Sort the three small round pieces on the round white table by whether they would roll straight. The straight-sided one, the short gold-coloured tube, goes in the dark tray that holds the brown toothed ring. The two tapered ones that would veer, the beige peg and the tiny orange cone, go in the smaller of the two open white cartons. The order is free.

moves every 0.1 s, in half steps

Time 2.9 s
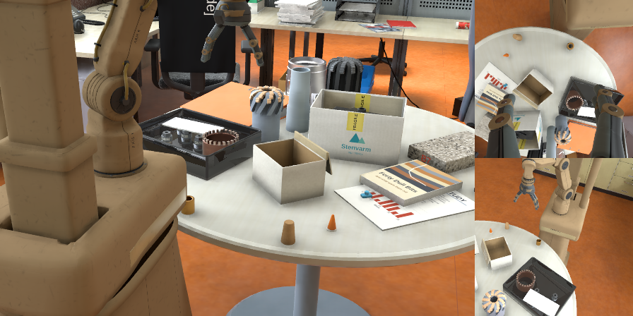C524 R498580560500600500405500530106t500437622i510562623m490562623e459534527

R502500500
R500500500500502500500
R500502500500508500500
R496502499500514502500t500503501i500498501m500498501
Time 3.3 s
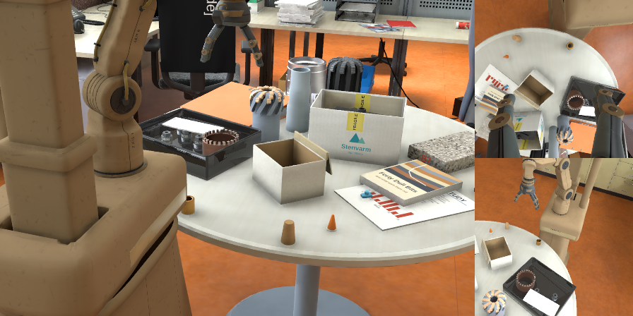C524 R498581560500600500406500534106t500437622i510562623m490562623e458534526

R492502500500518502500t500507503i500495502m500495502
R490506500500522500500t500502501i500498501m500498501
R488510497500528500500t500508503i500494502m500494502
R488512499500532500500t500499499i500502499m500502499
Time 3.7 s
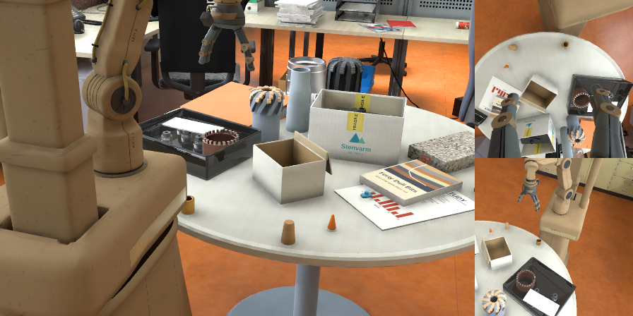C524 R496582560500600500413500549104t500441624i510559625m490559625e456533525

R488516499498532500500t500505501i500496501m500496501
R486518499500530502500t500496497i500502498m500502498
R486518499500532500500t500499500i500500499m500500499
R488522497500532500500t500506501i500495501m500495501
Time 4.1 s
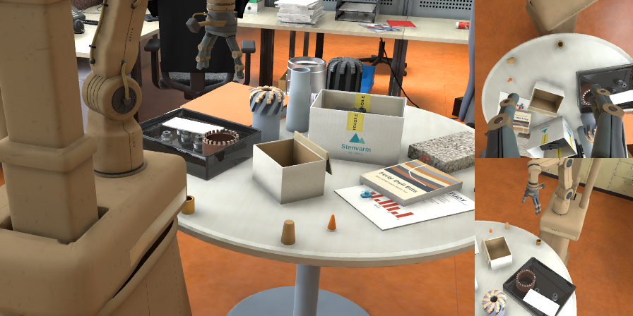C524 R492586559500600500430500571103t500441624i510558624m490558624e453532523

R488526497500532502500t500502499i500498499m500498499
R487528495500532502500t500500498i500497499m500497499
R485530494500530500500t500499497
R485532494500530500500t500501499i500501499m500501499
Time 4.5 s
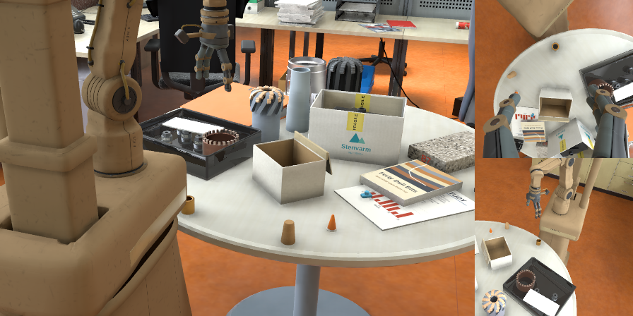C524 R488593558500600500449500586096t500444622i510554623m490554623e451531521

R489534495500532500500t500508501i500495501m500495501
R488538497500532500500t500502500i500498500m500498500
R488540497500532500500t500504501i500496501m500496501
R489542495500532500500t500509501i500492501m500492501
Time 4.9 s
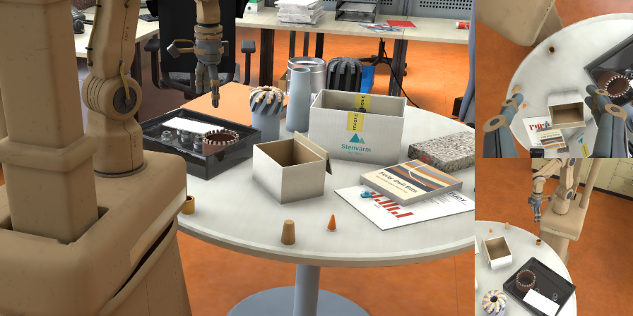C524 R485602557500600500472500596088t500449623i510551624m490551624e450530521

R487542495501532502500t500501500i500500499m500500499
R485542494501532502500t500504500i500497500m500497500
R487544493500530500500t500496499i500501499m500501499
R487544493500530500500t500501499i500497499m500497499
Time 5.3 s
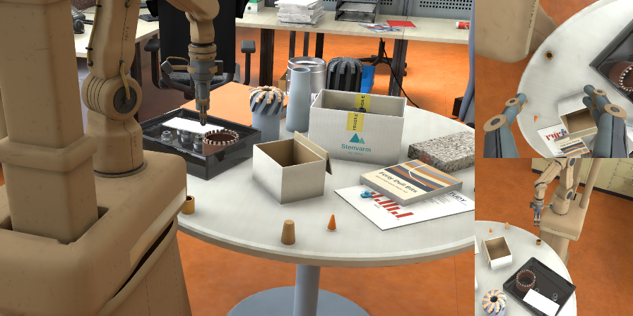C524 R482610555500600500493500600082t500452623i510549624m490549624e450530521

R485546494500532500500t500501500i500498500m500498500
R484546496500532500500t500511500i500492500m500492500
R486544497500532500500t500503500i500497500m500497500
R489546495500532500500t500502499i500496500m500496500
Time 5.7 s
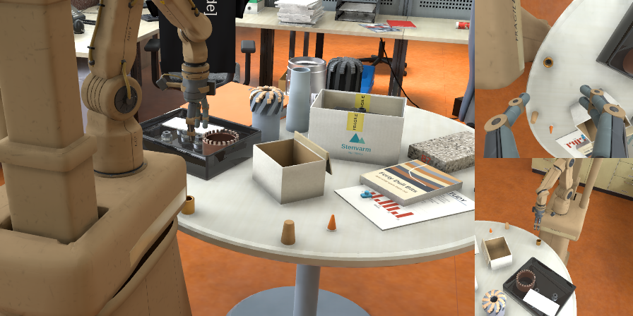C524 R478622554500600500521500598071t500458623i510543623m490543623e451531523

R489552495500532500500i500500499m500500499
R487560495500532500500t500504500i500495500m500495500
R487568493500530500500t500499500i500498500m500498500
R489568493502528500500t500504500i500496500m500496500
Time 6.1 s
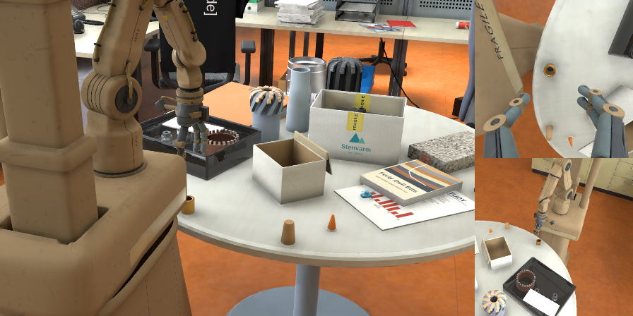C524 R475636553500600500544500590068t500458623i510540623m490540623e456534530

R491562494502526500500t500504500i500496500m500496500
R493552494500522500500t500512500i500491500m500491500
R495544495500518500500t500502500i500498500m500498500
R495536495500512500500t500502500i500496500m500496500
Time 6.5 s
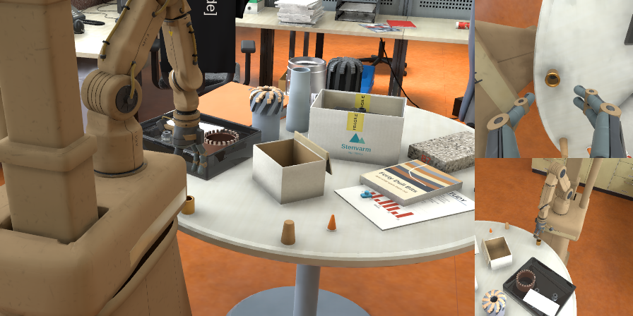C524 R473648551500600500558500581056t500465623i510535623m490535623e462540538

R497526495500510500500t500497500i500502500m500502500
R499516498
hold
hold
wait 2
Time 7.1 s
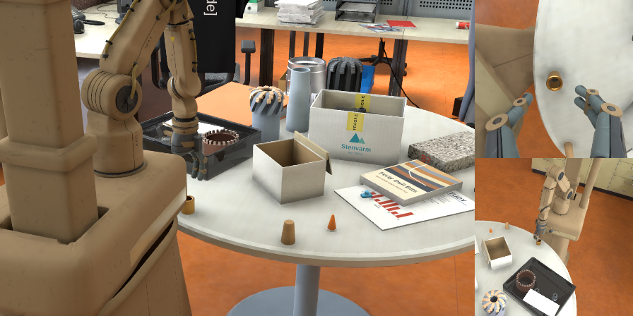C524 R473651551500600500561500580059t500463623i510536623m490536623e464542541

hold
R504500501
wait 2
R502502500i500499500m500499500
R502510500t500502500i500498500m500498500
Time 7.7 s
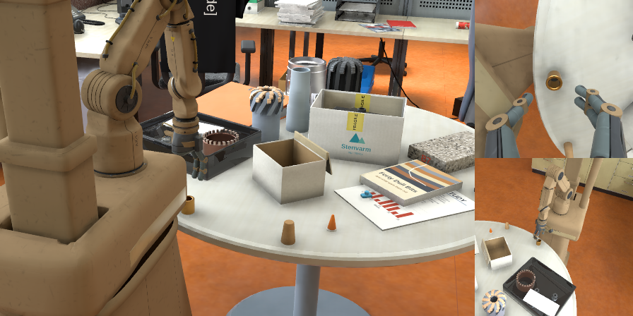C524 R473651551500600500560500580059t500463623i510536623m490536623e465542541

R501518502502502500500t500507499i500495500m500495500
R501528502t500501500i500499500m500499500
R501534502500500500500t500507499i500494499m500494499
R501532502t500499500i500499500m500499500
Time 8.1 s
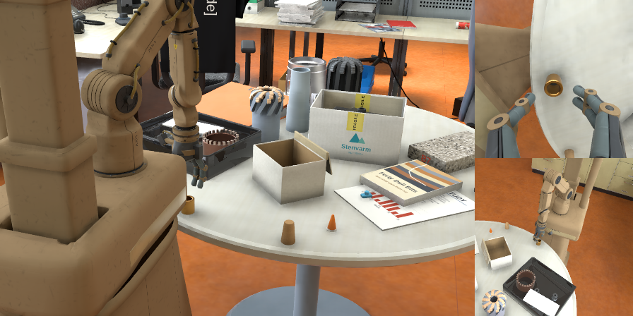C524 R473656551500600500561500579053t500466622i510534623m490534623e468547545

R500528502
R500526500t500498500i500502500m500502500
R502524500i500501500m500501500
R502522500
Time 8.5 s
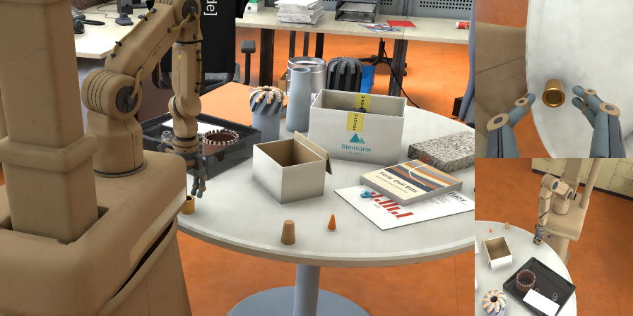C524 R473663551500600500561500579052t500466622i510533623m490533623e471553549

R502518500
R502514499
hold
hold
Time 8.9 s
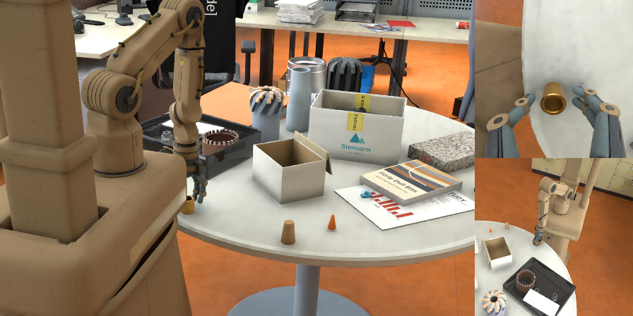C524 R473666551500600500561500579052t500466622i510533623m490533623e472556550

Rt500501500i500499500m500499500
R502500500500500502500t500506500i500494500m500494500
Rt500512500i500488500m500488500
Rt500512500i500488500m500488500
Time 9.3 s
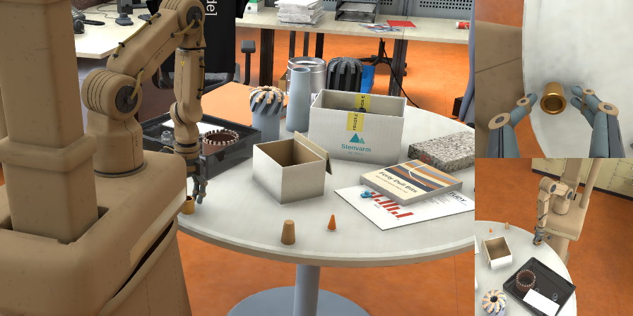C524 R473666551499600500561500579043t500471622i510528623m490528623e472556550

Rt500512500i500488500m500488500
Rt500502500i500499500m500499500
Rt500504498i500498499m500498499
Rt500508497i500495498m500495498
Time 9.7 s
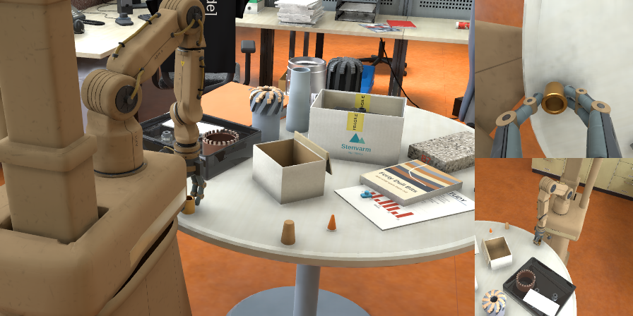C524 R473666551499600500561500579029t500478622i510521623m490521623e472556550

Rt500513495i500491497m500491497
Rt500511496
Rt500512496i500490497m500489497
hold
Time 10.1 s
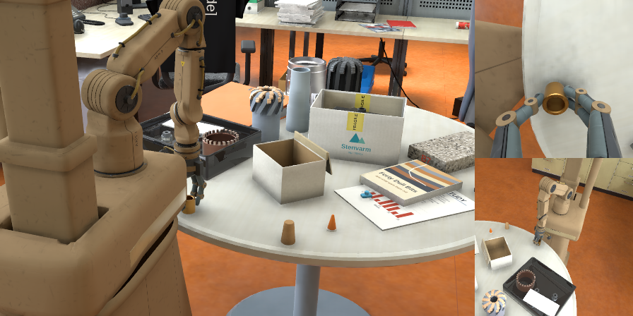C524 R473666551499600500561500579025t500481621i510520622m490520622e473556550

hold
R501490502
R501478502500500498500
R499464504500502498500
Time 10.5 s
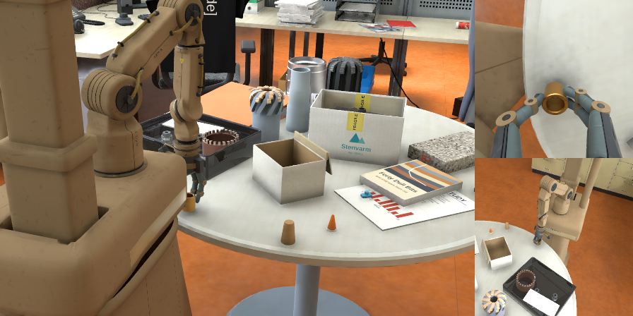C524 R473663552500600501561500579025t500480621i510519622m490520622e471553549

R498452510500504500500
R499442520500510500500
R499438529500516500500
R500446535500524500500
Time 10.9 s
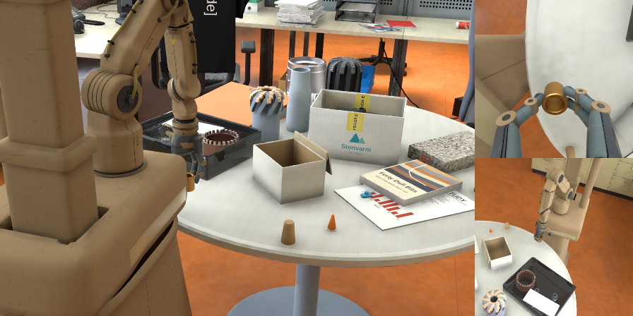C524 R472651556501600501567499574025t500480621i510519622m490520622e463543543

R500456541502530500500
R500464543502530500500
R498470543501530502500
R496474542502532500500
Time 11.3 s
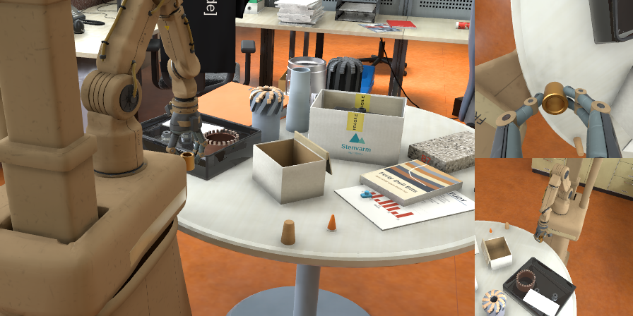C524 R472643564501600501580499559025t500480621i510519622m490520622e458540541

R496476544504532501500
R496482542504530501500
R498490543502530500500
R497494545504530501500
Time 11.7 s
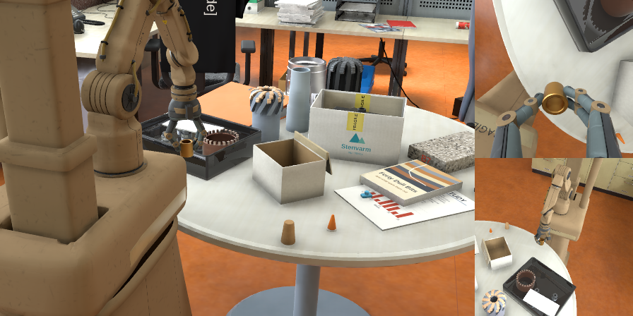C524 R471639573501600503592498538025t500480621i510519622m490520622e456540543

R497496545504530501500
R497498547504532501500
R495498548504532501500
R497498547504530501500
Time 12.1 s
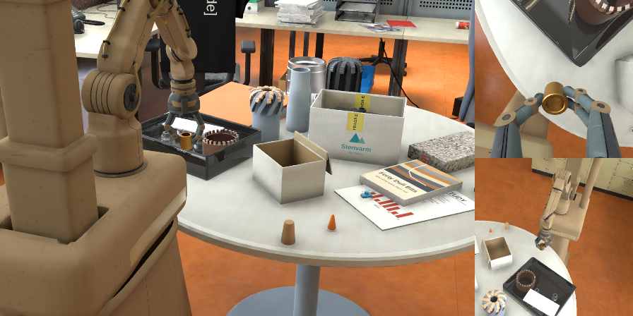C524 R469638585502600504599498511025t500480621i510519622m490520622e455543548

R499498547504530501500
R499500547504530501500
R498500549506530501500
R500498549505530503500
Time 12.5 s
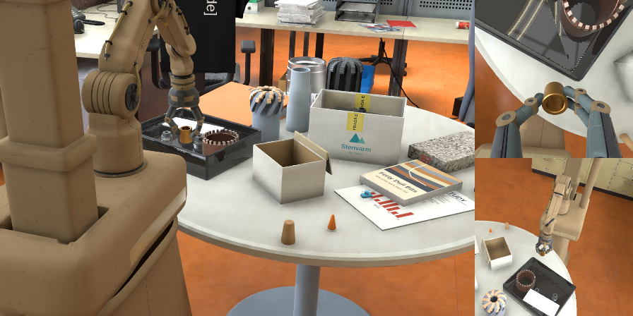C524 R469638596502600506599499487025t500480621i510519622m490520622e455548553

R500496549503530503500
R498498551504532501500
R496502552506530501500
R496512550506526501500
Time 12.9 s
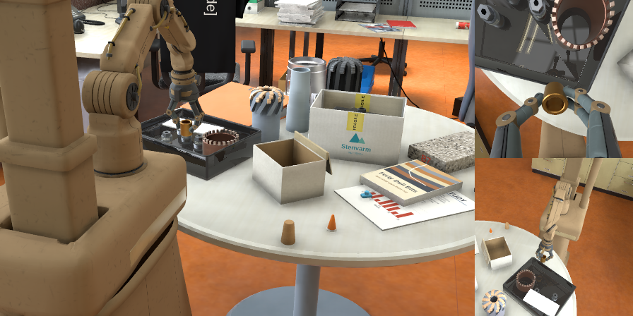C524 R468638606503600508594500467025t500480621i510519622m490520622e454555558

R497522547503524503500
R499524539503520503500
R499520529504516501500
R499516520502512500500
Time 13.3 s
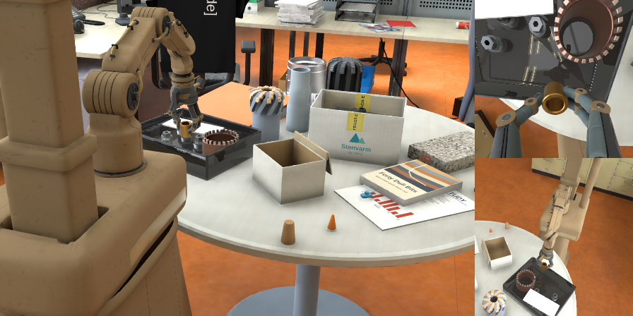C524 R467643616503600509586502450025t500480621i510519622m490520622e454564564

R499512514502508500500
R501506506
hold
hold
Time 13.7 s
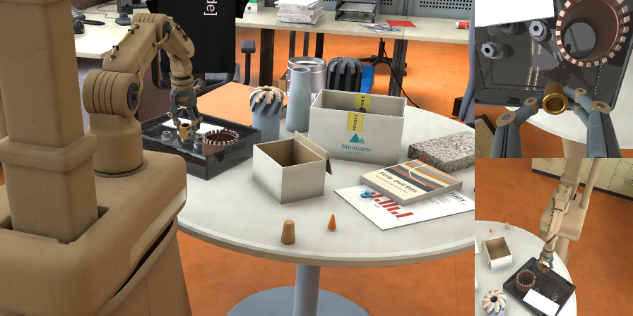C524 R466645618503599510584503447025t500480621i510519622m490520622e454567565

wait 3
R502498499
hold
hold
R502508500500502500500
R501520502
R501532504500502502500
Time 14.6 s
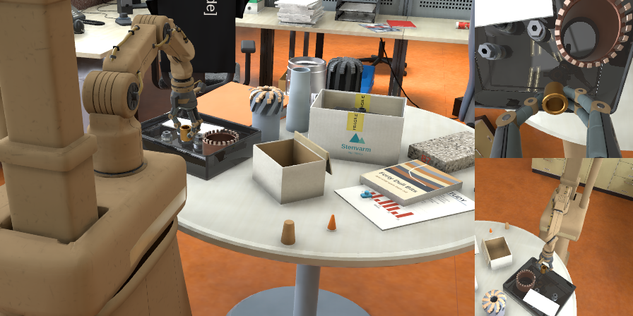C524 R467647619503599510584503446025t500480621i510519622m490520622e454569566

R501540504500502502500
R501544504
R503544505
R503536503500502500500
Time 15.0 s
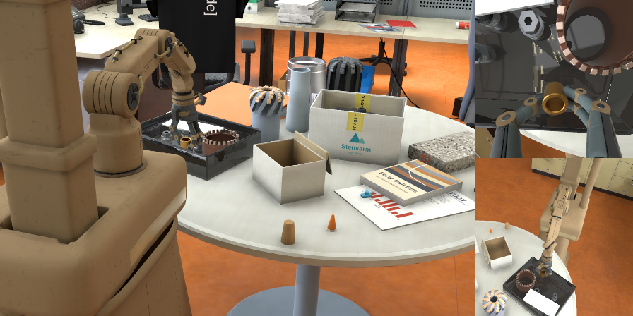C524 R467657620502600509584503445025t500480621i510519622m490520622e455577568

R501528502
R501522502500500500500
R502516500
R502508500
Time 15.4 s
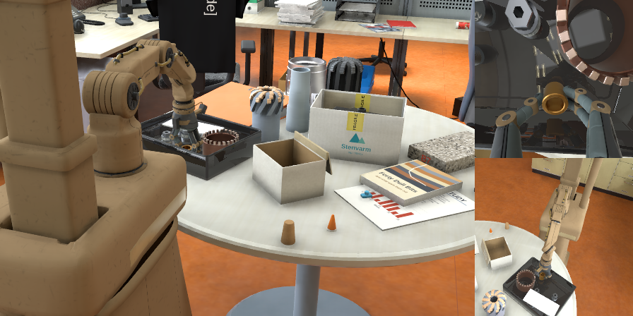C524 R467662620502600509583503445025t500480621i510519622m490520622e455583568

hold
hold
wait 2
R500502498
R501504496500498502500
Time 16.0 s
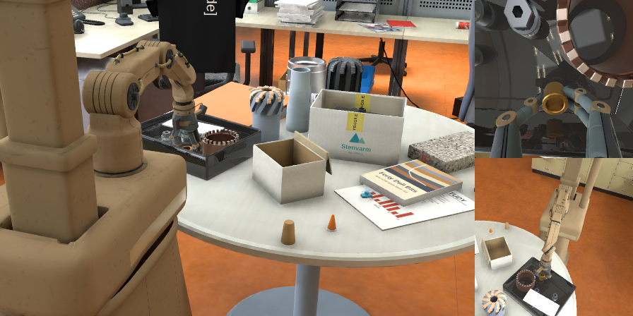C524 R467663620502600509583503445025t500480621i510519622m490520622e455583568

R503504497
R502504499500500500500
R500504498
R500504500
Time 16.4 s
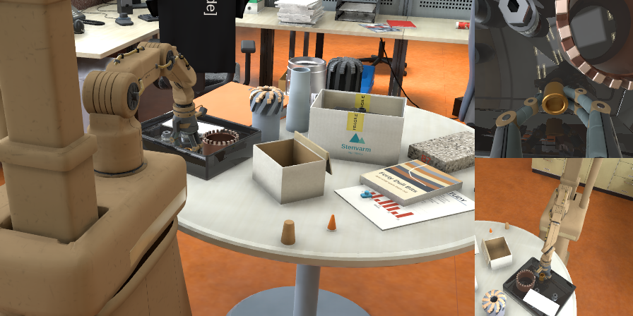C524 R467664620502600509583503445025t500480621i510519622m490520622e455584568

R500506500
R500506498
R502498499
R502496500
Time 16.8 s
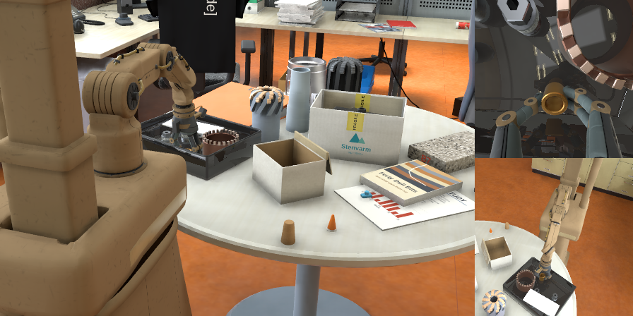C524 R467665620502600509584503445025t500480621i510519622m490519622e455584568

hold
hold
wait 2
Rt500506499i500495499m500495499
Rt500501500i500499500m500499500
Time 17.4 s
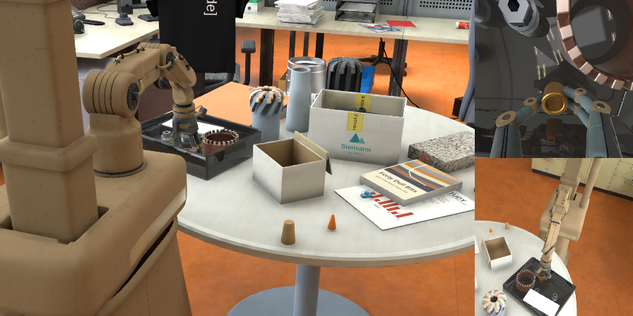C524 R467664620502600509584503445026t500480622i510519622m490520622e455584568

Rt500499500i500501500m500501500
Rt500499500i500502500m500502500
Rt500498500i500502500m500503500
Rt500498500i500503500m500503500
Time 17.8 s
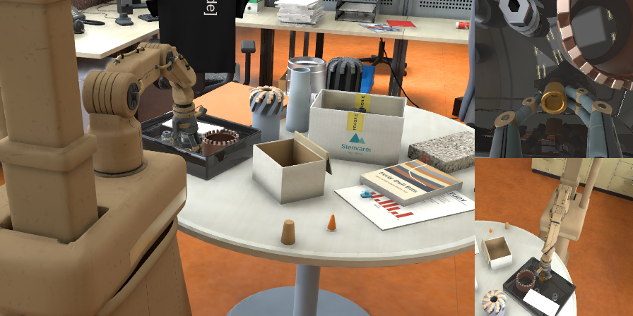C524 R467664620502600509584503445030t500477622i510521623m490522623e455584568

Rt500491500i500508500m500508500
Ri500508500m500508500
Ri500507500
hold
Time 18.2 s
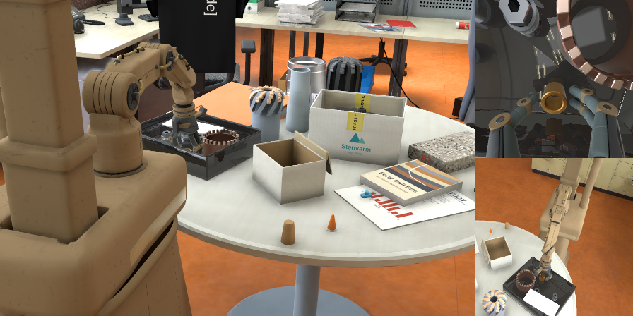C524 R467664620502600509584503445045t500469622i510529623m490529623e455584568

hold
hold
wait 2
R500488498
R500474498
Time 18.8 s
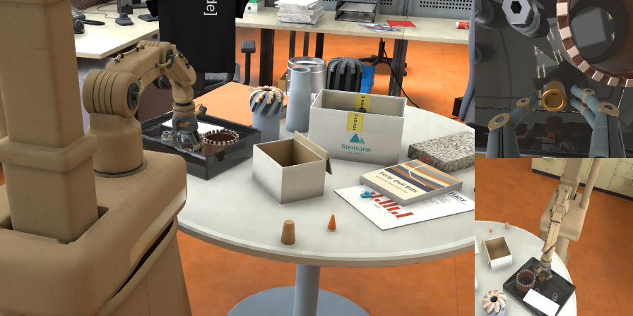C524 R466663620502600509584503445047t500469622i510530623m490530623e455583568

R501458496
R502444492
R506428485498502500500
R512420474500504500500
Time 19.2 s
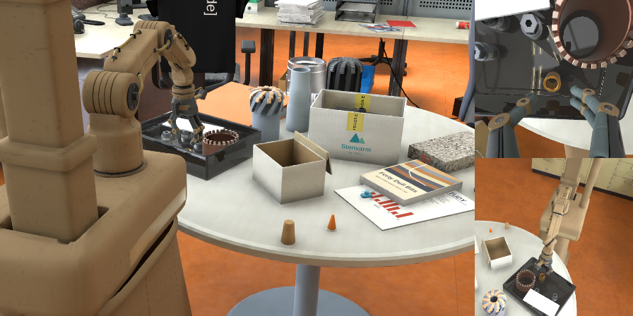C524 R467651618502600509583503445047t500469622i510530623m490530623e455571566

R522434458500506498500
R532456444500510498500
R540474436500512498500
R545486433499512498500
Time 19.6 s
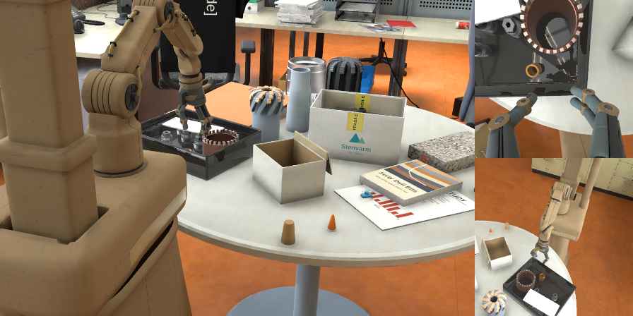C524 R475640605504599510579503438047t500469622i510530623m490530623e457555558

R550494430499512498500
R552496428499512498500
R554496429499512498500
R555496427500512498500
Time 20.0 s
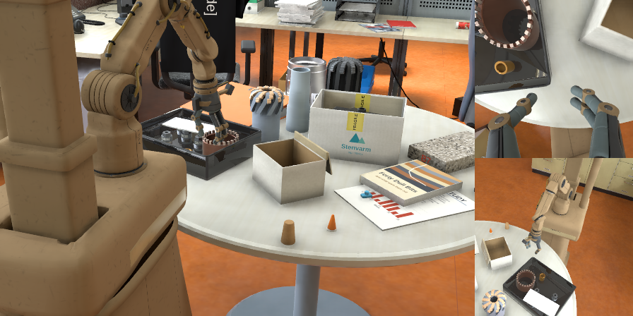C524 R484638591507599510573502432047t500469622i510530623m490530623e462548549

R555496427500512498500
R553496426499512498500
R551496426499512498500
R549498425499512498500
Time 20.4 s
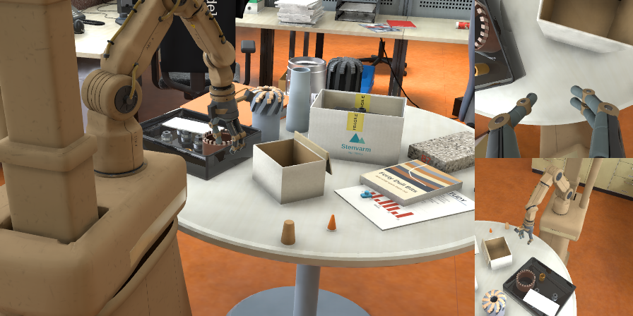C524 R496637575508599511567503426047t500469622i510530623m490530623e466543540

R549502425499510498500
R548506427499510498500
R547508425499510498500
R547508423499510498500
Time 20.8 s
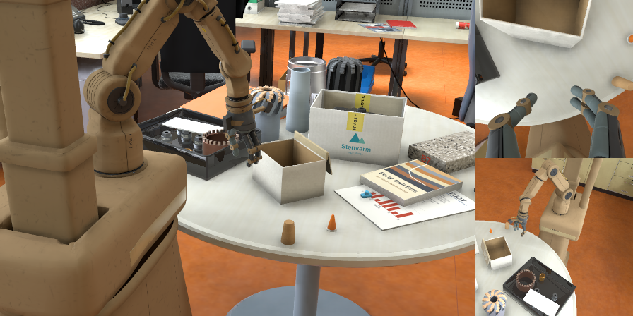C524 R506638558510599511561502421047t500469622i510530623m490530623e471542532

R549506425500510498500
R552506428500510498500
R550506428499510496500
R548506427499508496500
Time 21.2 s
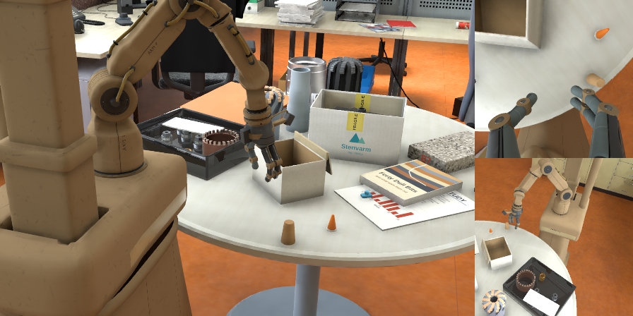C524 R518639540513598512555503416047t500469622i510530623m490530623e477543524

R546508427499508498500
R545512426500510498500
R542522438500508498500
R535532451499508498500
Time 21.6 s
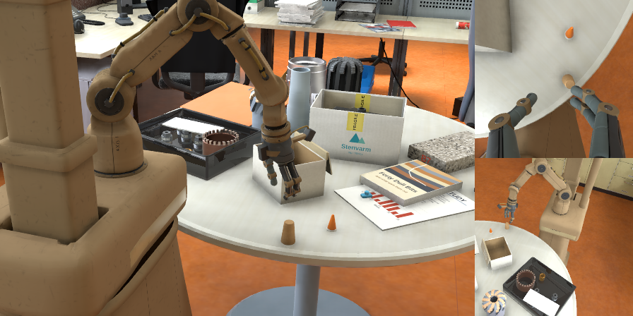C524 R527643525514598512549504413047t500469622i510530623m490530623e483547516

R525536465
R516536475500504500500
R511532482
R507524487499502498500
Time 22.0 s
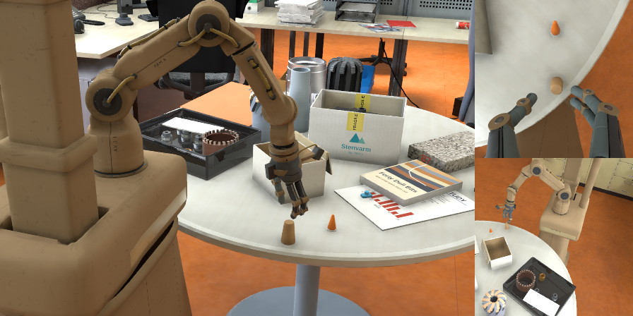C524 R530649520514598512547504412047t500469622i510530623m490530623e488553513

R503512495
hold
hold
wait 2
R501500504
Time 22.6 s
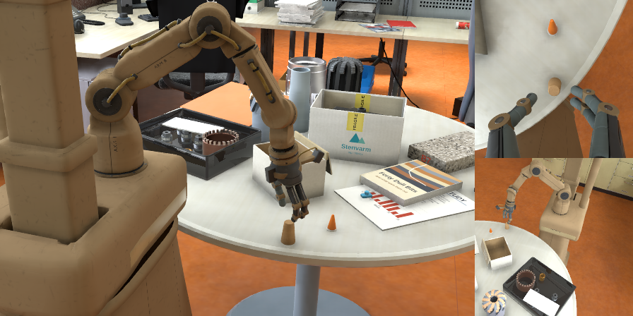C524 R530651519515598511547503412047t500469622i510530623m490530623e489553512

hold
hold
hold
R500508502
R498516501502500500500
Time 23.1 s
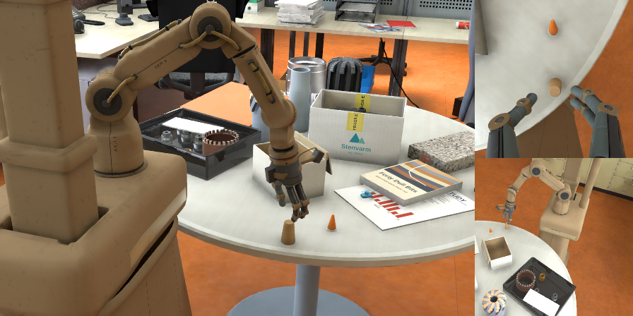C524 R530652519516598511547503412047t500469622i510530623m490530623e489554513

R497522505
R496526507
R497530503t500504500i500497500m500497500
R500530500t500501500i500499500m500499500
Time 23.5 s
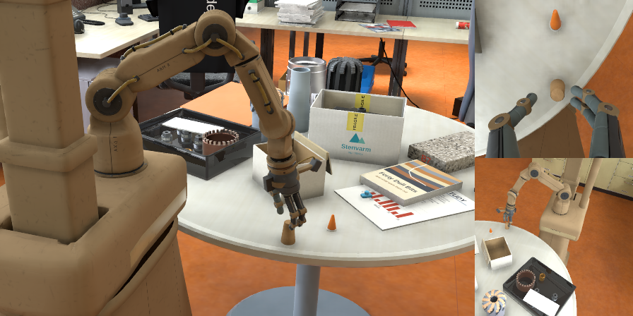C524 R529656520515598512547504412047t500469622i510530623m490530623e491557513

R500526500t500504500i500497500m500497500
R500522500t500499500i500500501m500500501
R500516500
R500510500t500499500
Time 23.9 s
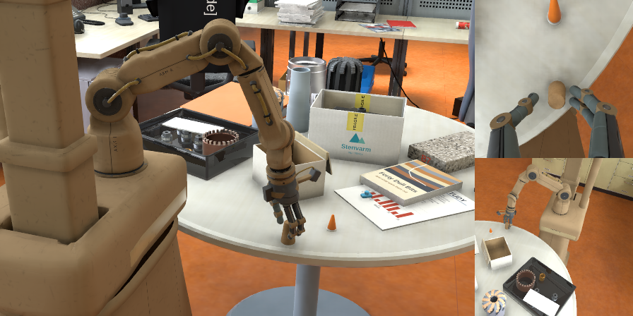C524 R529662520515598512547504412043t500471622i510528623m490528623e493561513

hold
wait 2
Rt500505500i500494499m500494499
Rt500511500i500488499m500488499
Rt500512500i500487500m500487500
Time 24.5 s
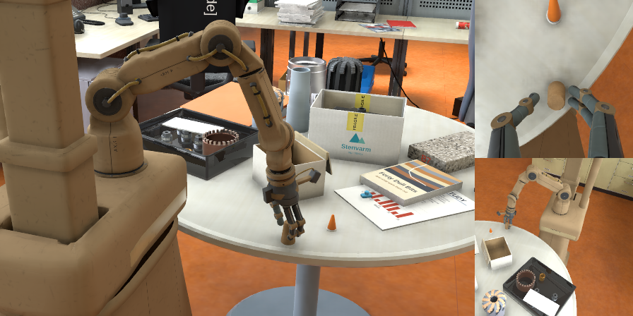C524 R529663520515598512547504412040t500472622i510527623m490527623e493561513

Rt500512500i500488500m500488500
Rt500502500i500499500m500499500
R501502502t500504499i500497499m500497499
Rt500507497i500495498m500495498
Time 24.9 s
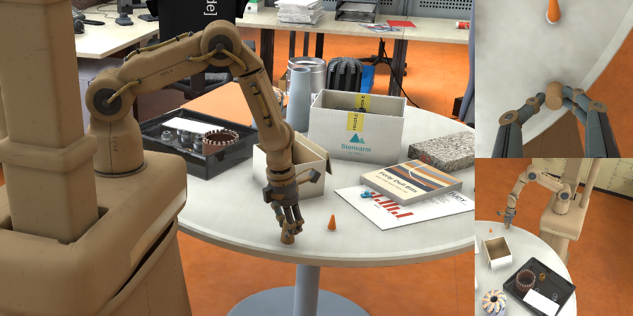C524 R529663520515598512547504412021t500482622i510518623m490517623e493562513

Rt500509497i500493498m500493498
R500500500t500509497i500493498m500493498
Ri500493498
hold
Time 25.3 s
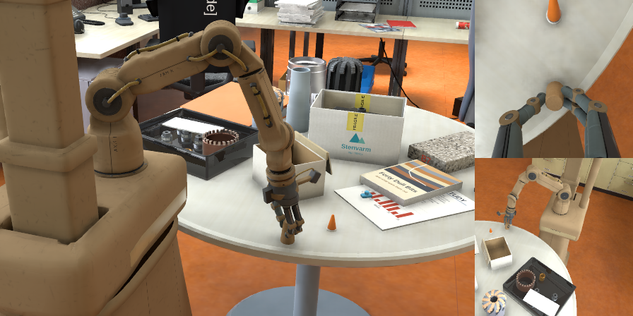C524 R529663520515598512547504412019t500483622i510517623m490516623e493562513

hold
R499492504
R499480504
R501466506
R503454511
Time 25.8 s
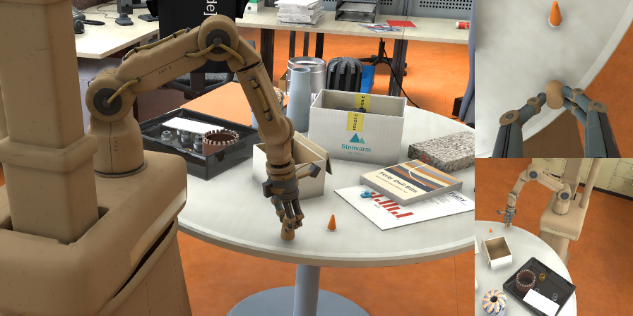C524 R529660520515598512547504412018t500484622i510516623m490516623e492558513

R505444520
R506440528
R503442538
R501444546
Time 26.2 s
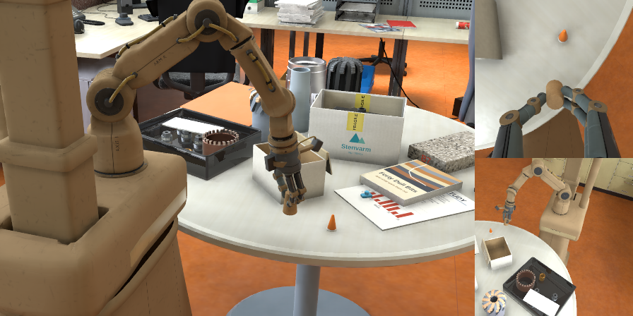C524 R530646526516598512547503412018t500484622i510516623m490515623e486550516

R503448554
R506454559500500498500
R507462563
R506470567502500499500
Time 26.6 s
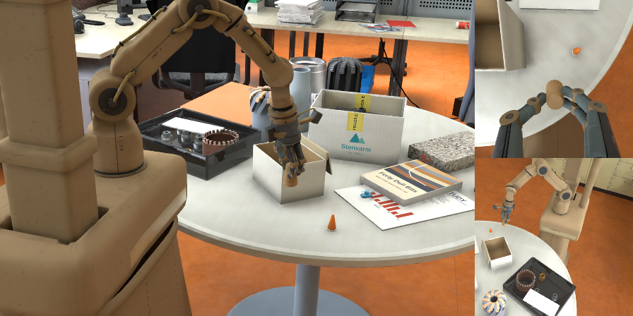C524 R531635539517598511546502411018t500484622i510516623m490515623e481546522

R504476569
R502480568504500499500
R502484570
R501488572502500499500
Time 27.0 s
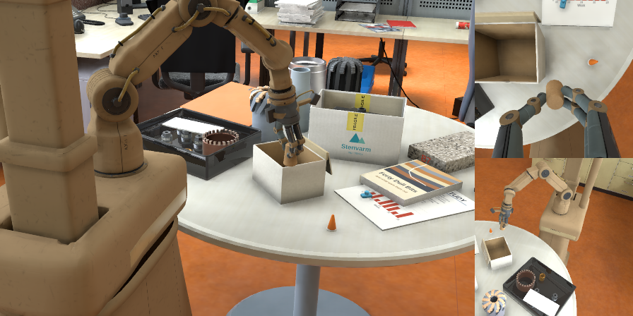C524 R532630554517598513546503411018t500484622i510516623m490515623e480547529

R503492573503500497500
R507494572
R511500573505500497500
R516508572
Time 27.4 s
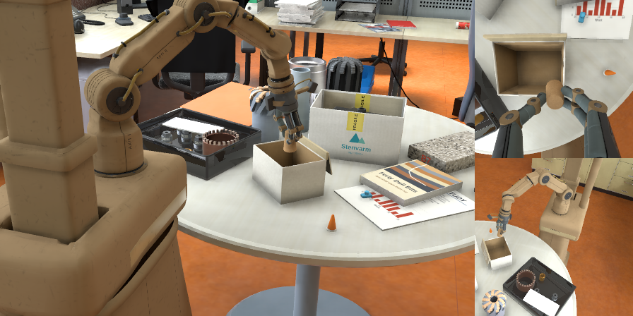C524 R533629571519597514546504411018t500484622i510516623m490515623e481552537

R516514561503500497500
R512520552503500497500
R511522542
R511520531504498499500
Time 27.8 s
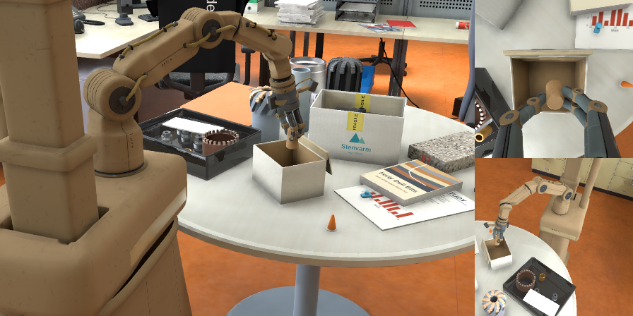C524 R535633583521597515546504411018t500484622i510516623m490515623e483562544

R509518521
R507514514502500499500
hold
R501502502500500498500
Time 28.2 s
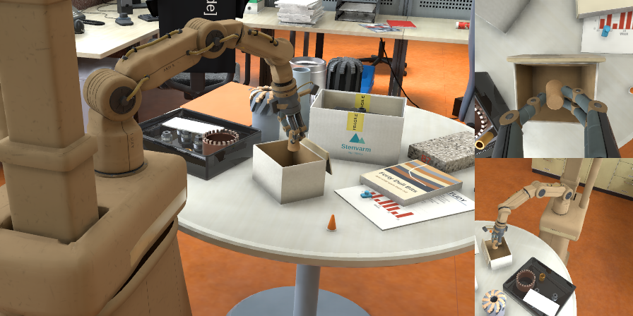C524 R537636586521596517546505412018t500484622i510516623m490515623e484566545

hold
hold
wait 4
R502498500
hold
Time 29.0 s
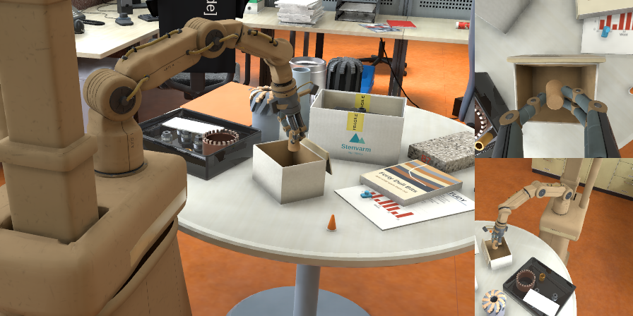C524 R537636586522596517547505412018t500484622i510516623m490515623e484566545

hold
hold
R502512500
R504524501
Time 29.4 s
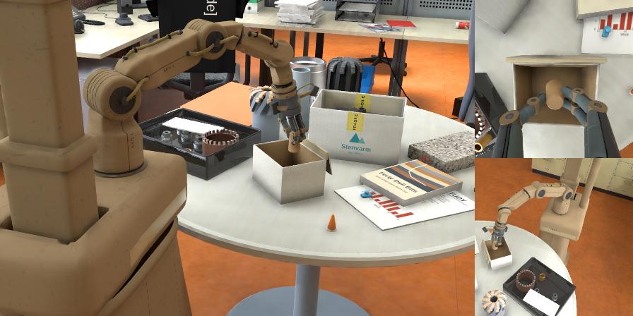C524 R537638586522596517547505412018t500484622i510516623m490515623e484567545

R503536503
R503544505
R505548505
R505550503
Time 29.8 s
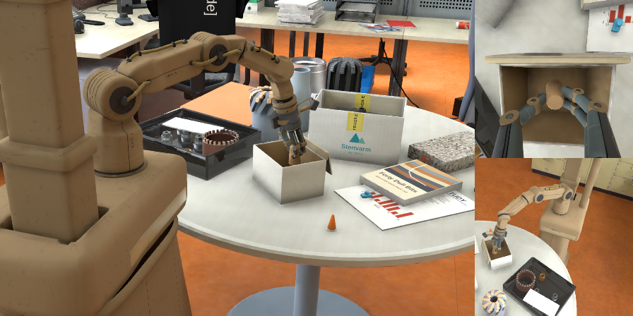C524 R538648587522596517547505412018t500484622i510516623m490515623e486574547

R505548503
R503546505
R503540505i500492498
R503534503
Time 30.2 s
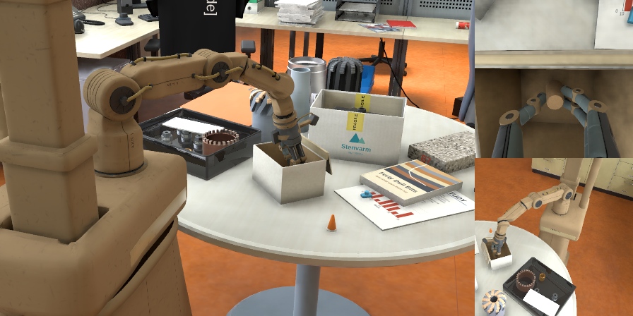C524 R539656588522596517547505412018t500484622i510516623m490515623e487583548

R504524501
R502516500
R502510500
R502502500
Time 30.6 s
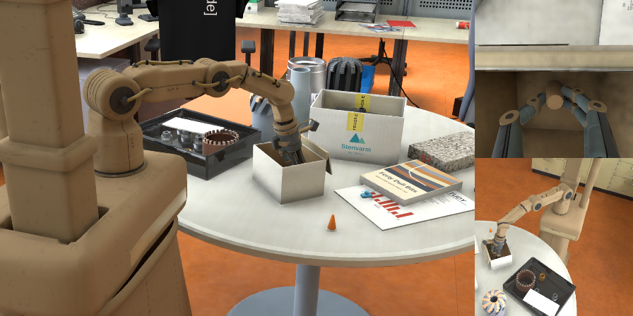C524 R539661588522596517547505412017t500484622i510516623m490515623e487588548

hold
hold
hold
R500502500500500498500
R500504500
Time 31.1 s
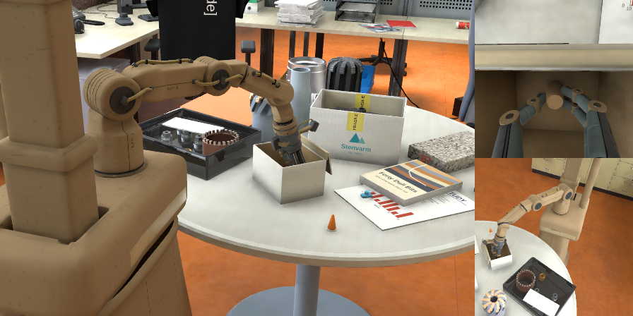C524 R539661588523596517547505412017t500484622i510516623m490515622e487587548

R500500500500500500500
hold
R502500500
hold
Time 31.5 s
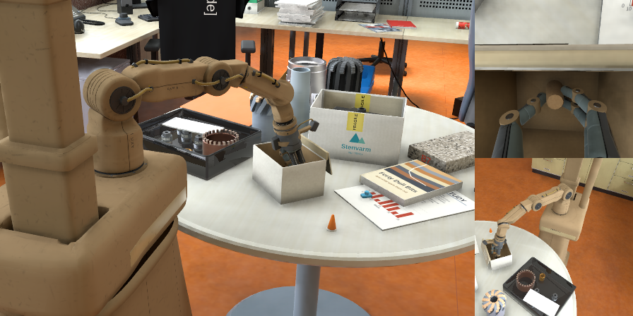C524 R539661588522596517547505412017t500484622i510516623m490515622e487587548

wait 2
Rt500506498i500494498m500497500
Rt500502499i500498499m500499500
Rt500499500i500501500m500501500
Rt500499500i500501500
Rt500498500i500502500m500502500
Rt500498500i500502500m500503500
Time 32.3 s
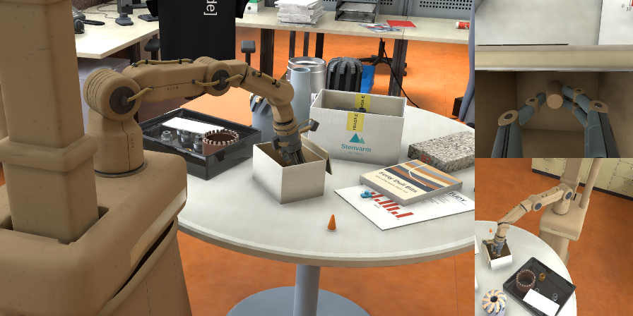C524 R539661588523596517547505412020t500482622i510518623m490516623e487587548

Rt500495500i500506500m500506500
Rt500493500i500506500m500507500
hold
Rm500504500
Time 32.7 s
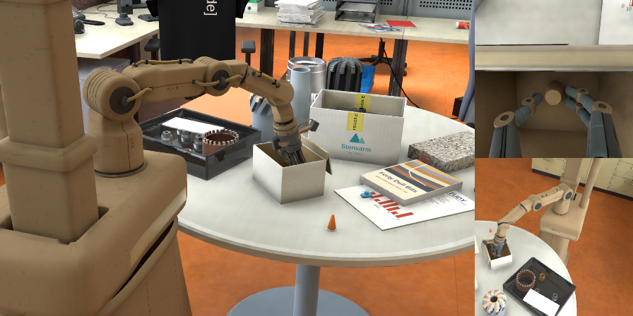C524 R539661588523596517547505412031t500477622i510523623m490522623e487587548

hold
hold
hold
R500490500
R498476500
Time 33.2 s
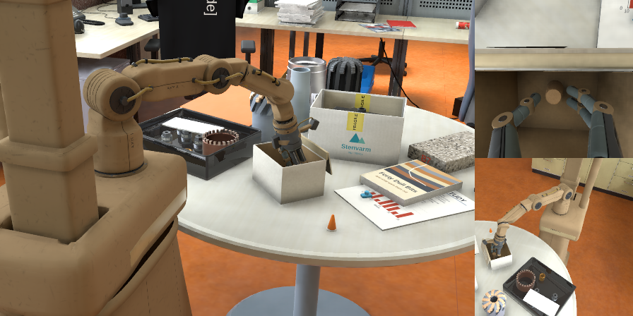C524 R539659588523596517547505412036t500474622i510524623m490525623e487586548

R497466497
R497456495
R496442493498498501500
R494432490
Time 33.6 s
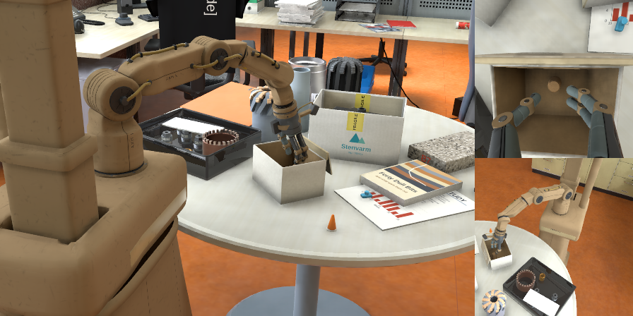C524 R538649587522596517547504412036t500474622i510524623m490525623e486576547

R492432482497500503500
R495438468495502503500
R510458451495502503500
R523480438495502503500
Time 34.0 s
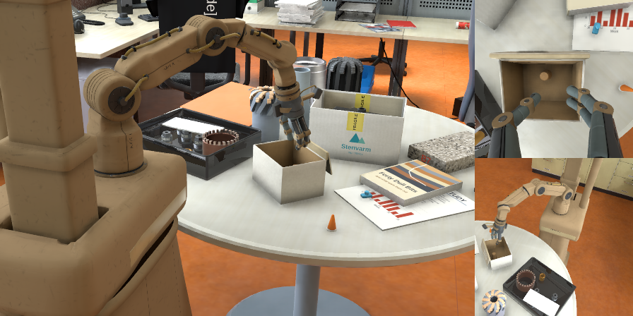C524 R539636578521597514546503411036t500474622i510524623m490525623e485564543

R531490431495502503500
R529494431495502503500
R527498430493502502500
R529500433
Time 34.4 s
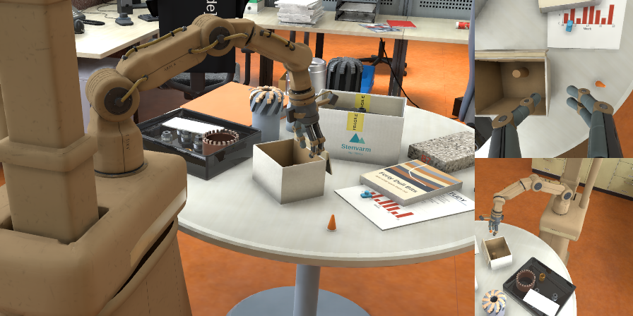C524 R544635564519598511545501411036t500474622i510524623m490525623e488563536

R526506434496502501500
R522512433496504501500
R518518432496504501500
R516524434498502501500
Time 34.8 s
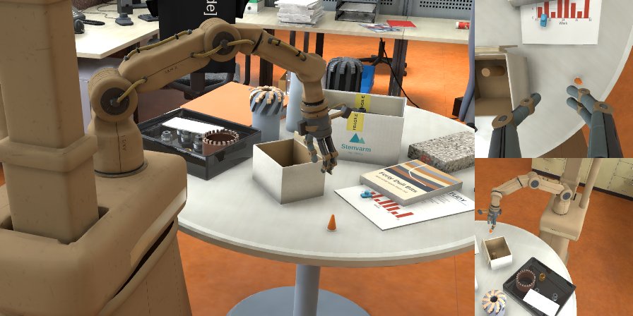C524 R550638547518598508543500410036t500474622i510524623m490525623e492563529

R517530438497502503500
R519534445
R517540457496502501500
R512546468
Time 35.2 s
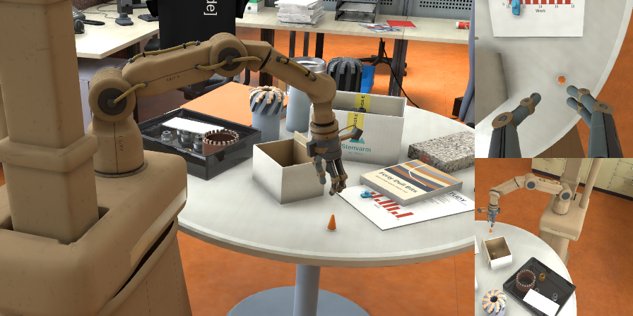C524 R554646536516598506542499409036t500474622i510524623m490525623e496569523

R509544480
R507536489
R503526495
R503518497
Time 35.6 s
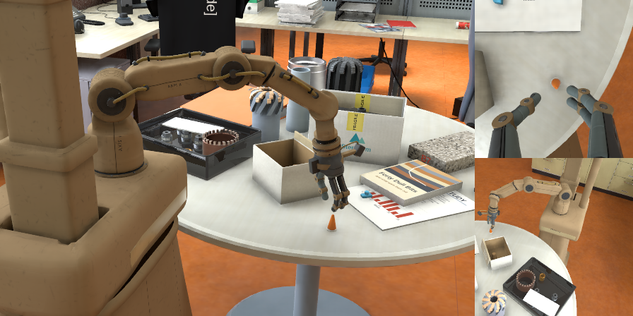C524 R555654533516598506542499409036t500474622i510524623m490525623e497576522

R500512500
R500504502
hold
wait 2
R502506500500502500500i500499500
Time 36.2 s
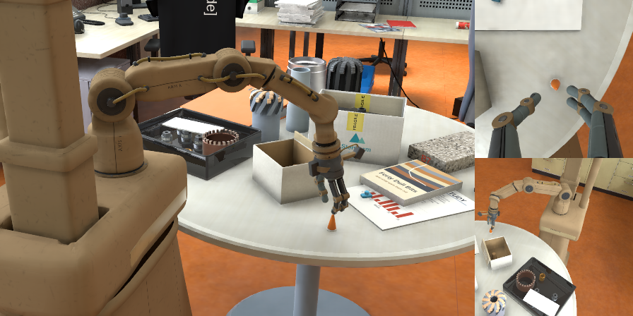C524 R555655533517598506542498409036t500474622i510524623m490525623e498577522

R504514501t500502500m500499500
R503522503t500503500i500497500m500498500
R503526503t500501500i500498500
R503530503t500502500i500498500
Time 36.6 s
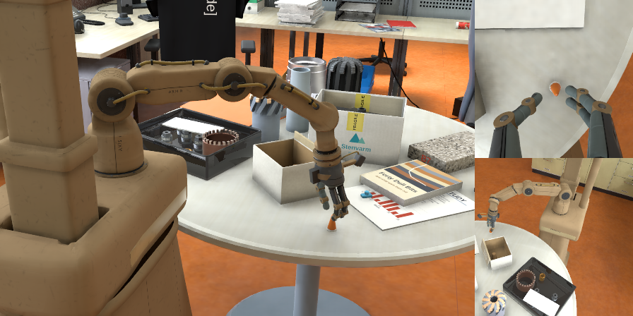C524 R555659533516598506541498409032t500476622i510523623m490523623e498581522

R503530503t500505499i500495499m500496499
R501526502t500501500i500499500m500499500
R500522500t500504499i500496499m500497499
R500516500t500499501i500501500m500499501
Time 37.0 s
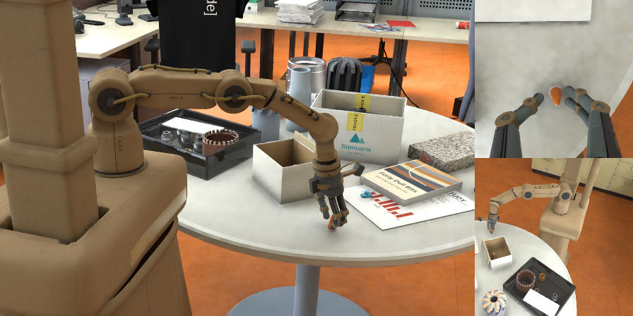C524 R556666533516598506541498409027t500479621i510519623m490521622e499587522

R502512500t500502500i500498500m500499500
Rt500499501i500501501m500500501
Ri500501500
hold
Ri500501500
Rt500503500i500498500m500497500
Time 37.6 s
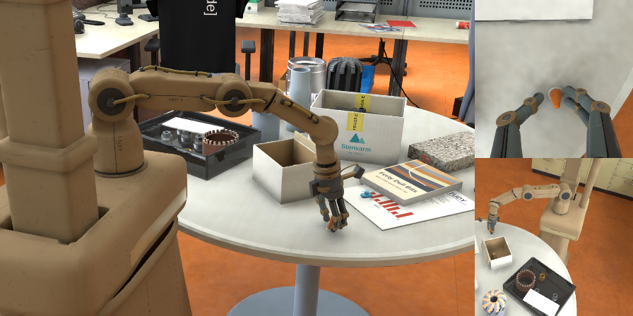C524 R556667533517598506541498409028t500479622i510520623m490521623e498589522

R498498500t500503499m500497499
R496498499t500502500i500498500m500498500
R496498501t500505500i500495500m500495500
hold
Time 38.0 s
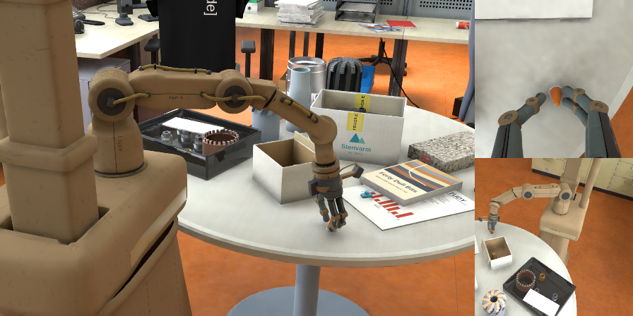C524 R555666533517598506541498409022t500482622i510518623m490518623e499587522

Rt500505500i500495500m500495500
Rt500505500i500495500m500495500
Rt500505500i500495500m500495500
Rt500505500i500495500m500495500
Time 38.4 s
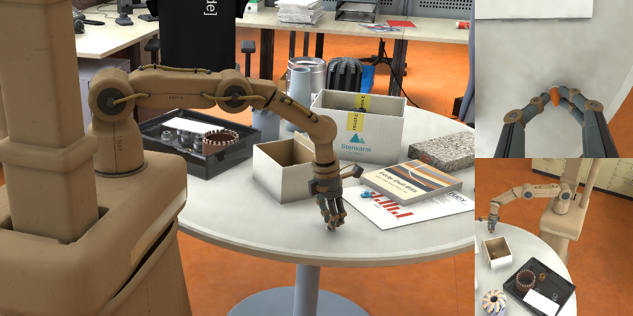C524 R555666533517598506541498409009t500488622i510512623m490512623e499587522

Rt500505500i500495500m500495500
Rt500501499i500499499m500499499
Rt500505498i500497498m500497498
Rt500506497i500496498m500496498
Ri500495498m500495498
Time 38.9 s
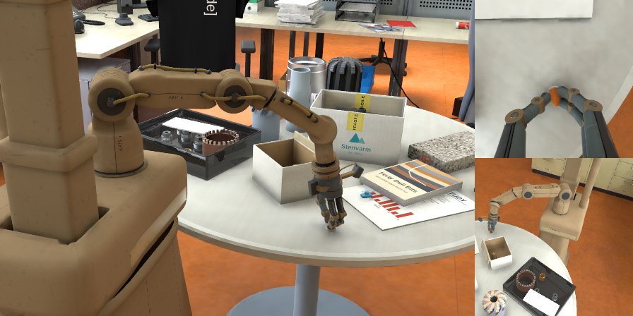C524 R555666533517598506541498409007t500489622i510511623m490511623e499587522

hold
R500498500
R500490500
R500480502
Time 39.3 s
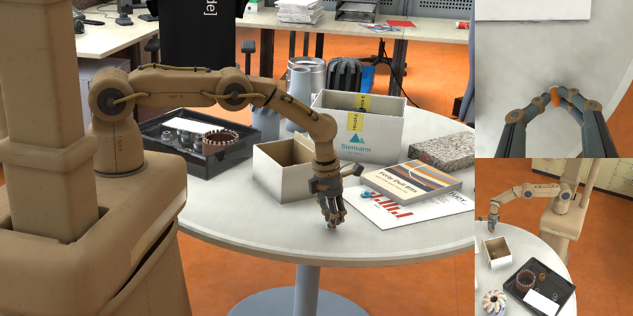C524 R555665533517598506541498409007t500489622i510511623m490511623e499586522

R497468503
R496458507
R495448511
R492442517
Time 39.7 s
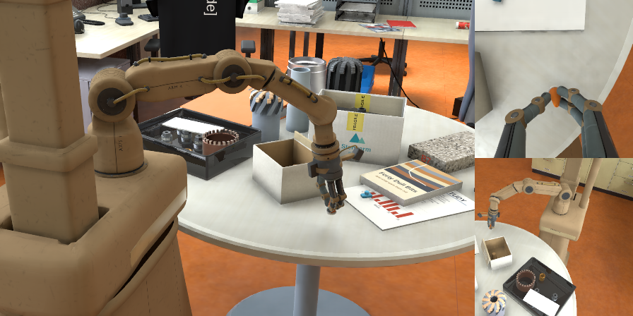C524 R554654535517598506541498409007t500489622i510511623m490511623e498578523

R484444525502500500500
R478448532
R475450537501500502500
R473456543
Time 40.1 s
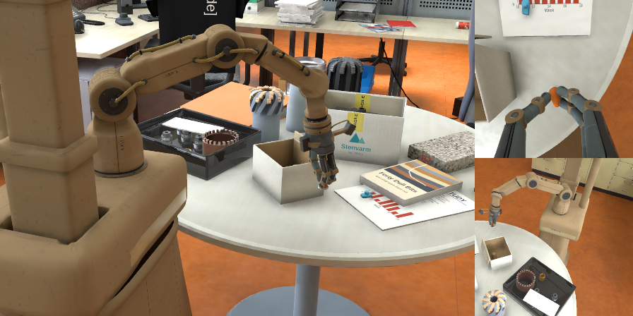C524 R549643542517598507541499409007t500490622i510511623m490510623e494566525

R474466549501500502500
R474472556
R476478558501500502500
R478486558503500503500
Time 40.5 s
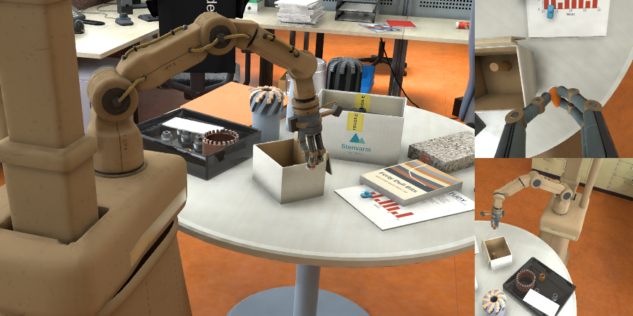C524 R544637554516598508541501409007t500490622i510510623m490510623e490561531

R480490559
R479492561
R477494560501500502500
R476496558
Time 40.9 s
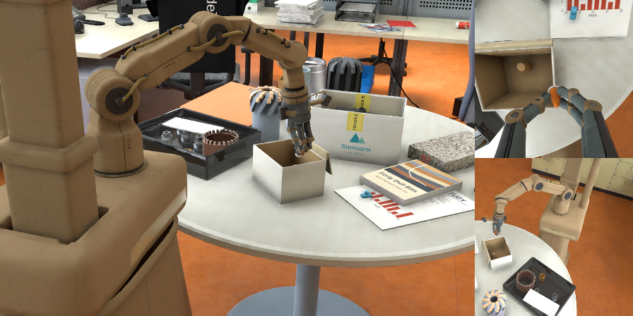C524 R539635568515599508541502409007t500490622i510510623m490510623e487562537

R476504556501500502500
R477510554
R480512551501498502500
R479514544
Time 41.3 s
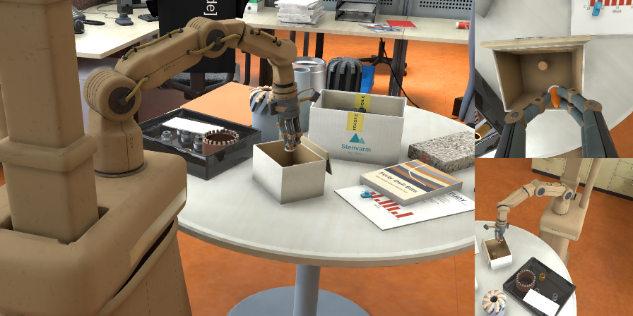C524 R534637578513599509541502409007t500490622i510510623m490510623e485566544

R481516535502500500500
R485514527
R491512520502500500500
R494510515
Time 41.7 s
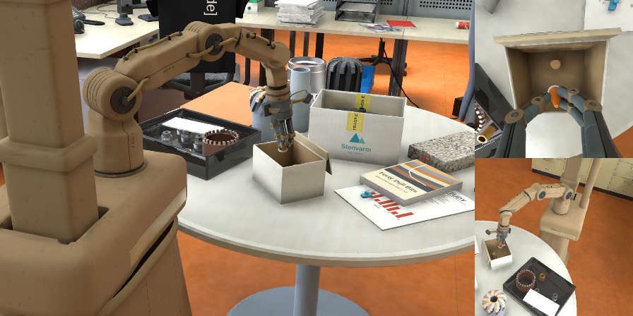C524 R530640585513599509541503409007t500490622i510510623m490510623e484568547

hold
R500502502
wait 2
R500508502501500502500
R500518502501498502500
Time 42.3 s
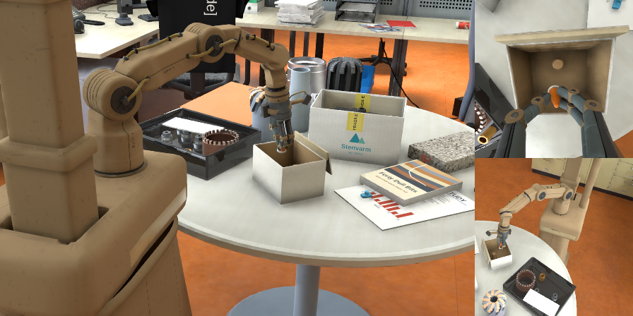C524 R530641586512599510541504409007t500490622i510510623m490510623e484570548

R502530500500498502500
R502538499
R500542498
R500542500
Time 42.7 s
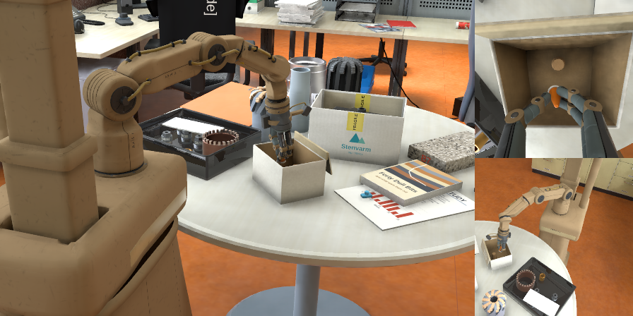C524 R530649586511599510542504409006t500490622i510510623m490510623e485575548

R502542500
R502542500
R500536500
R500528502
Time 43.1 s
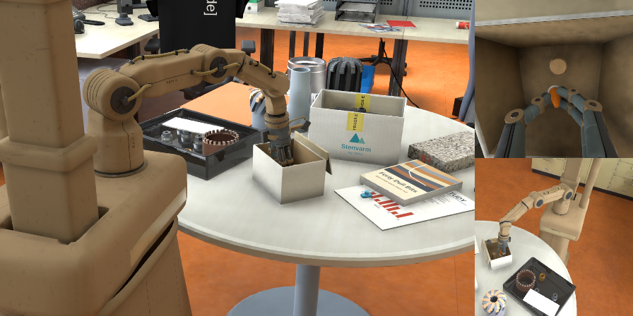C524 R530658586511599510542504409006t500490622i510510623m490510623e486581549

R501520502
R501516502
R500508500
hold
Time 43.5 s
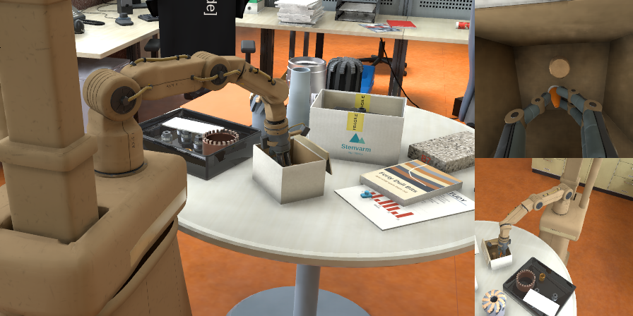C524 R530662586511599510542504409006t500490622i510510623m490510623e486585549

hold
hold
R502502500
R500504500498500500500
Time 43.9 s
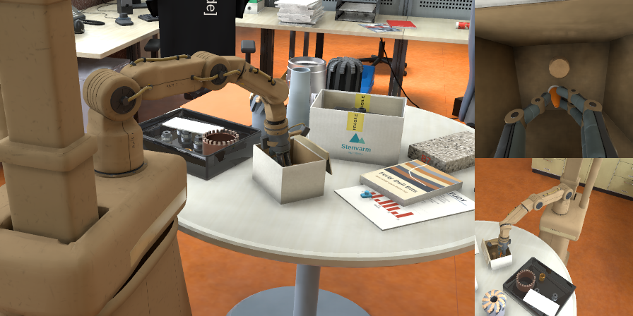C524 R530662586511599510542504409006t500490622i510510623m490510623e486585549

R500506500
R500506500
R500506500
R500506500
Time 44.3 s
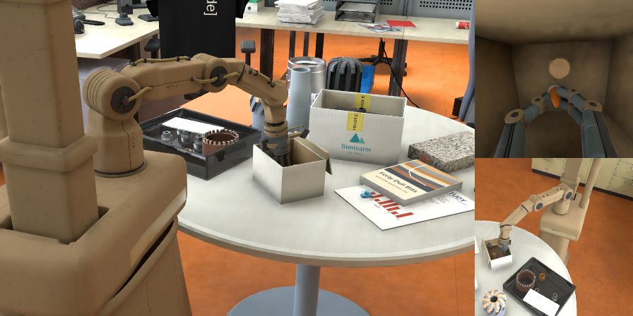C524 R530663586512599509542504409006t500490622i510510623m490510623e486586549

R500506500
R500506500t500506498i500497500m500496499
R500506498
R502504499
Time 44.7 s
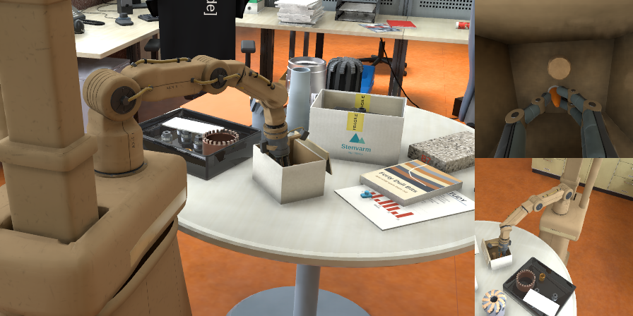C524 R530665586512599509542504409006t500490622i510510623m490510623e486587549

R502504500
R500500500
hold
hold
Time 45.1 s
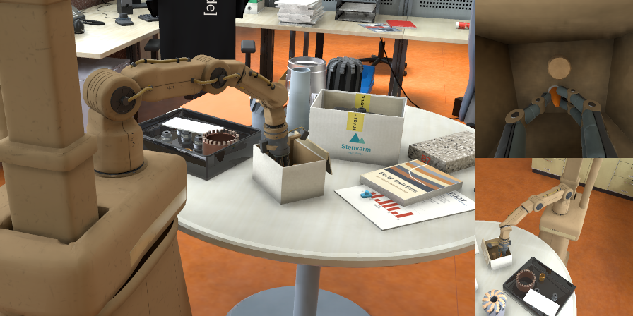C524 R530665586512599509542504409006t500490622i510510624m490510623e486587549

hold
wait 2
Rt500503499i500498499m500498499
R502500500t500501500i500499500m500499500
Rt500499500i500501500m500501500
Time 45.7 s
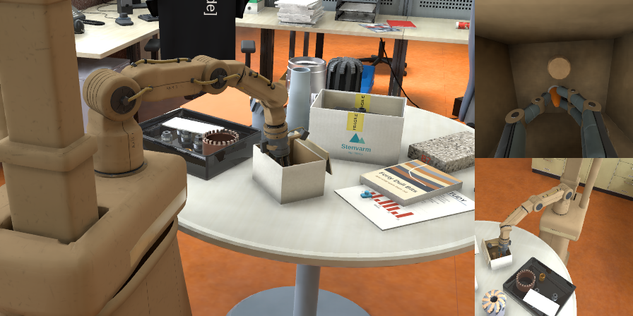C524 R530665586511599509542503409007t500489623i510511624m490511623e486587549

Rt500498500i500502500m500502500
Rt500498500i500503500m500503500
Rt500497500i500504500m500504500
Rt500493500i500508500m500508500
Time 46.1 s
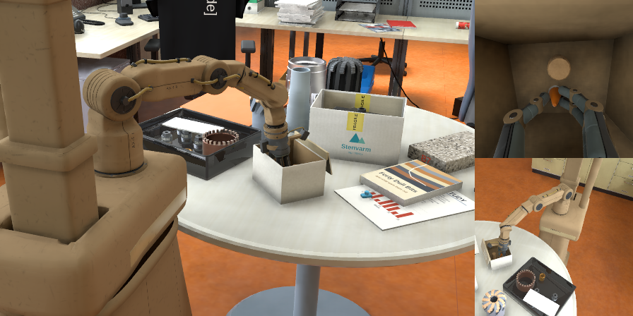C524 R530665586512599509542504409012t500487623i510513624m490513623e486587549

Ri500506500m500506500
Rm500504500
hold
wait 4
R502492500
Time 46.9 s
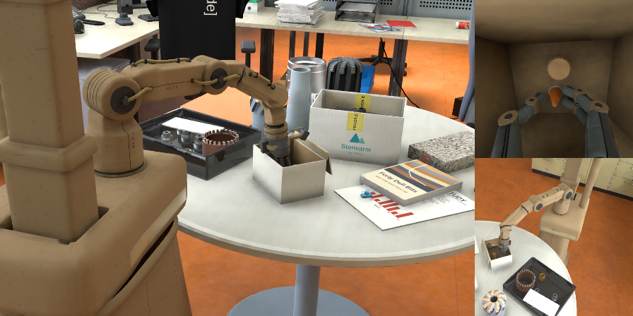C524 R530665586512599509542504409024t500481623i510519624m490519623e486587549

R501480502
R500466500500502500500
R500454498
R500444498
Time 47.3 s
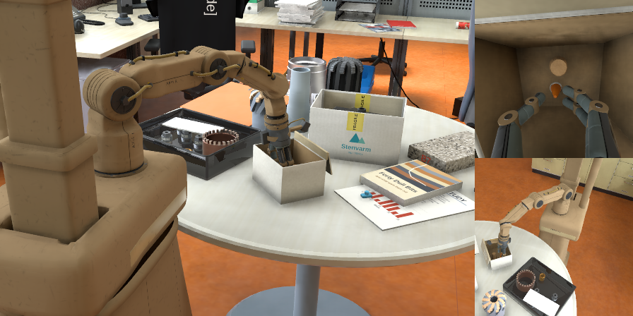C524 R530659586512599509541504409024t500481623i510519624m490519623e486581549

R498438500t500498500i500501500m500501500
R499436498
R499436496m500502500
R497434497t500498500i500502500m500503500
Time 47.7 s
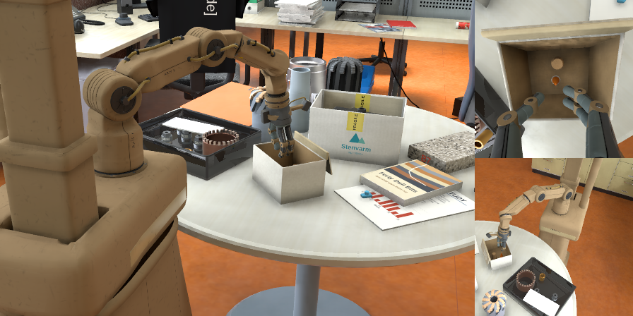C524 R530643586512599509541504409026t500479623i510520624m490520623e484570548

R492432500m500502500
R489434495500500502500t500493500i500507500m500507500
R490438489497500503500t500498500i500502500m500501500
R490446489t500494500i500506500m500506500
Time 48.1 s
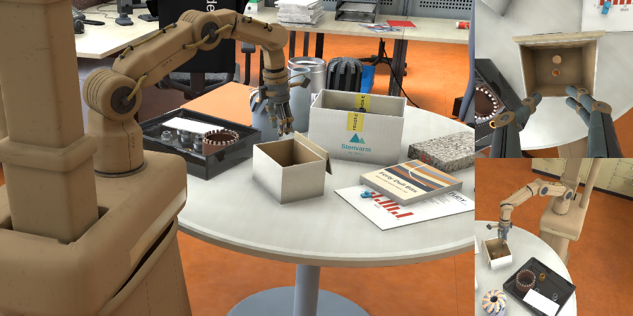C524 R528628584511599509541503409035t500475623i510524624m490524623e481562546

R488454491497500503500t500499499i500501499m500501499
R487462493t500494499i500507499m500507499
R489468493497500503500t500499500i500501500m500501500
R491476494t500494500i500507500m500506500
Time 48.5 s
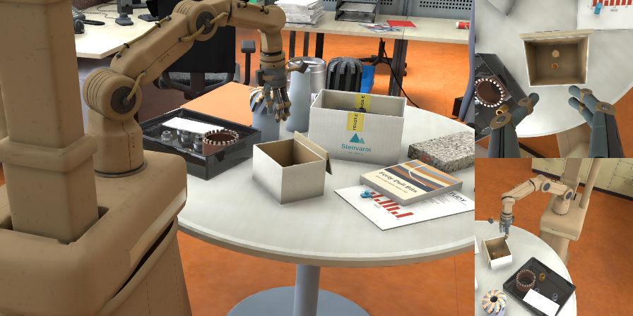C524 R525619583509599507541503409043t500471622i510528623m490528623e479557544

R495484495t500490500i500510500m500510500
R499492496500500502500t500487500i500513500m500513500
hold
R502500500t500494500
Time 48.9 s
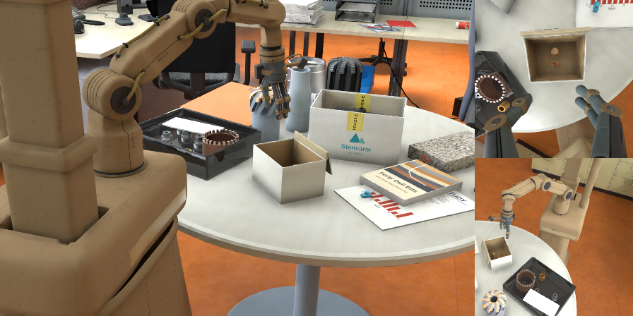C524 R524616582508599507541503409065t500460622i510539624m490539623e479556544

Rm500503500
hold
hold
hold
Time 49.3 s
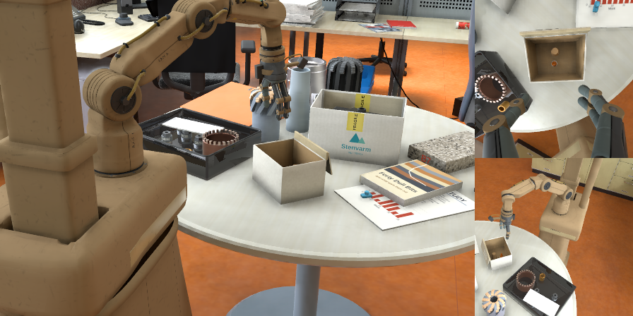C524 R524616582508599507541503409069t500458622i510541623m490541623e479556544

hold
hold
hold
hold
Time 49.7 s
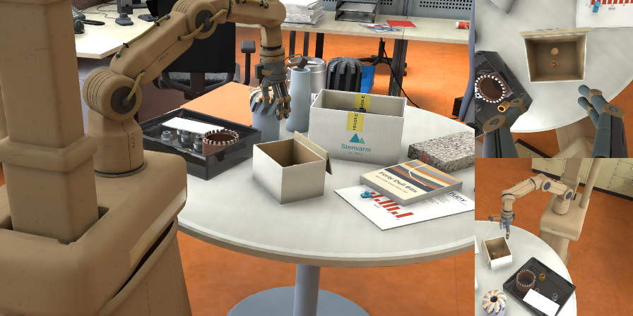C524 R524616582508599507541503409069t500458622i510541623m490541623e479556544

done
